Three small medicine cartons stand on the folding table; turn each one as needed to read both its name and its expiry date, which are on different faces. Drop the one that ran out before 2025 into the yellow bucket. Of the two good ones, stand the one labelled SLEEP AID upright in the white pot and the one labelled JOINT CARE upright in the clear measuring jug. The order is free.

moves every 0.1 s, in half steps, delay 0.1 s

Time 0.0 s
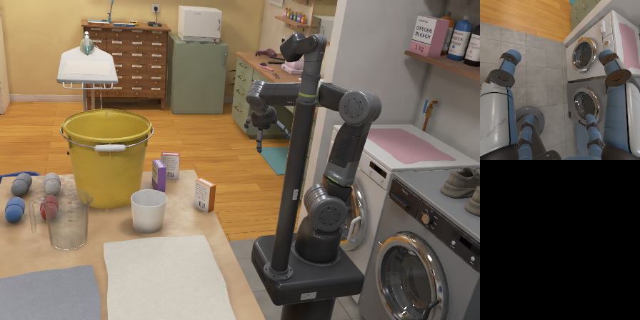C524 R543652668524574563593502462150t500414647i586500647m500586647r414500647e599593573

hold
Ri503500499r497500499
Ri511500495r489500495
Ri517500491r483500491
Ri521500487r479500487
Ri517500489r483500489
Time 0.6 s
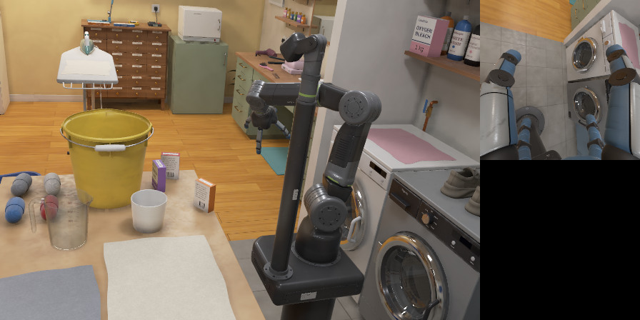C524 R543652668524574563593502462150t500414647i598500641m500586647r402500641e599593573

Ri512500492r488500492
Ri508500494r492500494
hold
Rt500501500
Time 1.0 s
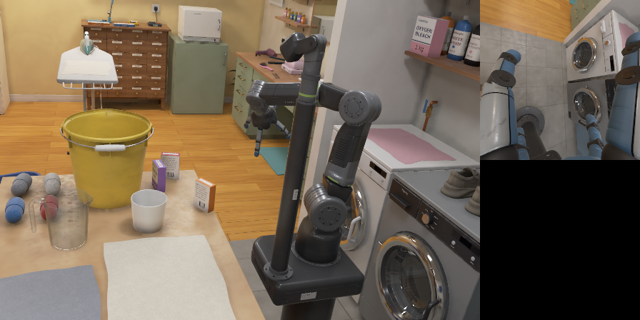C524 R543652668524574563593502462150t500414647i614500630m500586647r386500630e599593573

R496502493t500506500m500494500
R486506482500498500500t500511500m500489500
R474510460500494500500t500512500m500489500
R463512438500486500500t500510500m500490500
R452514416501476498500t500507500m500489500
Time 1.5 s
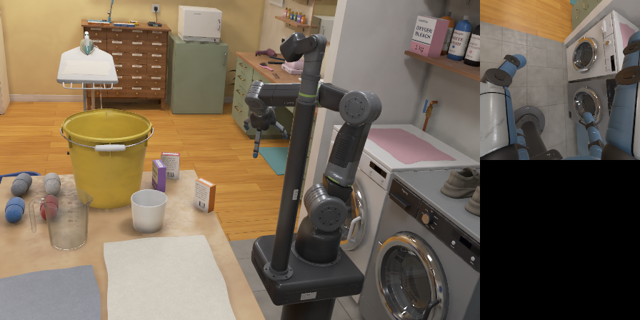C524 R541653666523574563593502463135t500425647i615500629m500576647r385500629e599593573

R443516399502464499500t500505500m500489500
R435518389502454499500t500504500m500489500
R435516383502448501500t500506500m500489500e562520517
R437518383500444500500t500507500m500489500e558522522
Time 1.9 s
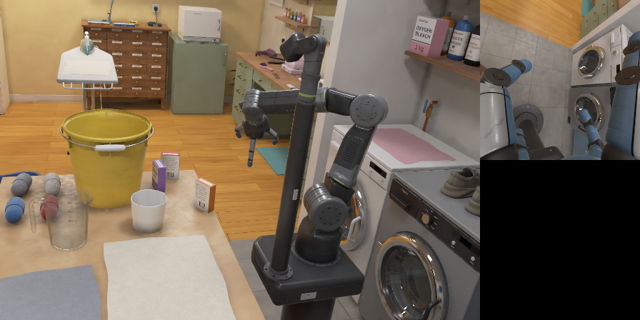C524 R531656650512573567598501481115t500433647i615500629m500563647r385500629e607595573

R439520384500440500500t500508500m500489500e555524527
R439522388501438498500t500508500m500489500e546522527
R440522392502436499500t500508500m500488500
R441522397502436501500t500508500m500488500
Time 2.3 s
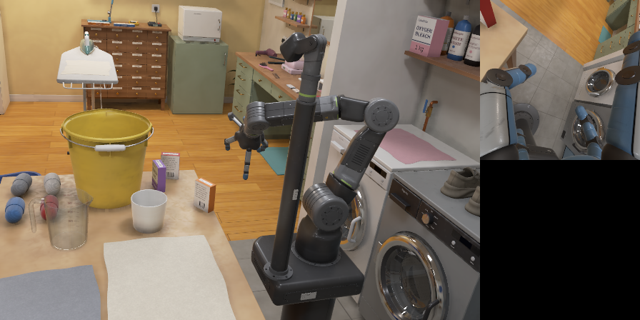C524 R520659631489572568599501515093t500442647i615500629m500551647r385500629e616598577

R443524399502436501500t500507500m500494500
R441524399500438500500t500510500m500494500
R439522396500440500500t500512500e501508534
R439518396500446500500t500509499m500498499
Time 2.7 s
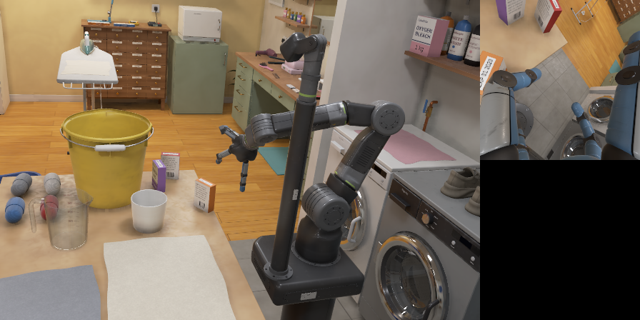C524 R509663613465571561587500550073t500451647i615500629m500541647r385500629e621601581

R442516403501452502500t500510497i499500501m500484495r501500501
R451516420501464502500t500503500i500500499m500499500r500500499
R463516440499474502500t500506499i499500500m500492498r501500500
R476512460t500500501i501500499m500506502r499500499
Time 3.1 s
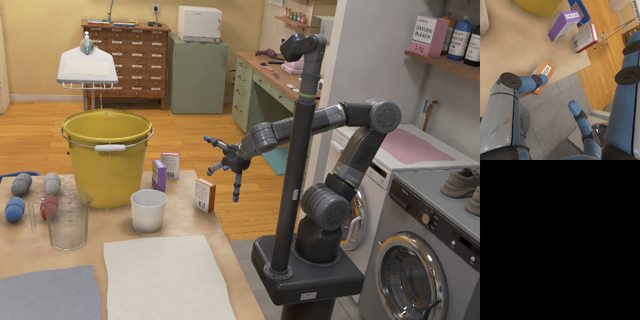C524 R499666596449571549569500573052t500463645i614500630m500531645r386500630e618600585

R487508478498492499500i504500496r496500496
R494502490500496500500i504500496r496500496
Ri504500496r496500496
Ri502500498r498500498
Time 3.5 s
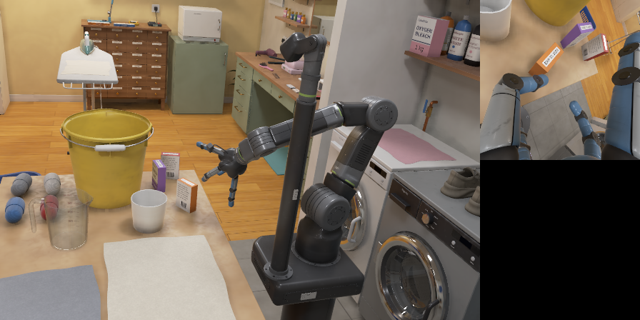C524 R495667591446571545564500577056t500464646i612500631m500536646r388500631e615599584

Rm500501500
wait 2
R492500498
R481498495
R463498490500502500500
R449498488
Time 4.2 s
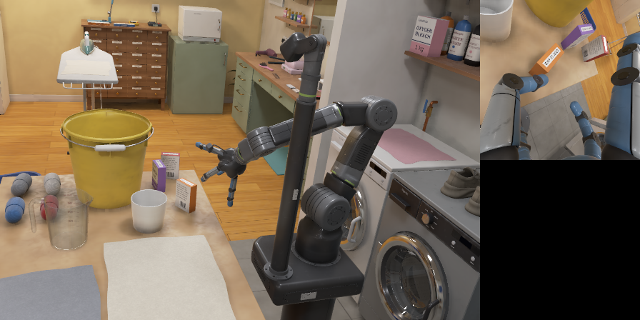C524 R494667590445571545563500577058t500463646i611500632m500537647r389500632e614599584

R437500487500504500500
R431502487
R436516493
R451534505499502502500
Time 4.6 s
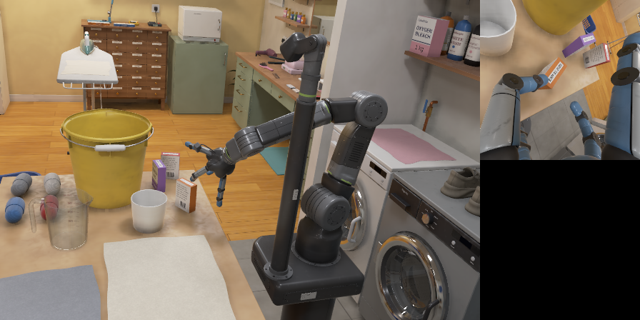C524 R485667588446571546565500576058t500463646i611500632m500537647r389500632e603594578

R467550516
R476554518m500499500
R481548516t500504500m500495500
R484538512
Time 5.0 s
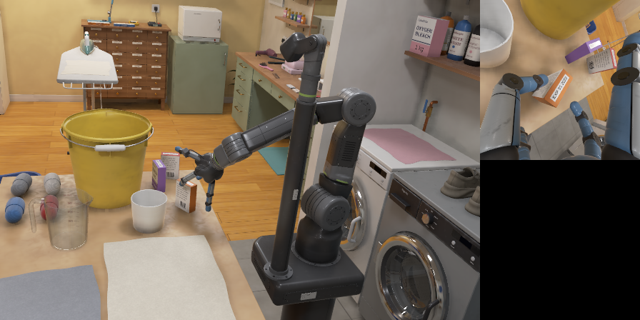C524 R477674590446571546566500575058t500463646i611500632m500537647r389500632e594592573

R491526510t500504500m500495500
Rt500503499m500495498
R499506502t500510497i501500499m500485495r499500499
Rt500502500i503500497m500496499r497500497
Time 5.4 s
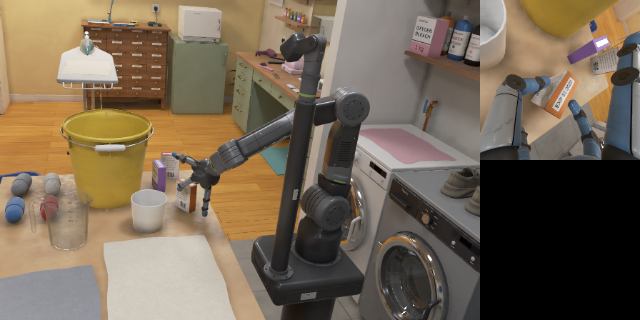C524 R475679592446570546565500576047t500468646i611500632m500531646r389500632e589592571

Rt500506498i501500499m500490497r499500499
Rt500496502i504500496m500506503r496500496
Rt500498501m500504502
R499498502t500501500i504500497m500499500r496500497
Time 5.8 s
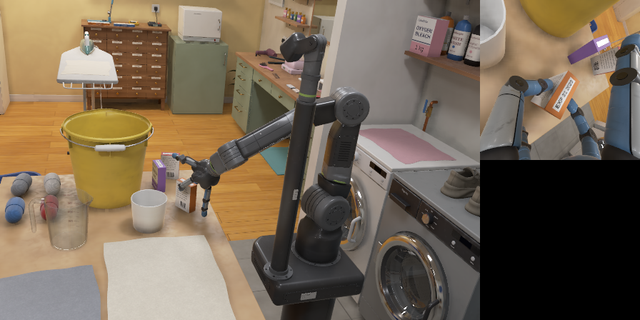C524 R475679592446570546565500576036t500472645i610500633m500524645r390500633e589592571

Rt500501501i505500496m500500501r495500496
Rt500506501m500497501
Rt500508501
Rt500504500m500496500
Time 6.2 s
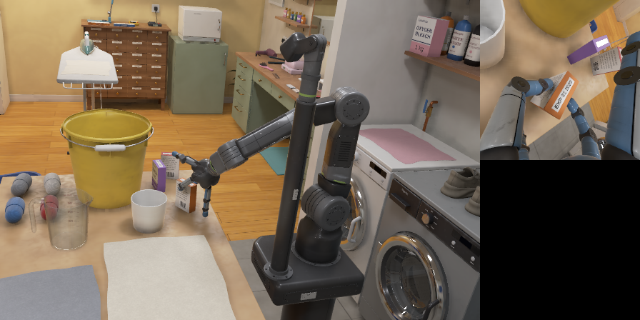C524 R475679592446570546565500576034t500475647i613500630m500525646r387500630e589592571

Rt500504500m500495500
Rm500498499
Rt500508497i499500500m500491496r501500500
Rt500513493i496500503m500483491r504500503
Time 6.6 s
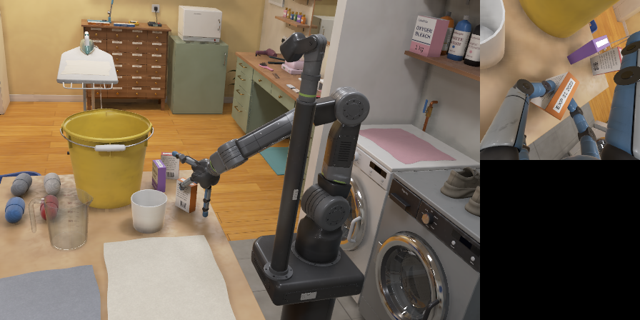C524 R475679592446570546565500576028t500479647i613500630m500522647r387500630e589592571

Rt500515492i493500505m500479489r507500505
Ri494500505m500480490r506500505
Ri496500503m500479490r504500503
Ri498500501r502500501
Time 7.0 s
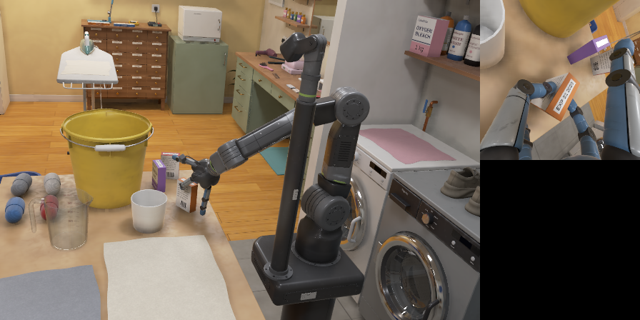C524 R475679592446570546565500576024t500481646i603500639m500521646r397500639e589592571

R500494500i498500501m500480490r502500501
R500484500
R500470500i496500503r504500503
R499456502
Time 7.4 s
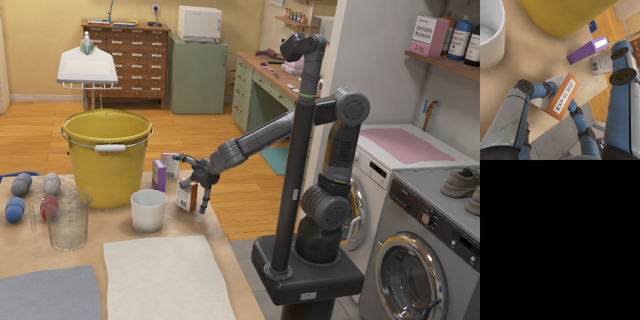C524 R475678592446570546565500576024t500481646i601500640m500521646r399500640e590592571

R499448502e521504520
R499448502i501500499r499500499
R500460500
hold
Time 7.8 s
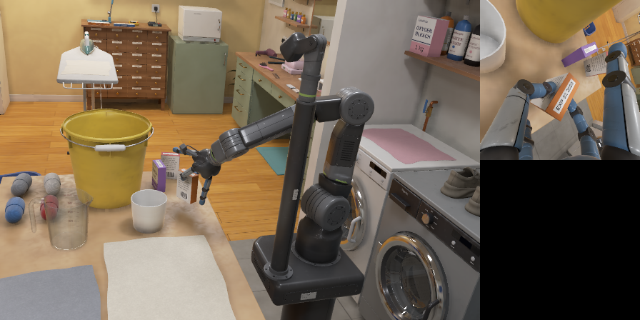C524 R475670592446570546565500576024t500481646i598500642m500521646r402500642e593592574

hold
hold
R498496499
R496478499
R494456498
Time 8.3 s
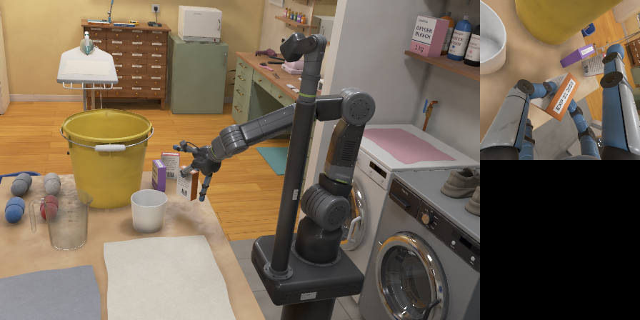C524 R475668592446570546565500576024t500481646i596500643m500521646r404500643e594592575

R489424501500498500500
R484402506502496501500
R472376511503494503500
R465360515505492505500
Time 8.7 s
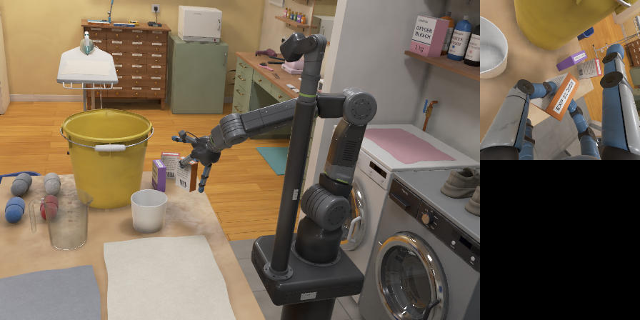C524 R474657592446570546565500576024t500481646i596500643m500521646r404500643e596593576

R460348518505492505500
R458346517507490506500e479498500
R444348516506490508500
R427356515508488510500
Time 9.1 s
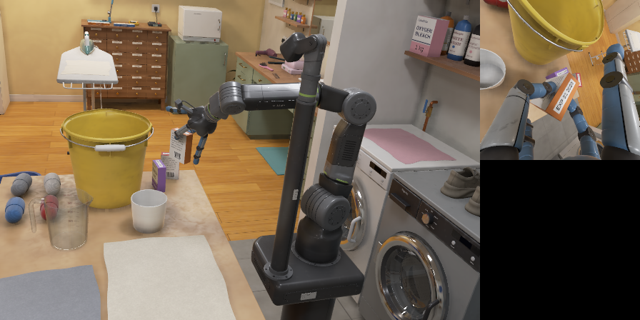C524 R467633595442568545561500579024t500481646i596500643m500521646r404500643e595593576

R404372517508486510500
R392394522508486510500
R402428519506488508500
R423456514504492507500
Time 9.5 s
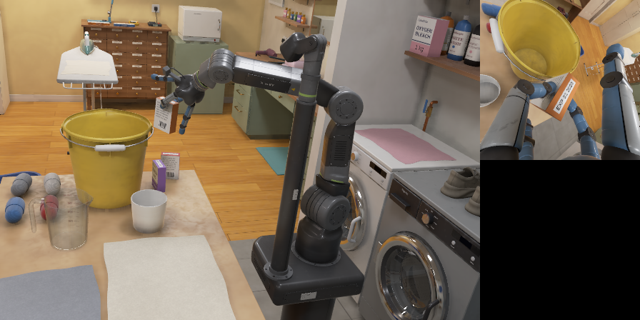C524 R453610598435563543555500584024t500481646i596500643m500521646r404500643e583591570

R445478510
R452486508503496505500
R454488508503496505500
R452488508
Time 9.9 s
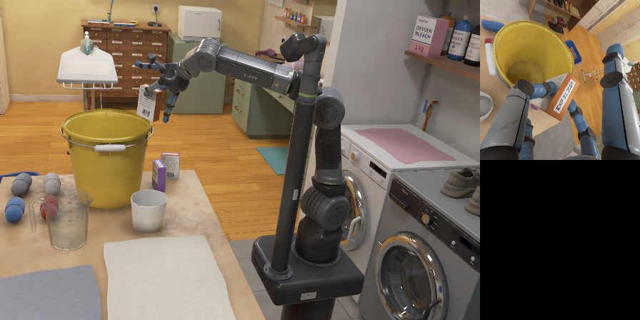C524 R441604600432560541552500586024t500481646i596500643m500521646r404500643e571593563

R444488507503496503500
R432492506503496503500
R421498509503494505500
R414500510
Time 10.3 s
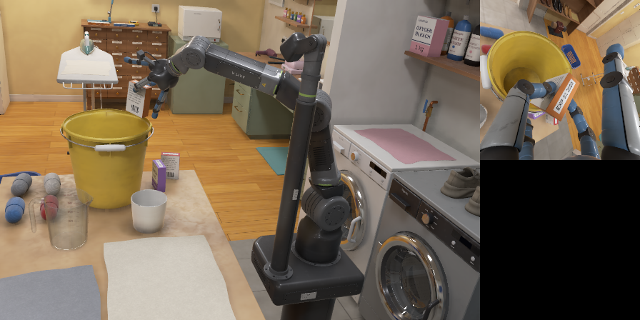C524 R432602601430559541550499587024t500481646i596500643m500521646r404500643e561595562

R404506511501494504500
R394512510503494505500
R405522513e403558536
R426526511e427550532
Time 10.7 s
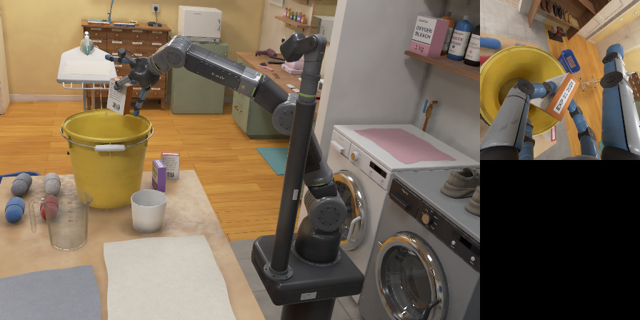C524 R416603603428557539547499588024t500481646i596500643m500521646r404500643e545602566

R456522509e456532525
R476514506
R489506501
hold
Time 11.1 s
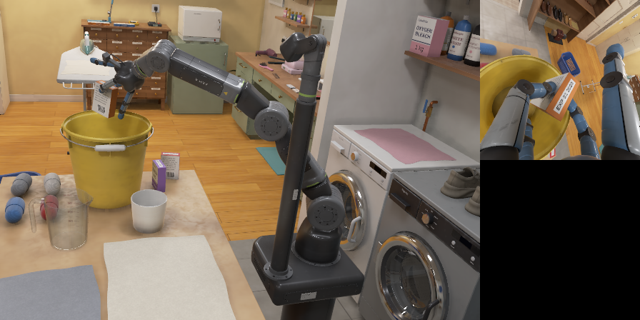C524 R406606605427556539546499589024t500481646i596500643m500521646r404500643e535609571

hold
hold
R500514500
R498534501499500496500e508494508
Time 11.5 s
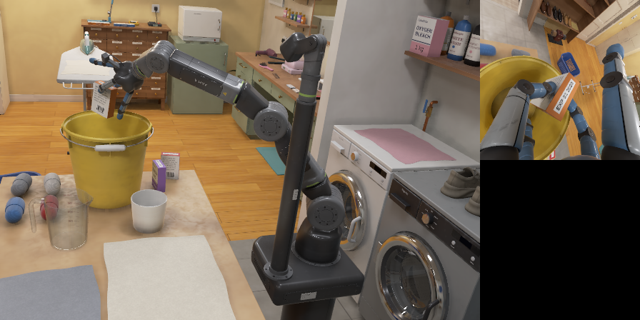C524 R406607605426555539546499589024t500481646i596500643m500521646r404500643e535609571

R495560503498500493500e506498516
R488580505497500489500e498506524
R484598506495500486500e488514530
R480608505494500484500e477522531
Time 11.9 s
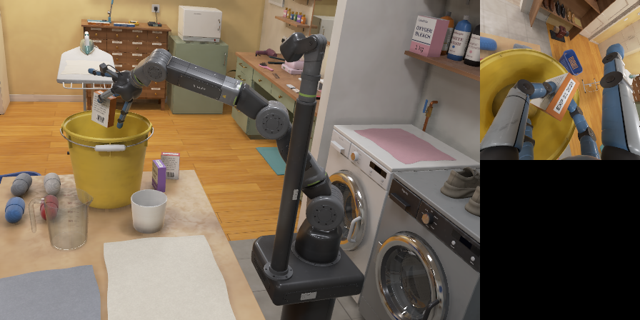C524 R404617605429559538546498589024t500481646i596500643m500521646r404500643e536609573

R478606504492500483500e471530531
R477598502492500485500e466534526
R480580505493500488500
R486564506494500490500t500510495i504500498m501485493r496500498
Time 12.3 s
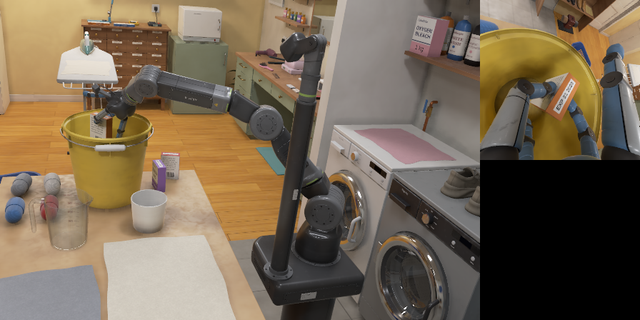C524 R401635606435567535546498589024t500481646i596500643m500521646r404500643e531613578

R492538506t500503499i501500499m500495498r499500499
Rt500499500i499500500m500501500r501500500
Rt500499500i499500501m500501500r501500501
Rt500499500i497500502m500502500r503500502
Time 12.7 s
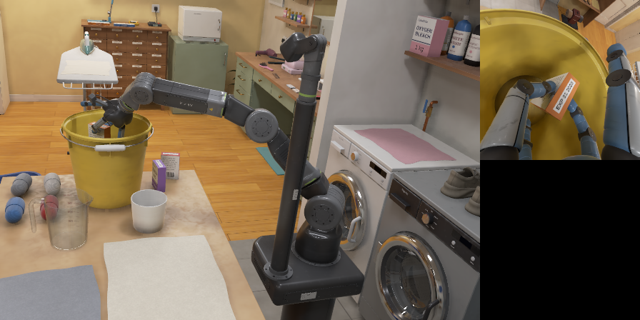C524 R399641607437570534546498589027t500479646i596500643m500523646r404500643e528616580

Rt500498500m500502500
Rt500493500i506500496m500506500r494500496
Rt500488500i510500494m500510500r490500494
Ri515500490r485500490
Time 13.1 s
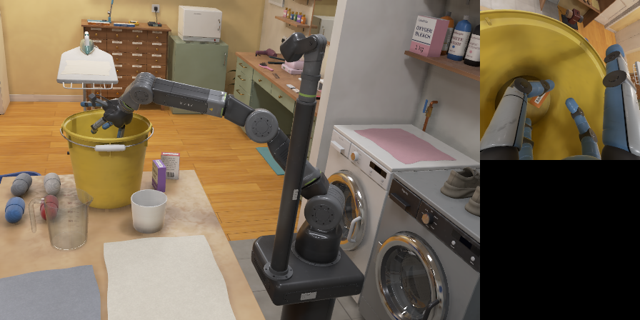C524 R399641606437570534546498589036t500475646i597500642m500526646r403500642e528616580

Ri509500493r491500493
Ri505500496r495500496
Ri504500497r496500497
Ri504500497r496500497
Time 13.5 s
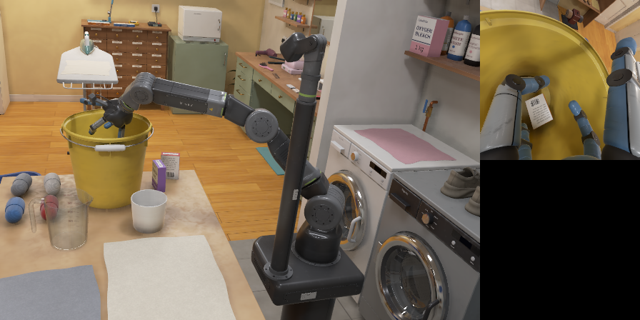C524 R399641606437570534546498589051t500466646i605500637m500534646r395500637e528616580

R499500502i504500497r496500497
Ri504500496r496500496
Ri504500496r496500496
hold
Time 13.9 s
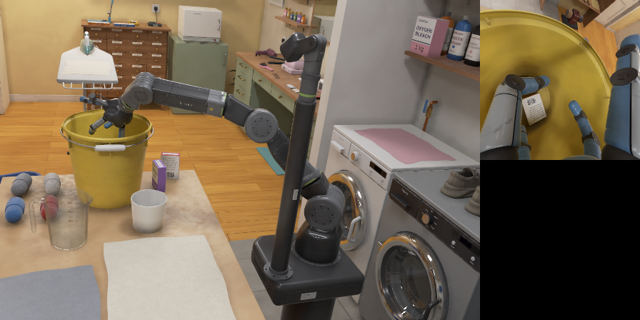C524 R399641607437570534546498589051t500466646i609500634m500534646r391500634e528616580

Ri508500493r492500493
Rr492500493
Ri507500494
R500496500i502500498r498500498
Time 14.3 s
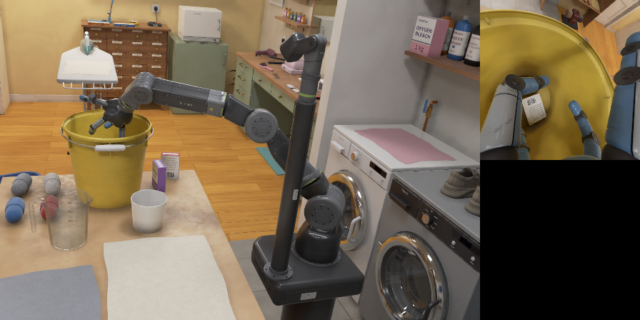C524 R399641607437570534546498589051t500466646i614500630m500534646r386500630e528616580

R502484501501500502500
R502466499500500506500
R507438498501500511500
R509412498503500513500
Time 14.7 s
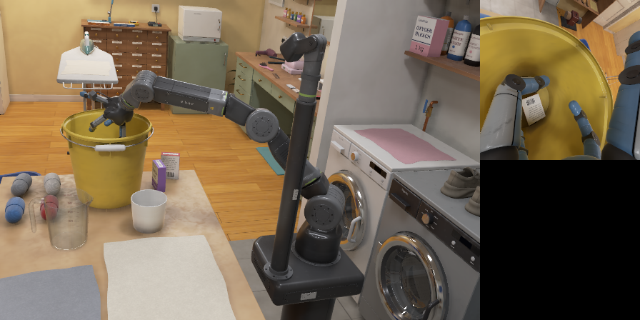C524 R400638607436568534546498589051t500466646i615500629m500534646r385500629e529616580

R513388499503500518500
R515374500505500518500
R528376505504498516500
R543392518501494511500
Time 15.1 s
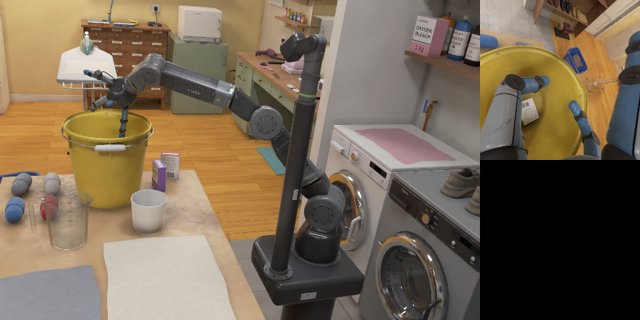C524 R402619607429561536546501589051t500466646i615500629m500534646r385500629e531613579

R570428540498490499500
R594460559494484490500t500498500m500502500
R613496571493478481500t500497500m500503500
R622520577492474477500t500497500
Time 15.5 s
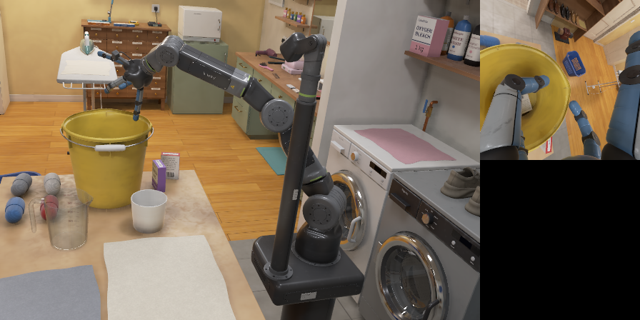C524 R413607613427562531540502592053t500465646i615500629m500535646r385500629e539608582

R618542576491472473500
R606558575491470471500
R594576573494470469500
R588594574494470469500e549514580
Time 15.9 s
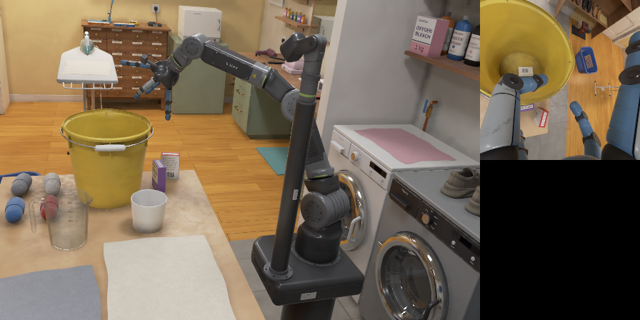C524 R433614625434573516525501597058t500463646i615500629m500537646r385500629e556601590

R582610572496470470500e547524587
R576620571495472472500e543536599
R571624567497474474500e540548602
R566624562499476475500e538560604
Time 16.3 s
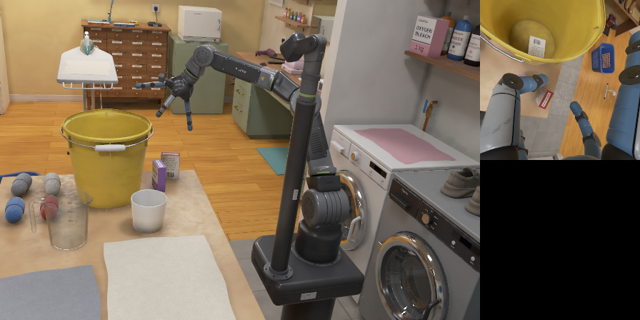C524 R447633637445584504508501600058t500463646i615500629m500537646r385500629e564604603

R559620556500478479500e535568601
R551614549501482482500e531564585
R534600541501488488500e523550560
R518582526
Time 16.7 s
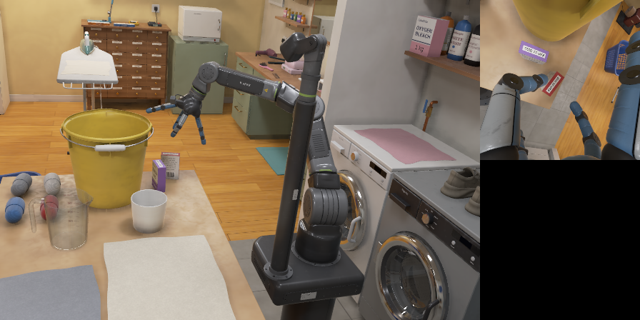C524 R457654646456590498496500600058t500463646i615500629m500537646r385500629e571614620

R505556512
R499534504
R498514501
R498506501
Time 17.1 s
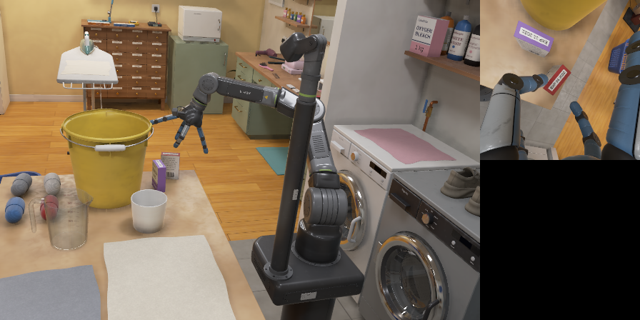C524 R459663648457590497494500600058t500463646i615500629m500537646r385500629e573619625

hold
hold
R495510496
R489522493501498498500
R484538489
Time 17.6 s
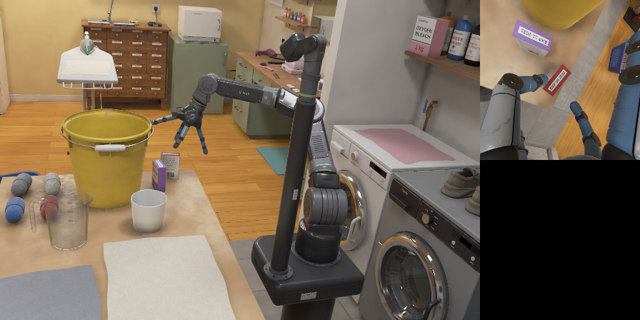C524 R458664649457590497494500600058t500463646i615500629m500537646r385500629e572619625

R482546491
R483550495
R485550496t500502500m500498500
R488542497t500505500m500496500
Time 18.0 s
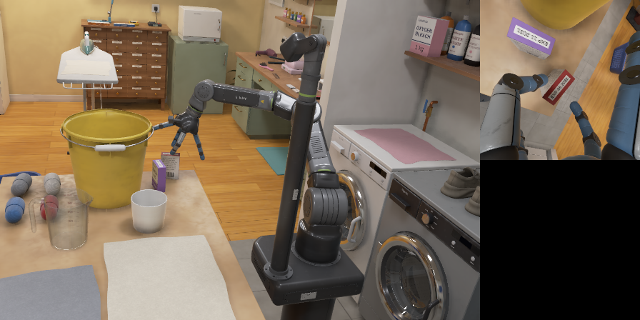C524 R456671647458591497493500600058t500463646i615500629m500537646r385500629e570621626

R492534498
R496520501t500504500m500496500
R498510499t500503499i499500501m500495499r501500501
Rt500501500i499500500m500499500r501500500
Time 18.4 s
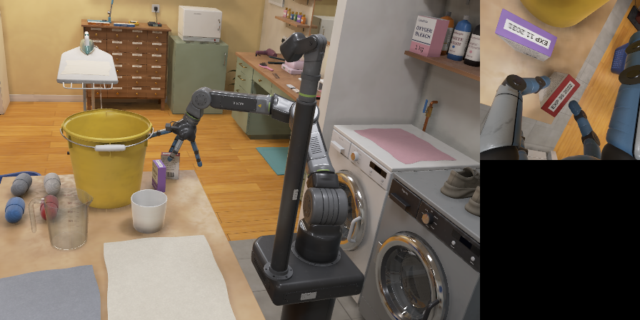C524 R454677647458591497493500600049t500468646i615500629m500533646r385500629e569623628

Rt500503499i499500501m500496499r501500501
Rt500508498i495500504m500489497r505500504
Rt500501500i501500500m500499500r499500500
R501500502t500499501m500502501
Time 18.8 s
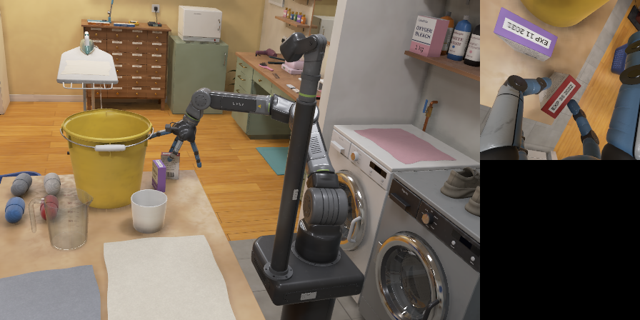C524 R454677647458591497493500600040t500472645i613500630m500528645r387500630e569623628

R501502504t500499501m500501501
R500502506t500505499i497500502m500492498r503500502
Rt500503501i500500499m500497501r500500499
Rt500503501i501500499m500494501r499500499
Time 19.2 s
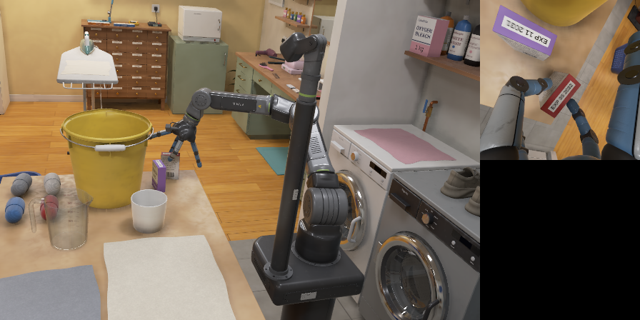C524 R454678647458591497493500600037t500473646i614500630m500526645r386500630e569623628

Rt500503501m500499502
Rt500505500m500496501
Rt500502499m500498499
Rt500507497i497500503m500489495r503500503
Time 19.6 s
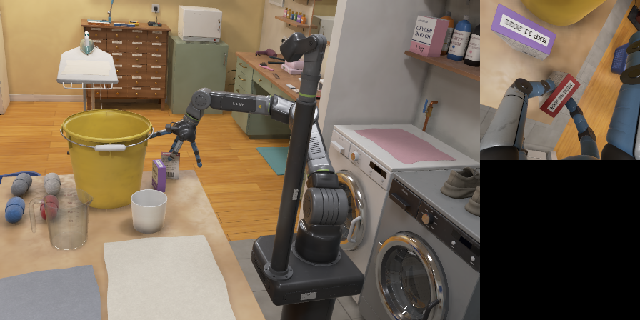C524 R454678648458591497493500600029t500478647i615500629m500522647r385500629e569623628

Rt500512494i494500505m500481490r506500505
Rt500515493i494500505m500479489r506500505
Ri494500505r506500505
Ri494500505r506500505
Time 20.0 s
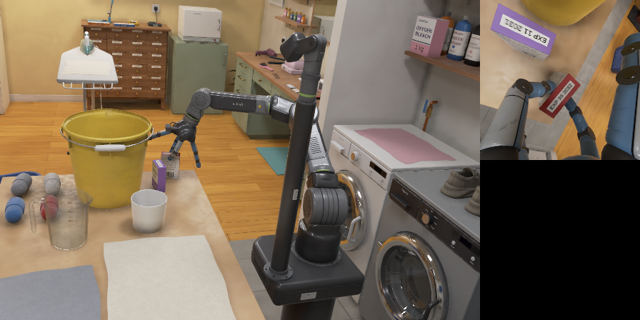C524 R454678648458591497493500600024t500479646i610500633m500519645r390500633e569623628

Ri494500505r506500505
R500492500i493500505r507500505
R501480498
R501462498
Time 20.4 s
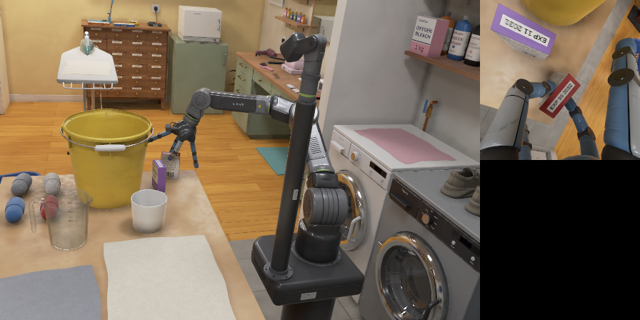C524 R454678648458591497493500600024t500479646i604500638m500519645r396500638e569623628

R500450500i498500501r502500501
R499448502i498500501r502500501
R500454500i497500502r503500502
R501470498i497500502m501481491r503500502
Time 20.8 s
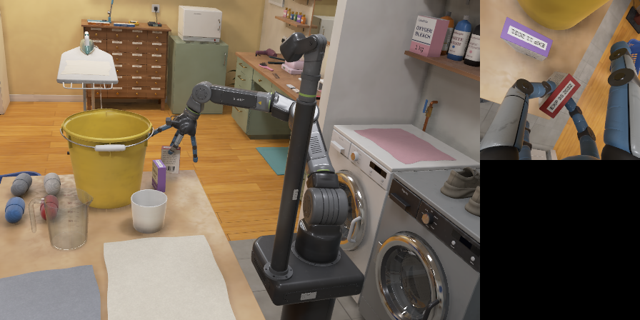C524 R454670648458591497493500600024t500479646i599500641m500519645r401500641e568622627

hold
R500496500i499500500r501500500
hold
hold
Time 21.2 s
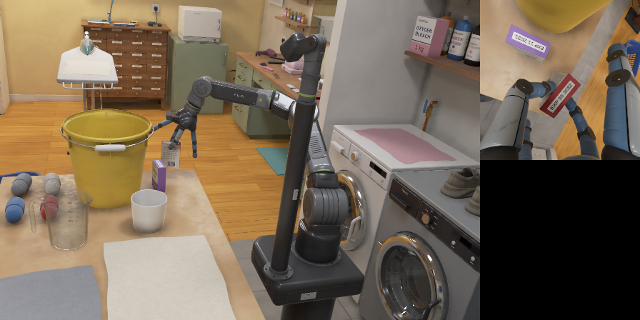C524 R454667647458591497493500600024t500480646i597500643m500520646r403500643e568621626

R507482498i497500501m500481490r503500501
R517460492499500502500
R534434476i495500502r505500502
R546422454499498504500i495500502r505500502e552454469
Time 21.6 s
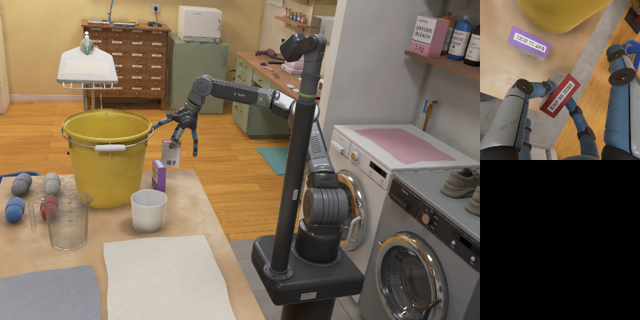C524 R455664647458591497493500600024t500480646i594500643m500520646r406500643e569620625

R556414424498496506500e569456469
R561412399498496506500e577458467
R551420373498496508500e570474478
R539428357498496508500e556476476
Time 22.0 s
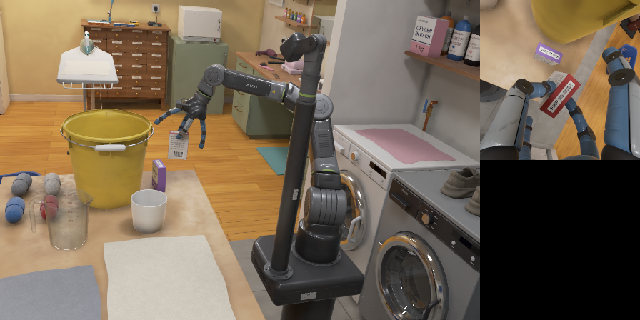C524 R463650636455589496491500600024t500480646i590500645m500520646r410500645e579613621

R519440348498496508500
R504448343498496508500e513480475
R481460343497496510500e485484479
R461470346497496510500
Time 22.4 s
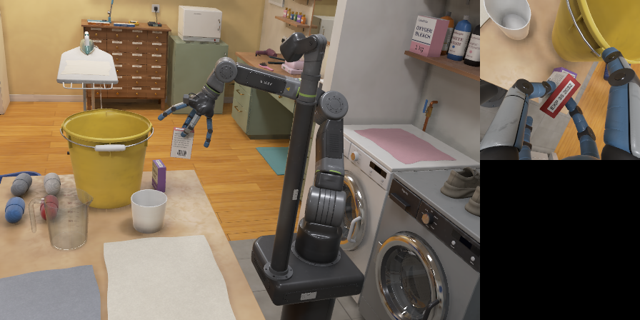C524 R468639611451587495490500599024t500480646i590500645m500520646r410500645e587608616

R440480347497496510500
R427486351499496510500
R416490359499496510500
R410492367499496510500
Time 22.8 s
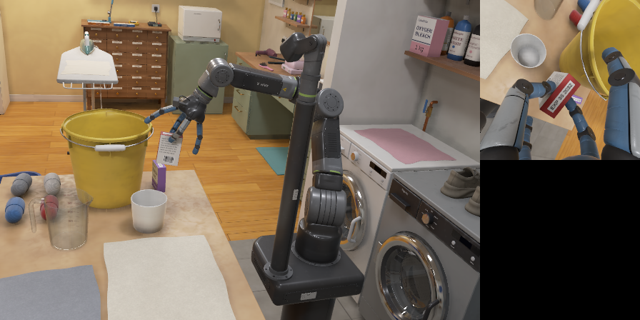C524 R459635585447584493488501599024t500480646i590500645m500520646r410500645e579605610

R405494378497496510500e409486438
R404492391497496510500
R403490401497496510500e396516455
R401488408e381538472
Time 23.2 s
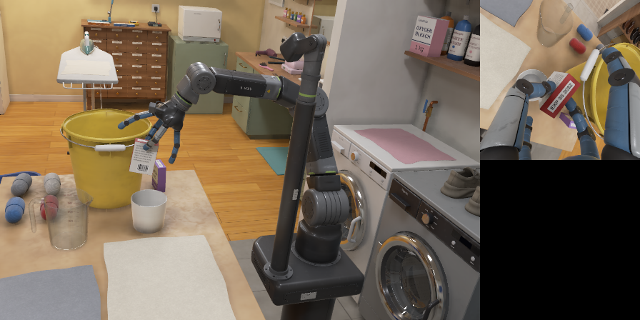C524 R443634564443582491485501599024t500480646i590500645m500520646r410500645e563602599

R398490412498498508500e372552469
R391496414498498506500
R386502415500498508500
R385508419500498506500
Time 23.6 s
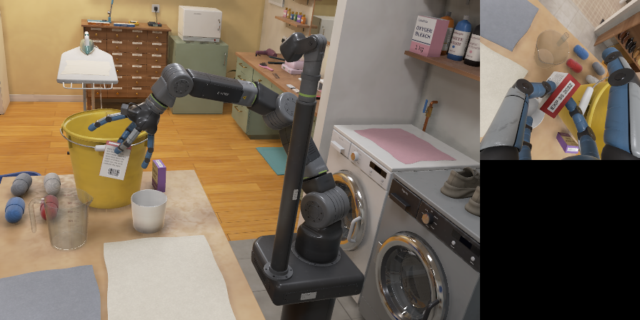C524 R426631548440579489484501599024t500480646i590500645m500520646r410500645e542609593

R394514425500498506500
R416520442
R439526458
R463520475
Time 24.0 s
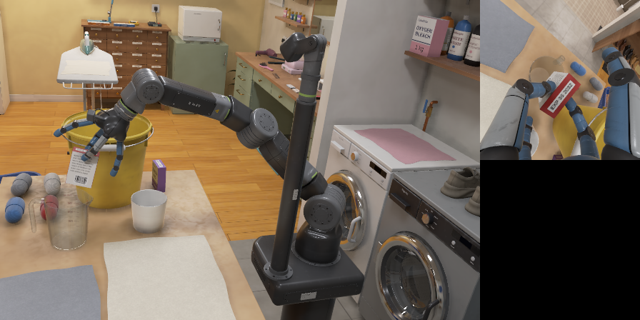C524 R408633535438578488482501598024t500480646i590500645m500520646r410500645e524620577

R479514486
Rt500514493m499481490
R496502499
R498500501499500502500
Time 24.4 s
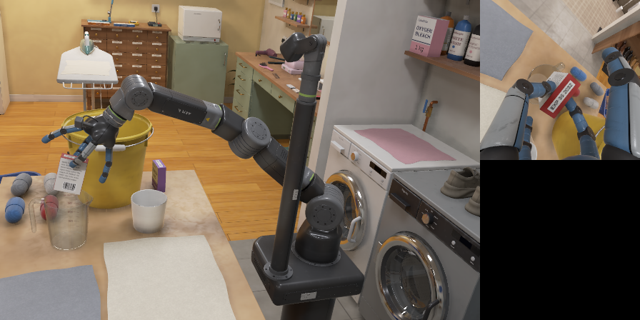C524 R403636532438577488482501598024t500480646i590500645m500520646r410500645e520624571

hold
hold
R500512500
R496528501501498502500
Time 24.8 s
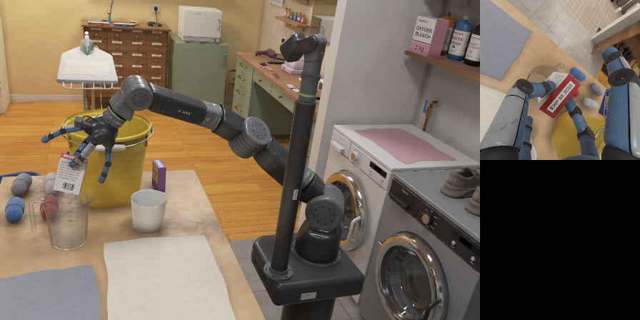C524 R403636532437577488482501598024t500480646i590500645m499520646r410500645e520624571

R494548500
R490562499502496501500
R487574501503498497500
R485582500502498492500
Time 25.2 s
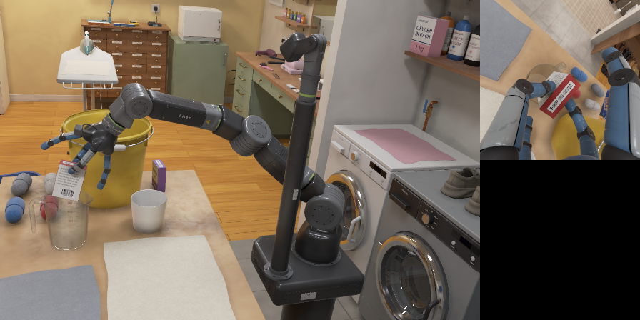C524 R402643532436576488481500598024t500480646i590500645m499520646r410500645e521624576

R487582501503500490500
R490576497501500490500
R493566496503500490500
R492556498502500492500
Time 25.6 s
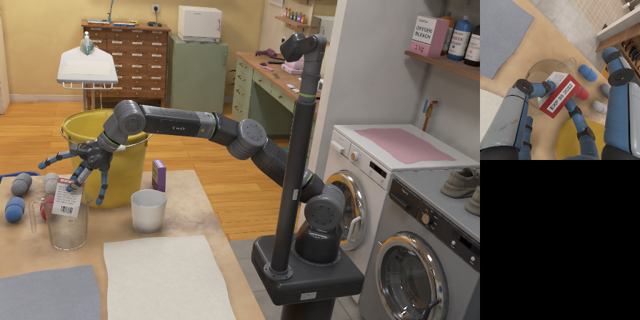C524 R400656532440579489481499598024t500480646i590500645m499520646r410500645e518628577

R492548498502500492500m501481491
R492540500
R492532498499500496500
R494524498501500496500
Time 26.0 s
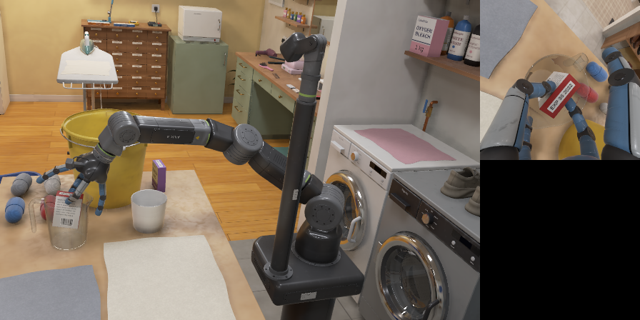C524 R399665532444582489481499598024t500480646i590500645m499520646r410500645e515632576

R496514499
Rt500511495m501485493
R500500500t500504498m500495498
R501496498t500499500m500501500
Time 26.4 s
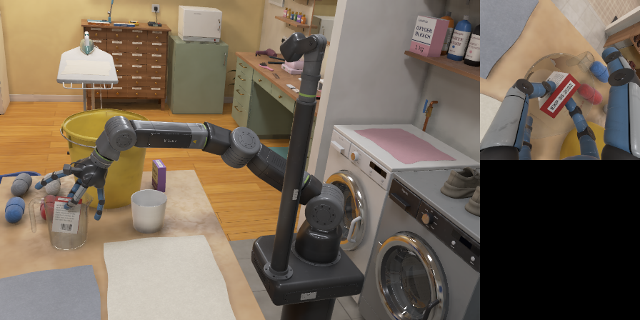C524 R398669532445583490481499598024t500480646i590500645m500520646r410500645e514634575

Rt500499500m500501500
Rt500498500m500501500
Rt500498500m500502500
Rt500497499m500502499
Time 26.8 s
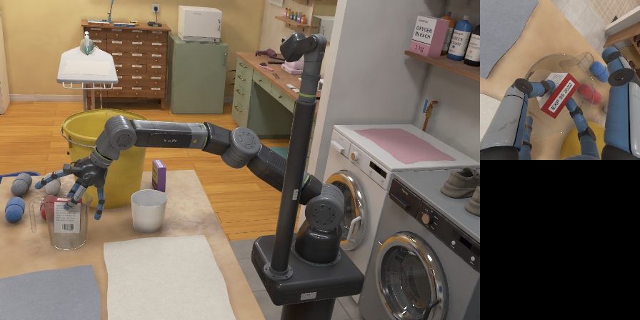C524 R398668532445583490481499598029t500477646i590500645m500522647r410500645e514634574

Rt500498500i503500499m500503500r497500499
Ri512500494r488500494
Ri513500493r487500493
R500498500i511500494m500502500r489500494
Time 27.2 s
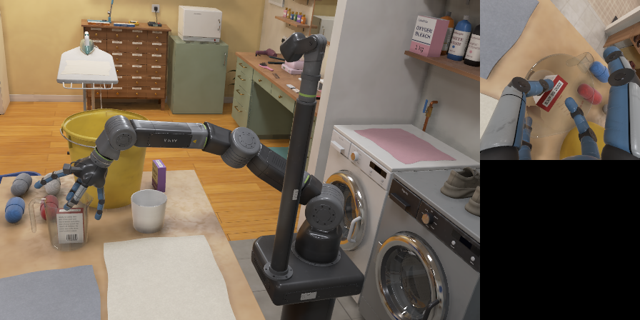C524 R398668531445583490481499598033t500475646i593500643m500524646r407500643e514634574

R501484502m500502500
R505466504t500498500i504500497m500505500r496500497
R509444505t500492500i506500495m500511500r494500495
R515434506498502499500t500489500i508500494m500512500r492500494
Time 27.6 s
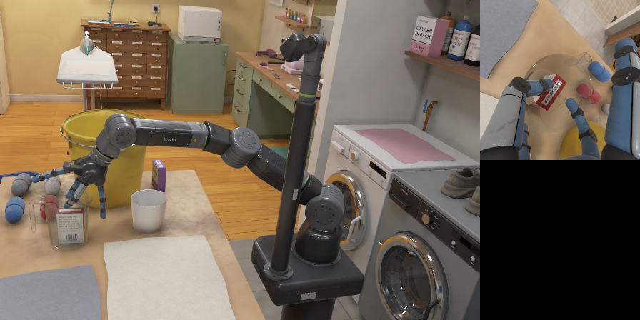C524 R398666532445583490481499598036t500474646i604500637m500526646r396500637e514633574

R530432521492516500500i508500494m500508500r492500494
R548436536484532500500i505500496r495500496
R569440552477546500500i502500498r498500498
R579442561473554499500i502500498r498500498
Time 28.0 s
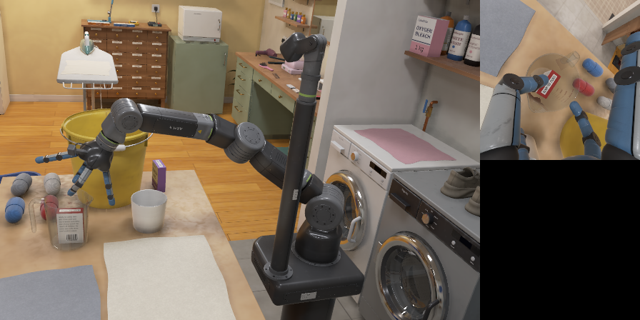C524 R402655535445583491488503599057t500464646i613500631m500536646r387500631e518628575

R581446566469558498500
R578452565467562499500i504500496r496500496
R575458560467562499500
R572462555466564501500
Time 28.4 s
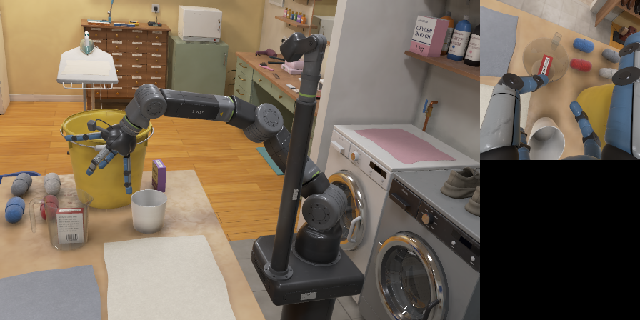C524 R416645545442582495521520596057t500464646i612500631m500537646r388500631e532615587

R564464553466564501500i502500498r498500498
R558468553466564503500e582448497
R552472552466564503500
R551476549465564505500
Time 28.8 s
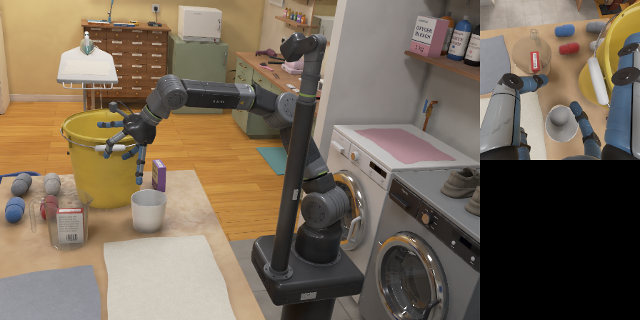C524 R427639555440580501553538576057t500464646i612500632m500537646r388500632e547606590

R549478549465564505500
R547480546465564507500
R545484548465564507500
R544488545464564509500e563474467
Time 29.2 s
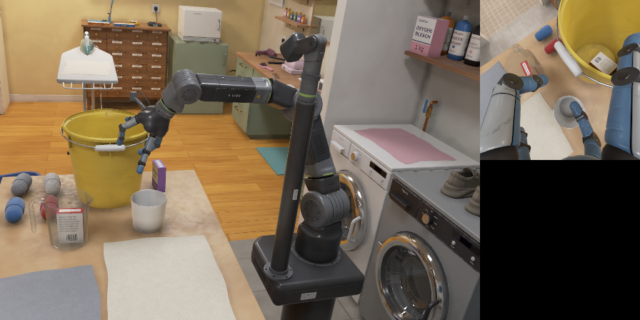C524 R435635563439579508574553542057t500464646i611500632m500537646r389500632e559599587

R543496549464564509500e557482482
R542502551466564511500e549490501
R541504553466564511500e544496520
R543502553465564513500e544498522
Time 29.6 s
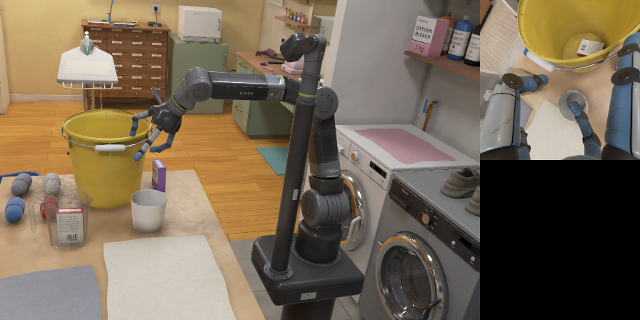C524 R443634571439578514579562500057t500464646i611500632m500537646r389500632e570595583

R545504554465564513500e546496513
R546506552465564515500
R544512551465564515500
R544514551466564518500
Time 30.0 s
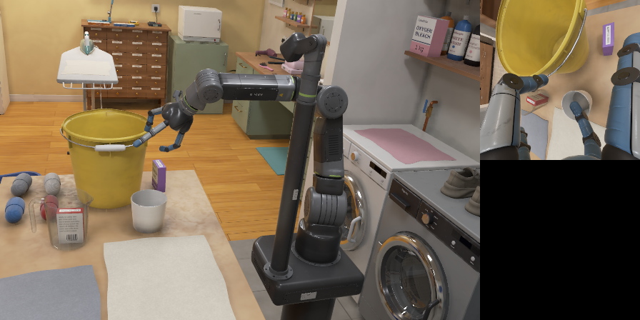C524 R450634581439576522566564459057t500464646i611500632m500537646r389500632e578594586

R541518553466562518500
R539520554466562520500
R536524558466562520500
R536526558468564520500
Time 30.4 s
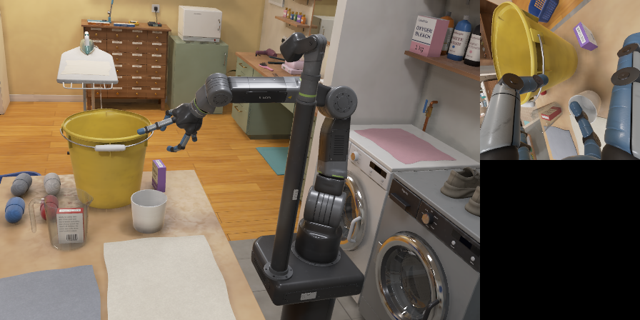C524 R458637590440575528538558427057t500464646i611500632m500537646r389500632e585595588

R534528559468562520500
R530528558469562523500
R521530558468562525500e517496482
R514534554468562526500
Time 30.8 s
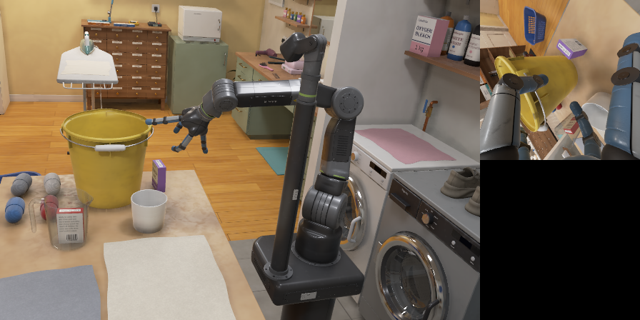C524 R463642600443574536501544410057t500464646i611500632m500537646r389500632e590595589

R504540555468562526500
R492546552470562527500
R475552547472560527500
R459558543472558527500
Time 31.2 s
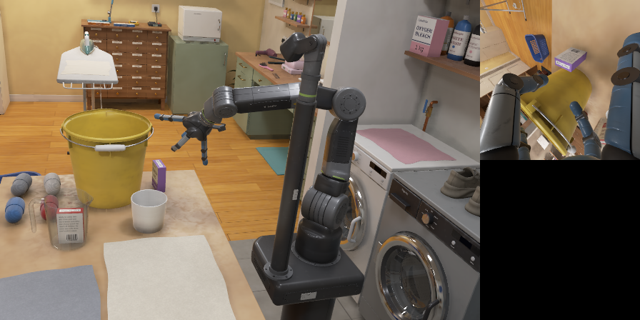C524 R465648609446572542462524411057t500464646i611500632m500537646r389500632e590594584

R444566537477550525500
R438568531482542522500e391504377
R446562524490526514500
R461554520
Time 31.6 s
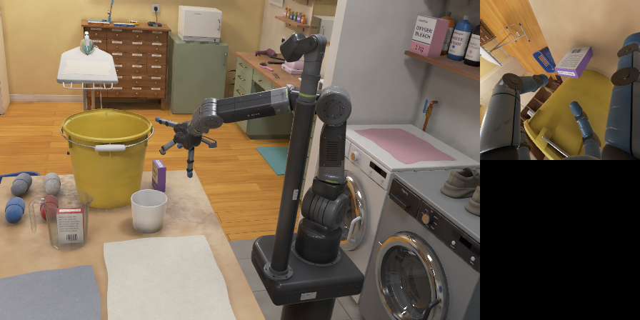C524 R457659616449571549434504425057t500464646i611500632m500537646r389500632e576592566

R478536513
R486522505
hold
hold
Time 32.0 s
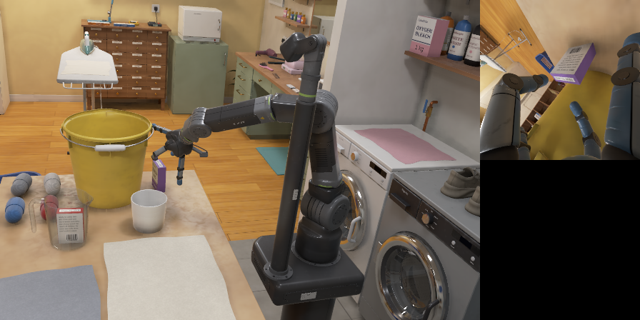C524 R452666619450571550430500429057t500464646i611500632m500537646r389500632e565594558

hold
hold
R497510503
R493520509
R488532513
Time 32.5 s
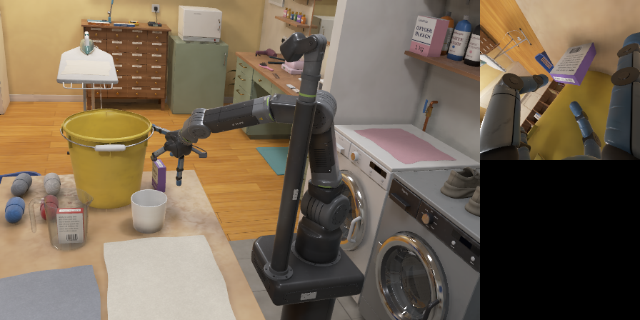C524 R451667619450571550430500429057t500464646i611500632m500537646r389500632e565594558

R487538517
R485544517
R486544515t500502500m500498500
R488538513t500504500m500496500e472510505
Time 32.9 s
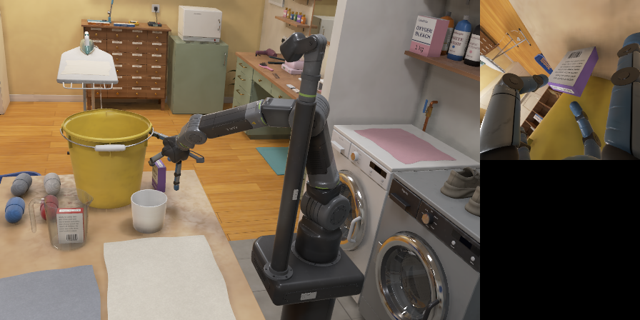C524 R449673622450571550430500429057t500464646i611500632m500537646r389500632e559596556

R491528512
R495516509498500501500t500504500m500496500
R497508503t500503499m500495499
Rt500501500m500499500
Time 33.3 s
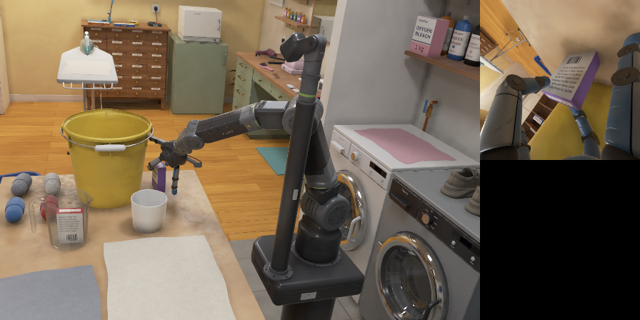C524 R447678624449571549430499429047t500469646i611500632m500532646r389500632e555598556

Rt500503499m500495498
Rt500508498i499500500m500488496r501500500
Rt500502501i503500497m500498501r497500497
Rt500506501m500496502
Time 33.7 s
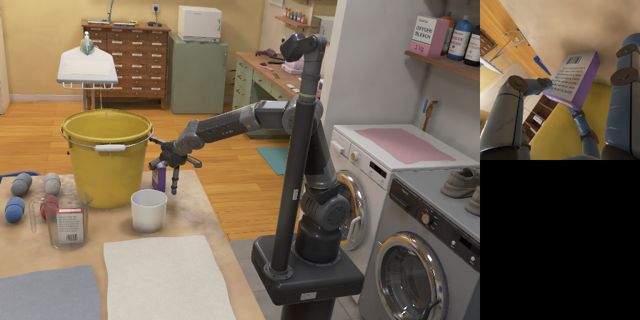C524 R447678624449571549430499429035t500474645i609500634m500525644r391500634e555598557

Rt500503502
Rt500504499i504500496m500494498r496500496
Rt500501500i505500496m500499500r495500496
Rm500499500
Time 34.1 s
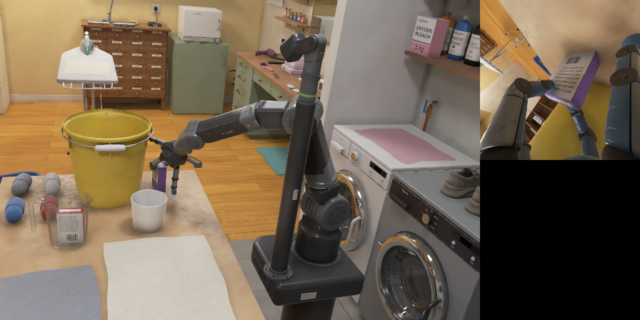C524 R447678624449571549430499429031t500477646i610500633m500523646r390500633e555598557

Rt500507498i503500497m500492498r497500497
Rt500512495i498500501m500483493r502500501
Rt500515493i494500505m500479490r506500505
Ri494500505r506500505
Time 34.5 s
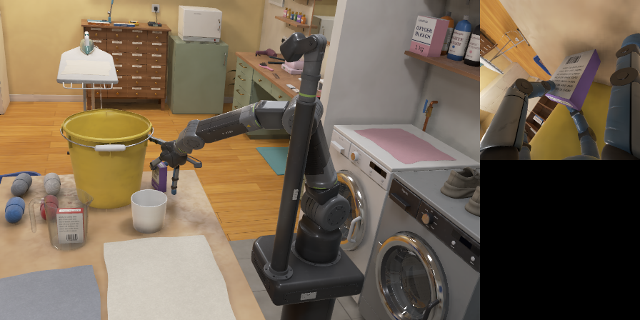C524 R447678624449571549430499429027t500479646i609500634m500521646r391500634e555598557

R500498500t500515493i495500503r505500503
R500492500i496500503r504500503
R498480499i497500502r503500502
R498464499i495500503r505500503
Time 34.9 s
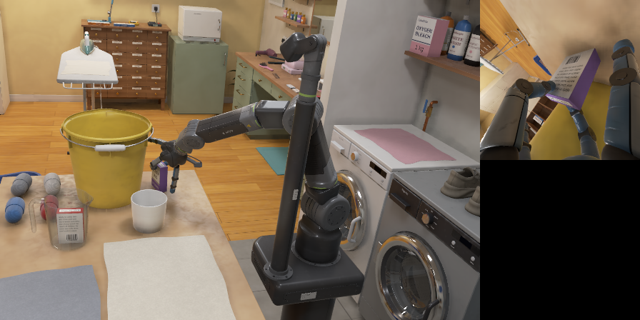C524 R447678624449571549430499429026t500479646i603500639m501521646r397500639e555598557

R498452499i498500502m498481490r502500502
R500448500i498500501r502500501
R502452501i497500501r503500501
R502466501
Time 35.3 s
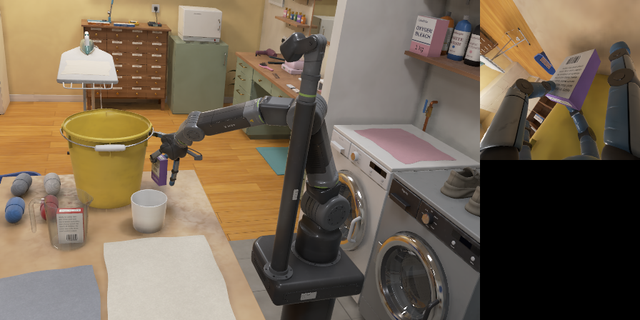C524 R447670624449571549430499429026t500479646i599500641m500521645r401500641e558596558

Ri496500502r504500502
Ri495500503r505500503
hold
hold
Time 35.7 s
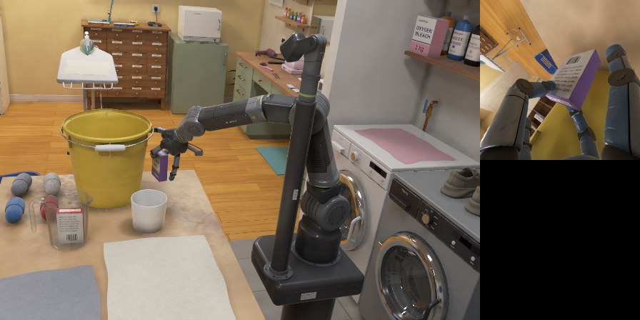C524 R447667624449571549430499429026t500479646i594500644m500521645r406500644e560596559

R516490494502496501500
R535478487502494501500
R558466468500488500500
R570458451501482498500
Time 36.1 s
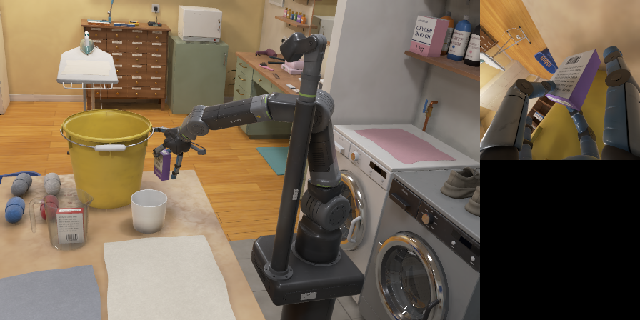C524 R450665622448570549432500427026t500479646i592500645m500521645r408500645e563595560

R574454433499476498500
R571450422501472498500
R559448406501466498500
R543444389501460498500e590526603
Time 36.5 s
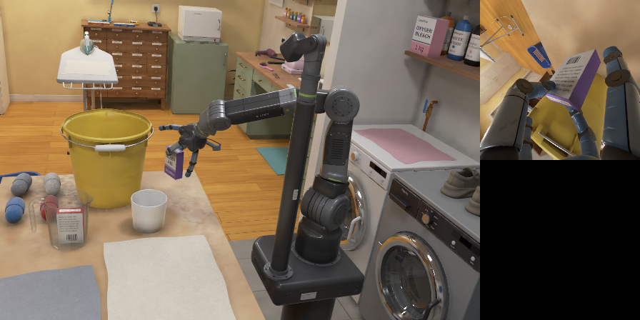C524 R462657611442571541442500418026t500479646i592500645m500521645r408500645e585592575

R518448374501454498500e550526582
R491458365501452498500e510522569
R465470364501452498500
R447482367500456500500
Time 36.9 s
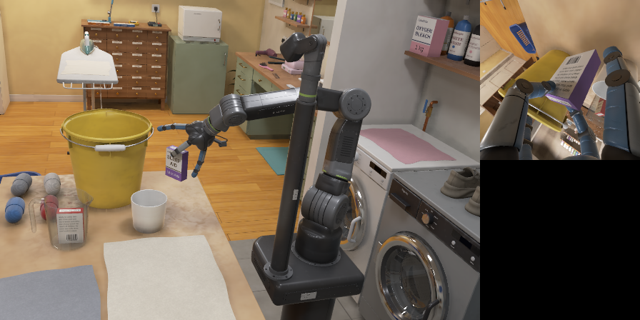C524 R465649589434571525465501406025t500479646i592500645m500521645r408500645e596596590

R436492377500462500500
R435498391500470500500
R443504414500478500500
R460512435
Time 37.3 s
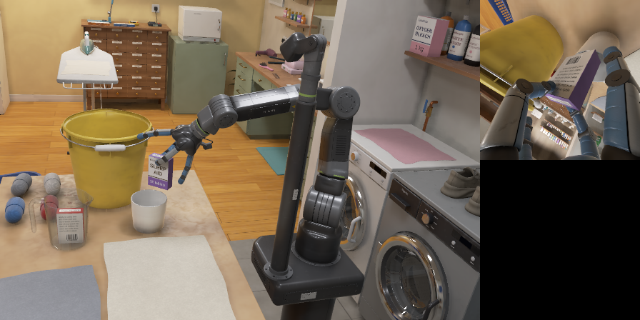C524 R454647569431572511486501401025t500479646i592500645m500521645r408500645e586595588

R476514458499494502500
R488514474
R495508488500498500500
R499504496500498500500
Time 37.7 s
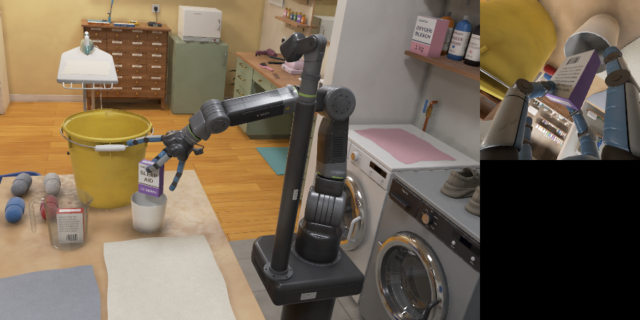C524 R450650561430571508490501401025t500479646i592500645m500521645r408500645e581593581

hold
R499500502
R500500500
hold
R500508500
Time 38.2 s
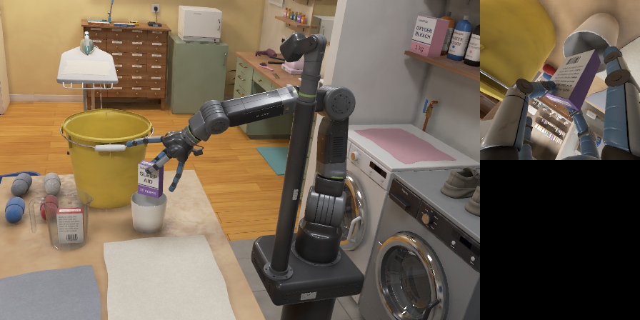C524 R449650561430571507491501400025t500479646i592500645m500521645r408500645e581593581

R500520500i501500499m500482491r499500499
R501538498
R503550497
R503560497i498500500r502500500e496496470
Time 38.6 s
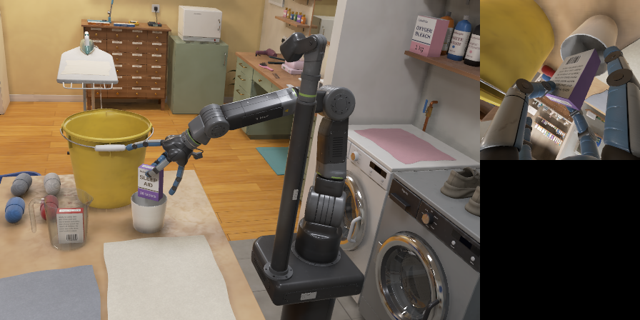C524 R450654561430571507491501400025t500479646i592500644m500521645r408500644e580593580

R501568496
R499572498
R498568499
R498558501
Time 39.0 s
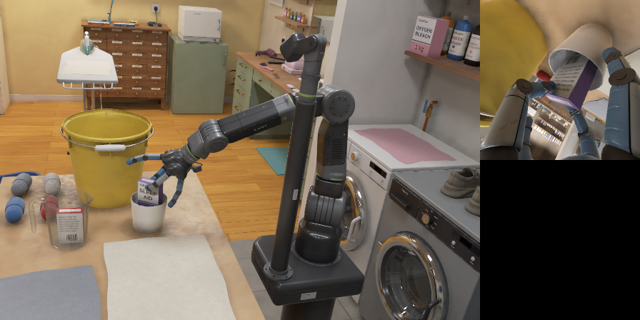C524 R450665560430571507491501400025t500479646i590500645m500521645r410500645e579592574

R498548501
R498540501
R499534502
R499530502
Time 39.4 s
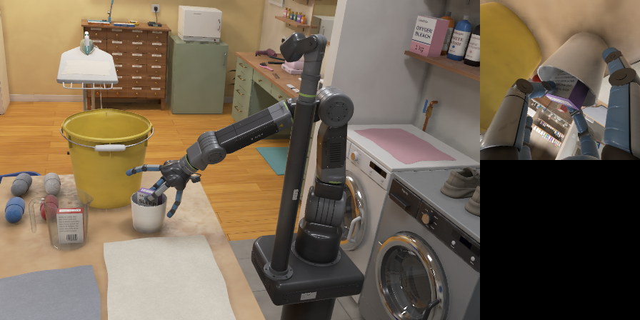C524 R449674560430571507491501400025t500479646i590500645m501521645r410500645e577592566

R499526502
R499520502
Rt500514493m498483492
Rt500507497m500491497
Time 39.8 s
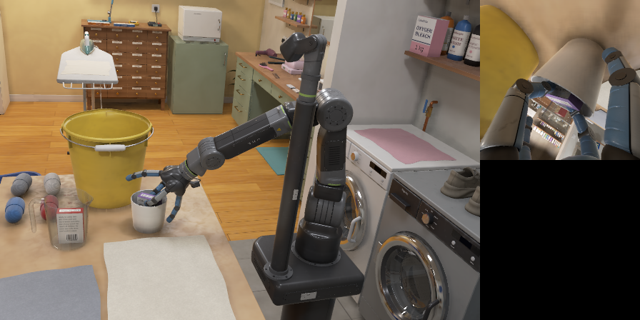C524 R449678561430571507491501400025t500479646i590500645m500520645r410500645e575592560

Rt500499500m501500500e498500506
Rm501501500
R502504501t500498500m501502500
Rt500498500m501502500
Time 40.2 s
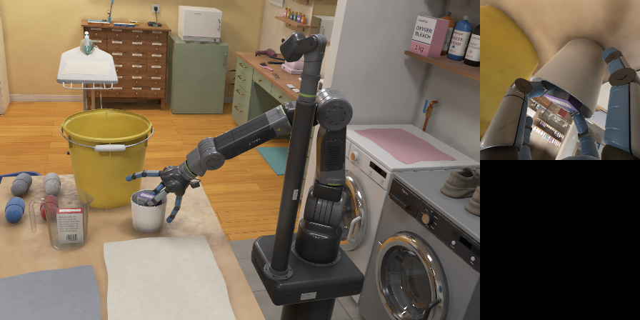C524 R449678561430571507491501400029t500478646i590500645m499522646r410500645e575592560

Rt500497500i502500499m501503500r498500499
Rt500495500i511500494m501506500r489500494
Ri514500492m501507500r486500492
Ri518500490m501507501r482500490
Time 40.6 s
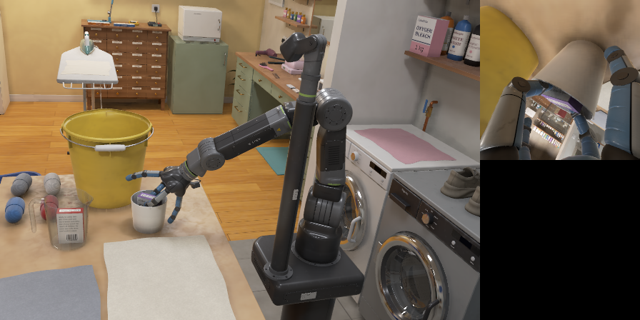C524 R449678561430571507491501400036t500474646i595500642m500526646r405500642e575592560

Rt500497501i512500493m501506501r488500493
Ri509500494m501506501r491500494
Rt500497501i505500495m501506501r495500495
Rt500497501i504500496m501505502r496500496
Rt500497501i504500496m501505502r496500496
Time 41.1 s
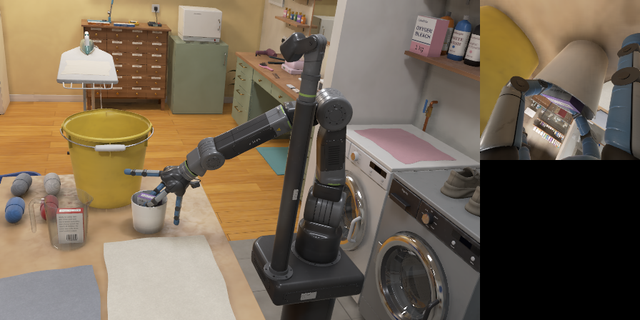C524 R449678561430571507491501400041t500472646i611500632m499529646r389500632e575592560

Rt500496501i502500498r498500498
R500502500500502500500
R500494500m502504501
R501480498t500496501i502500498r495500496
R505460497t500490500m502510500
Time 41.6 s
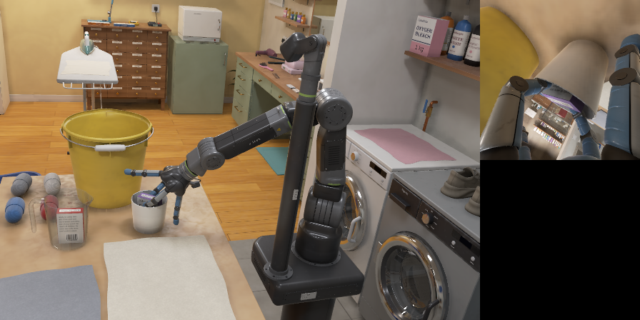C524 R449677561430571508490501401045t500470647i609500634m500531647r391500634e575592560

R510440494t500490500m500509499e524498577
R524428496t500494499m499505499e536502603
R544418500500500500500t500499500m499501500r498500498e549510615
R563424503m499499500e561516618
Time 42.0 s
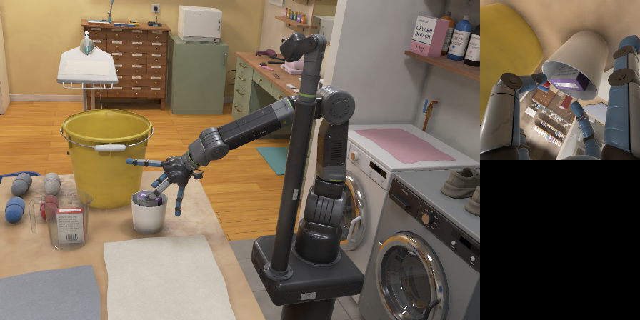C524 R452668560430571508490501400063t500461647i608500635m501539647r387500630e578592571

R576438502t500501500e566522605
R574456504r498500498e560524583
R563470505e550522559
R543484503r497500497
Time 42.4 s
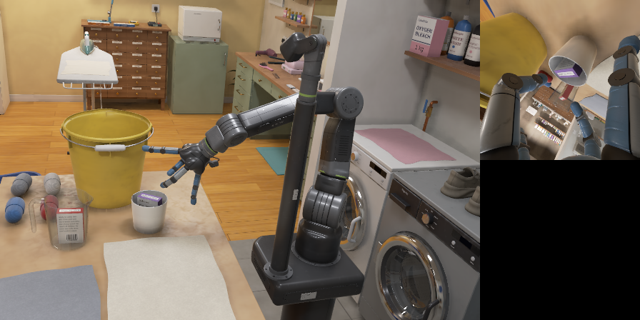C524 R464657561430571508490501400061t500462647i608500635m500539647r387500631e589595590

R522494502
hold
hold
hold
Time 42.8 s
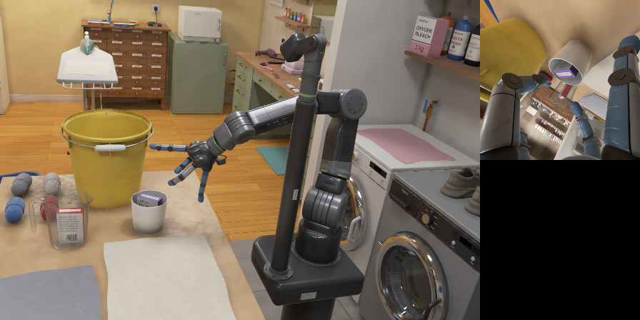C524 R468656561430571508490501400061t500462647i608500635m500539647r387500631e593597594

hold
hold
hold
hold
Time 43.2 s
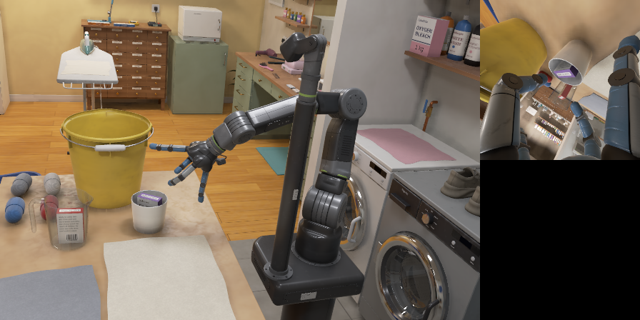C524 R468656561430571508490501400061t500462647i608500635m500539647r387500631e593597594

hold
hold
hold
hold
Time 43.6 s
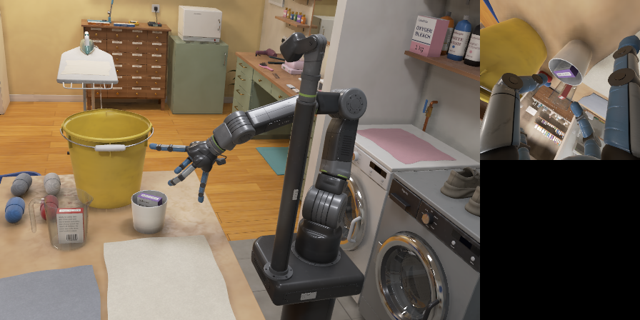C524 R468656561430571508490501400061t500462647i608500635m500539647r387500631e593597594

done
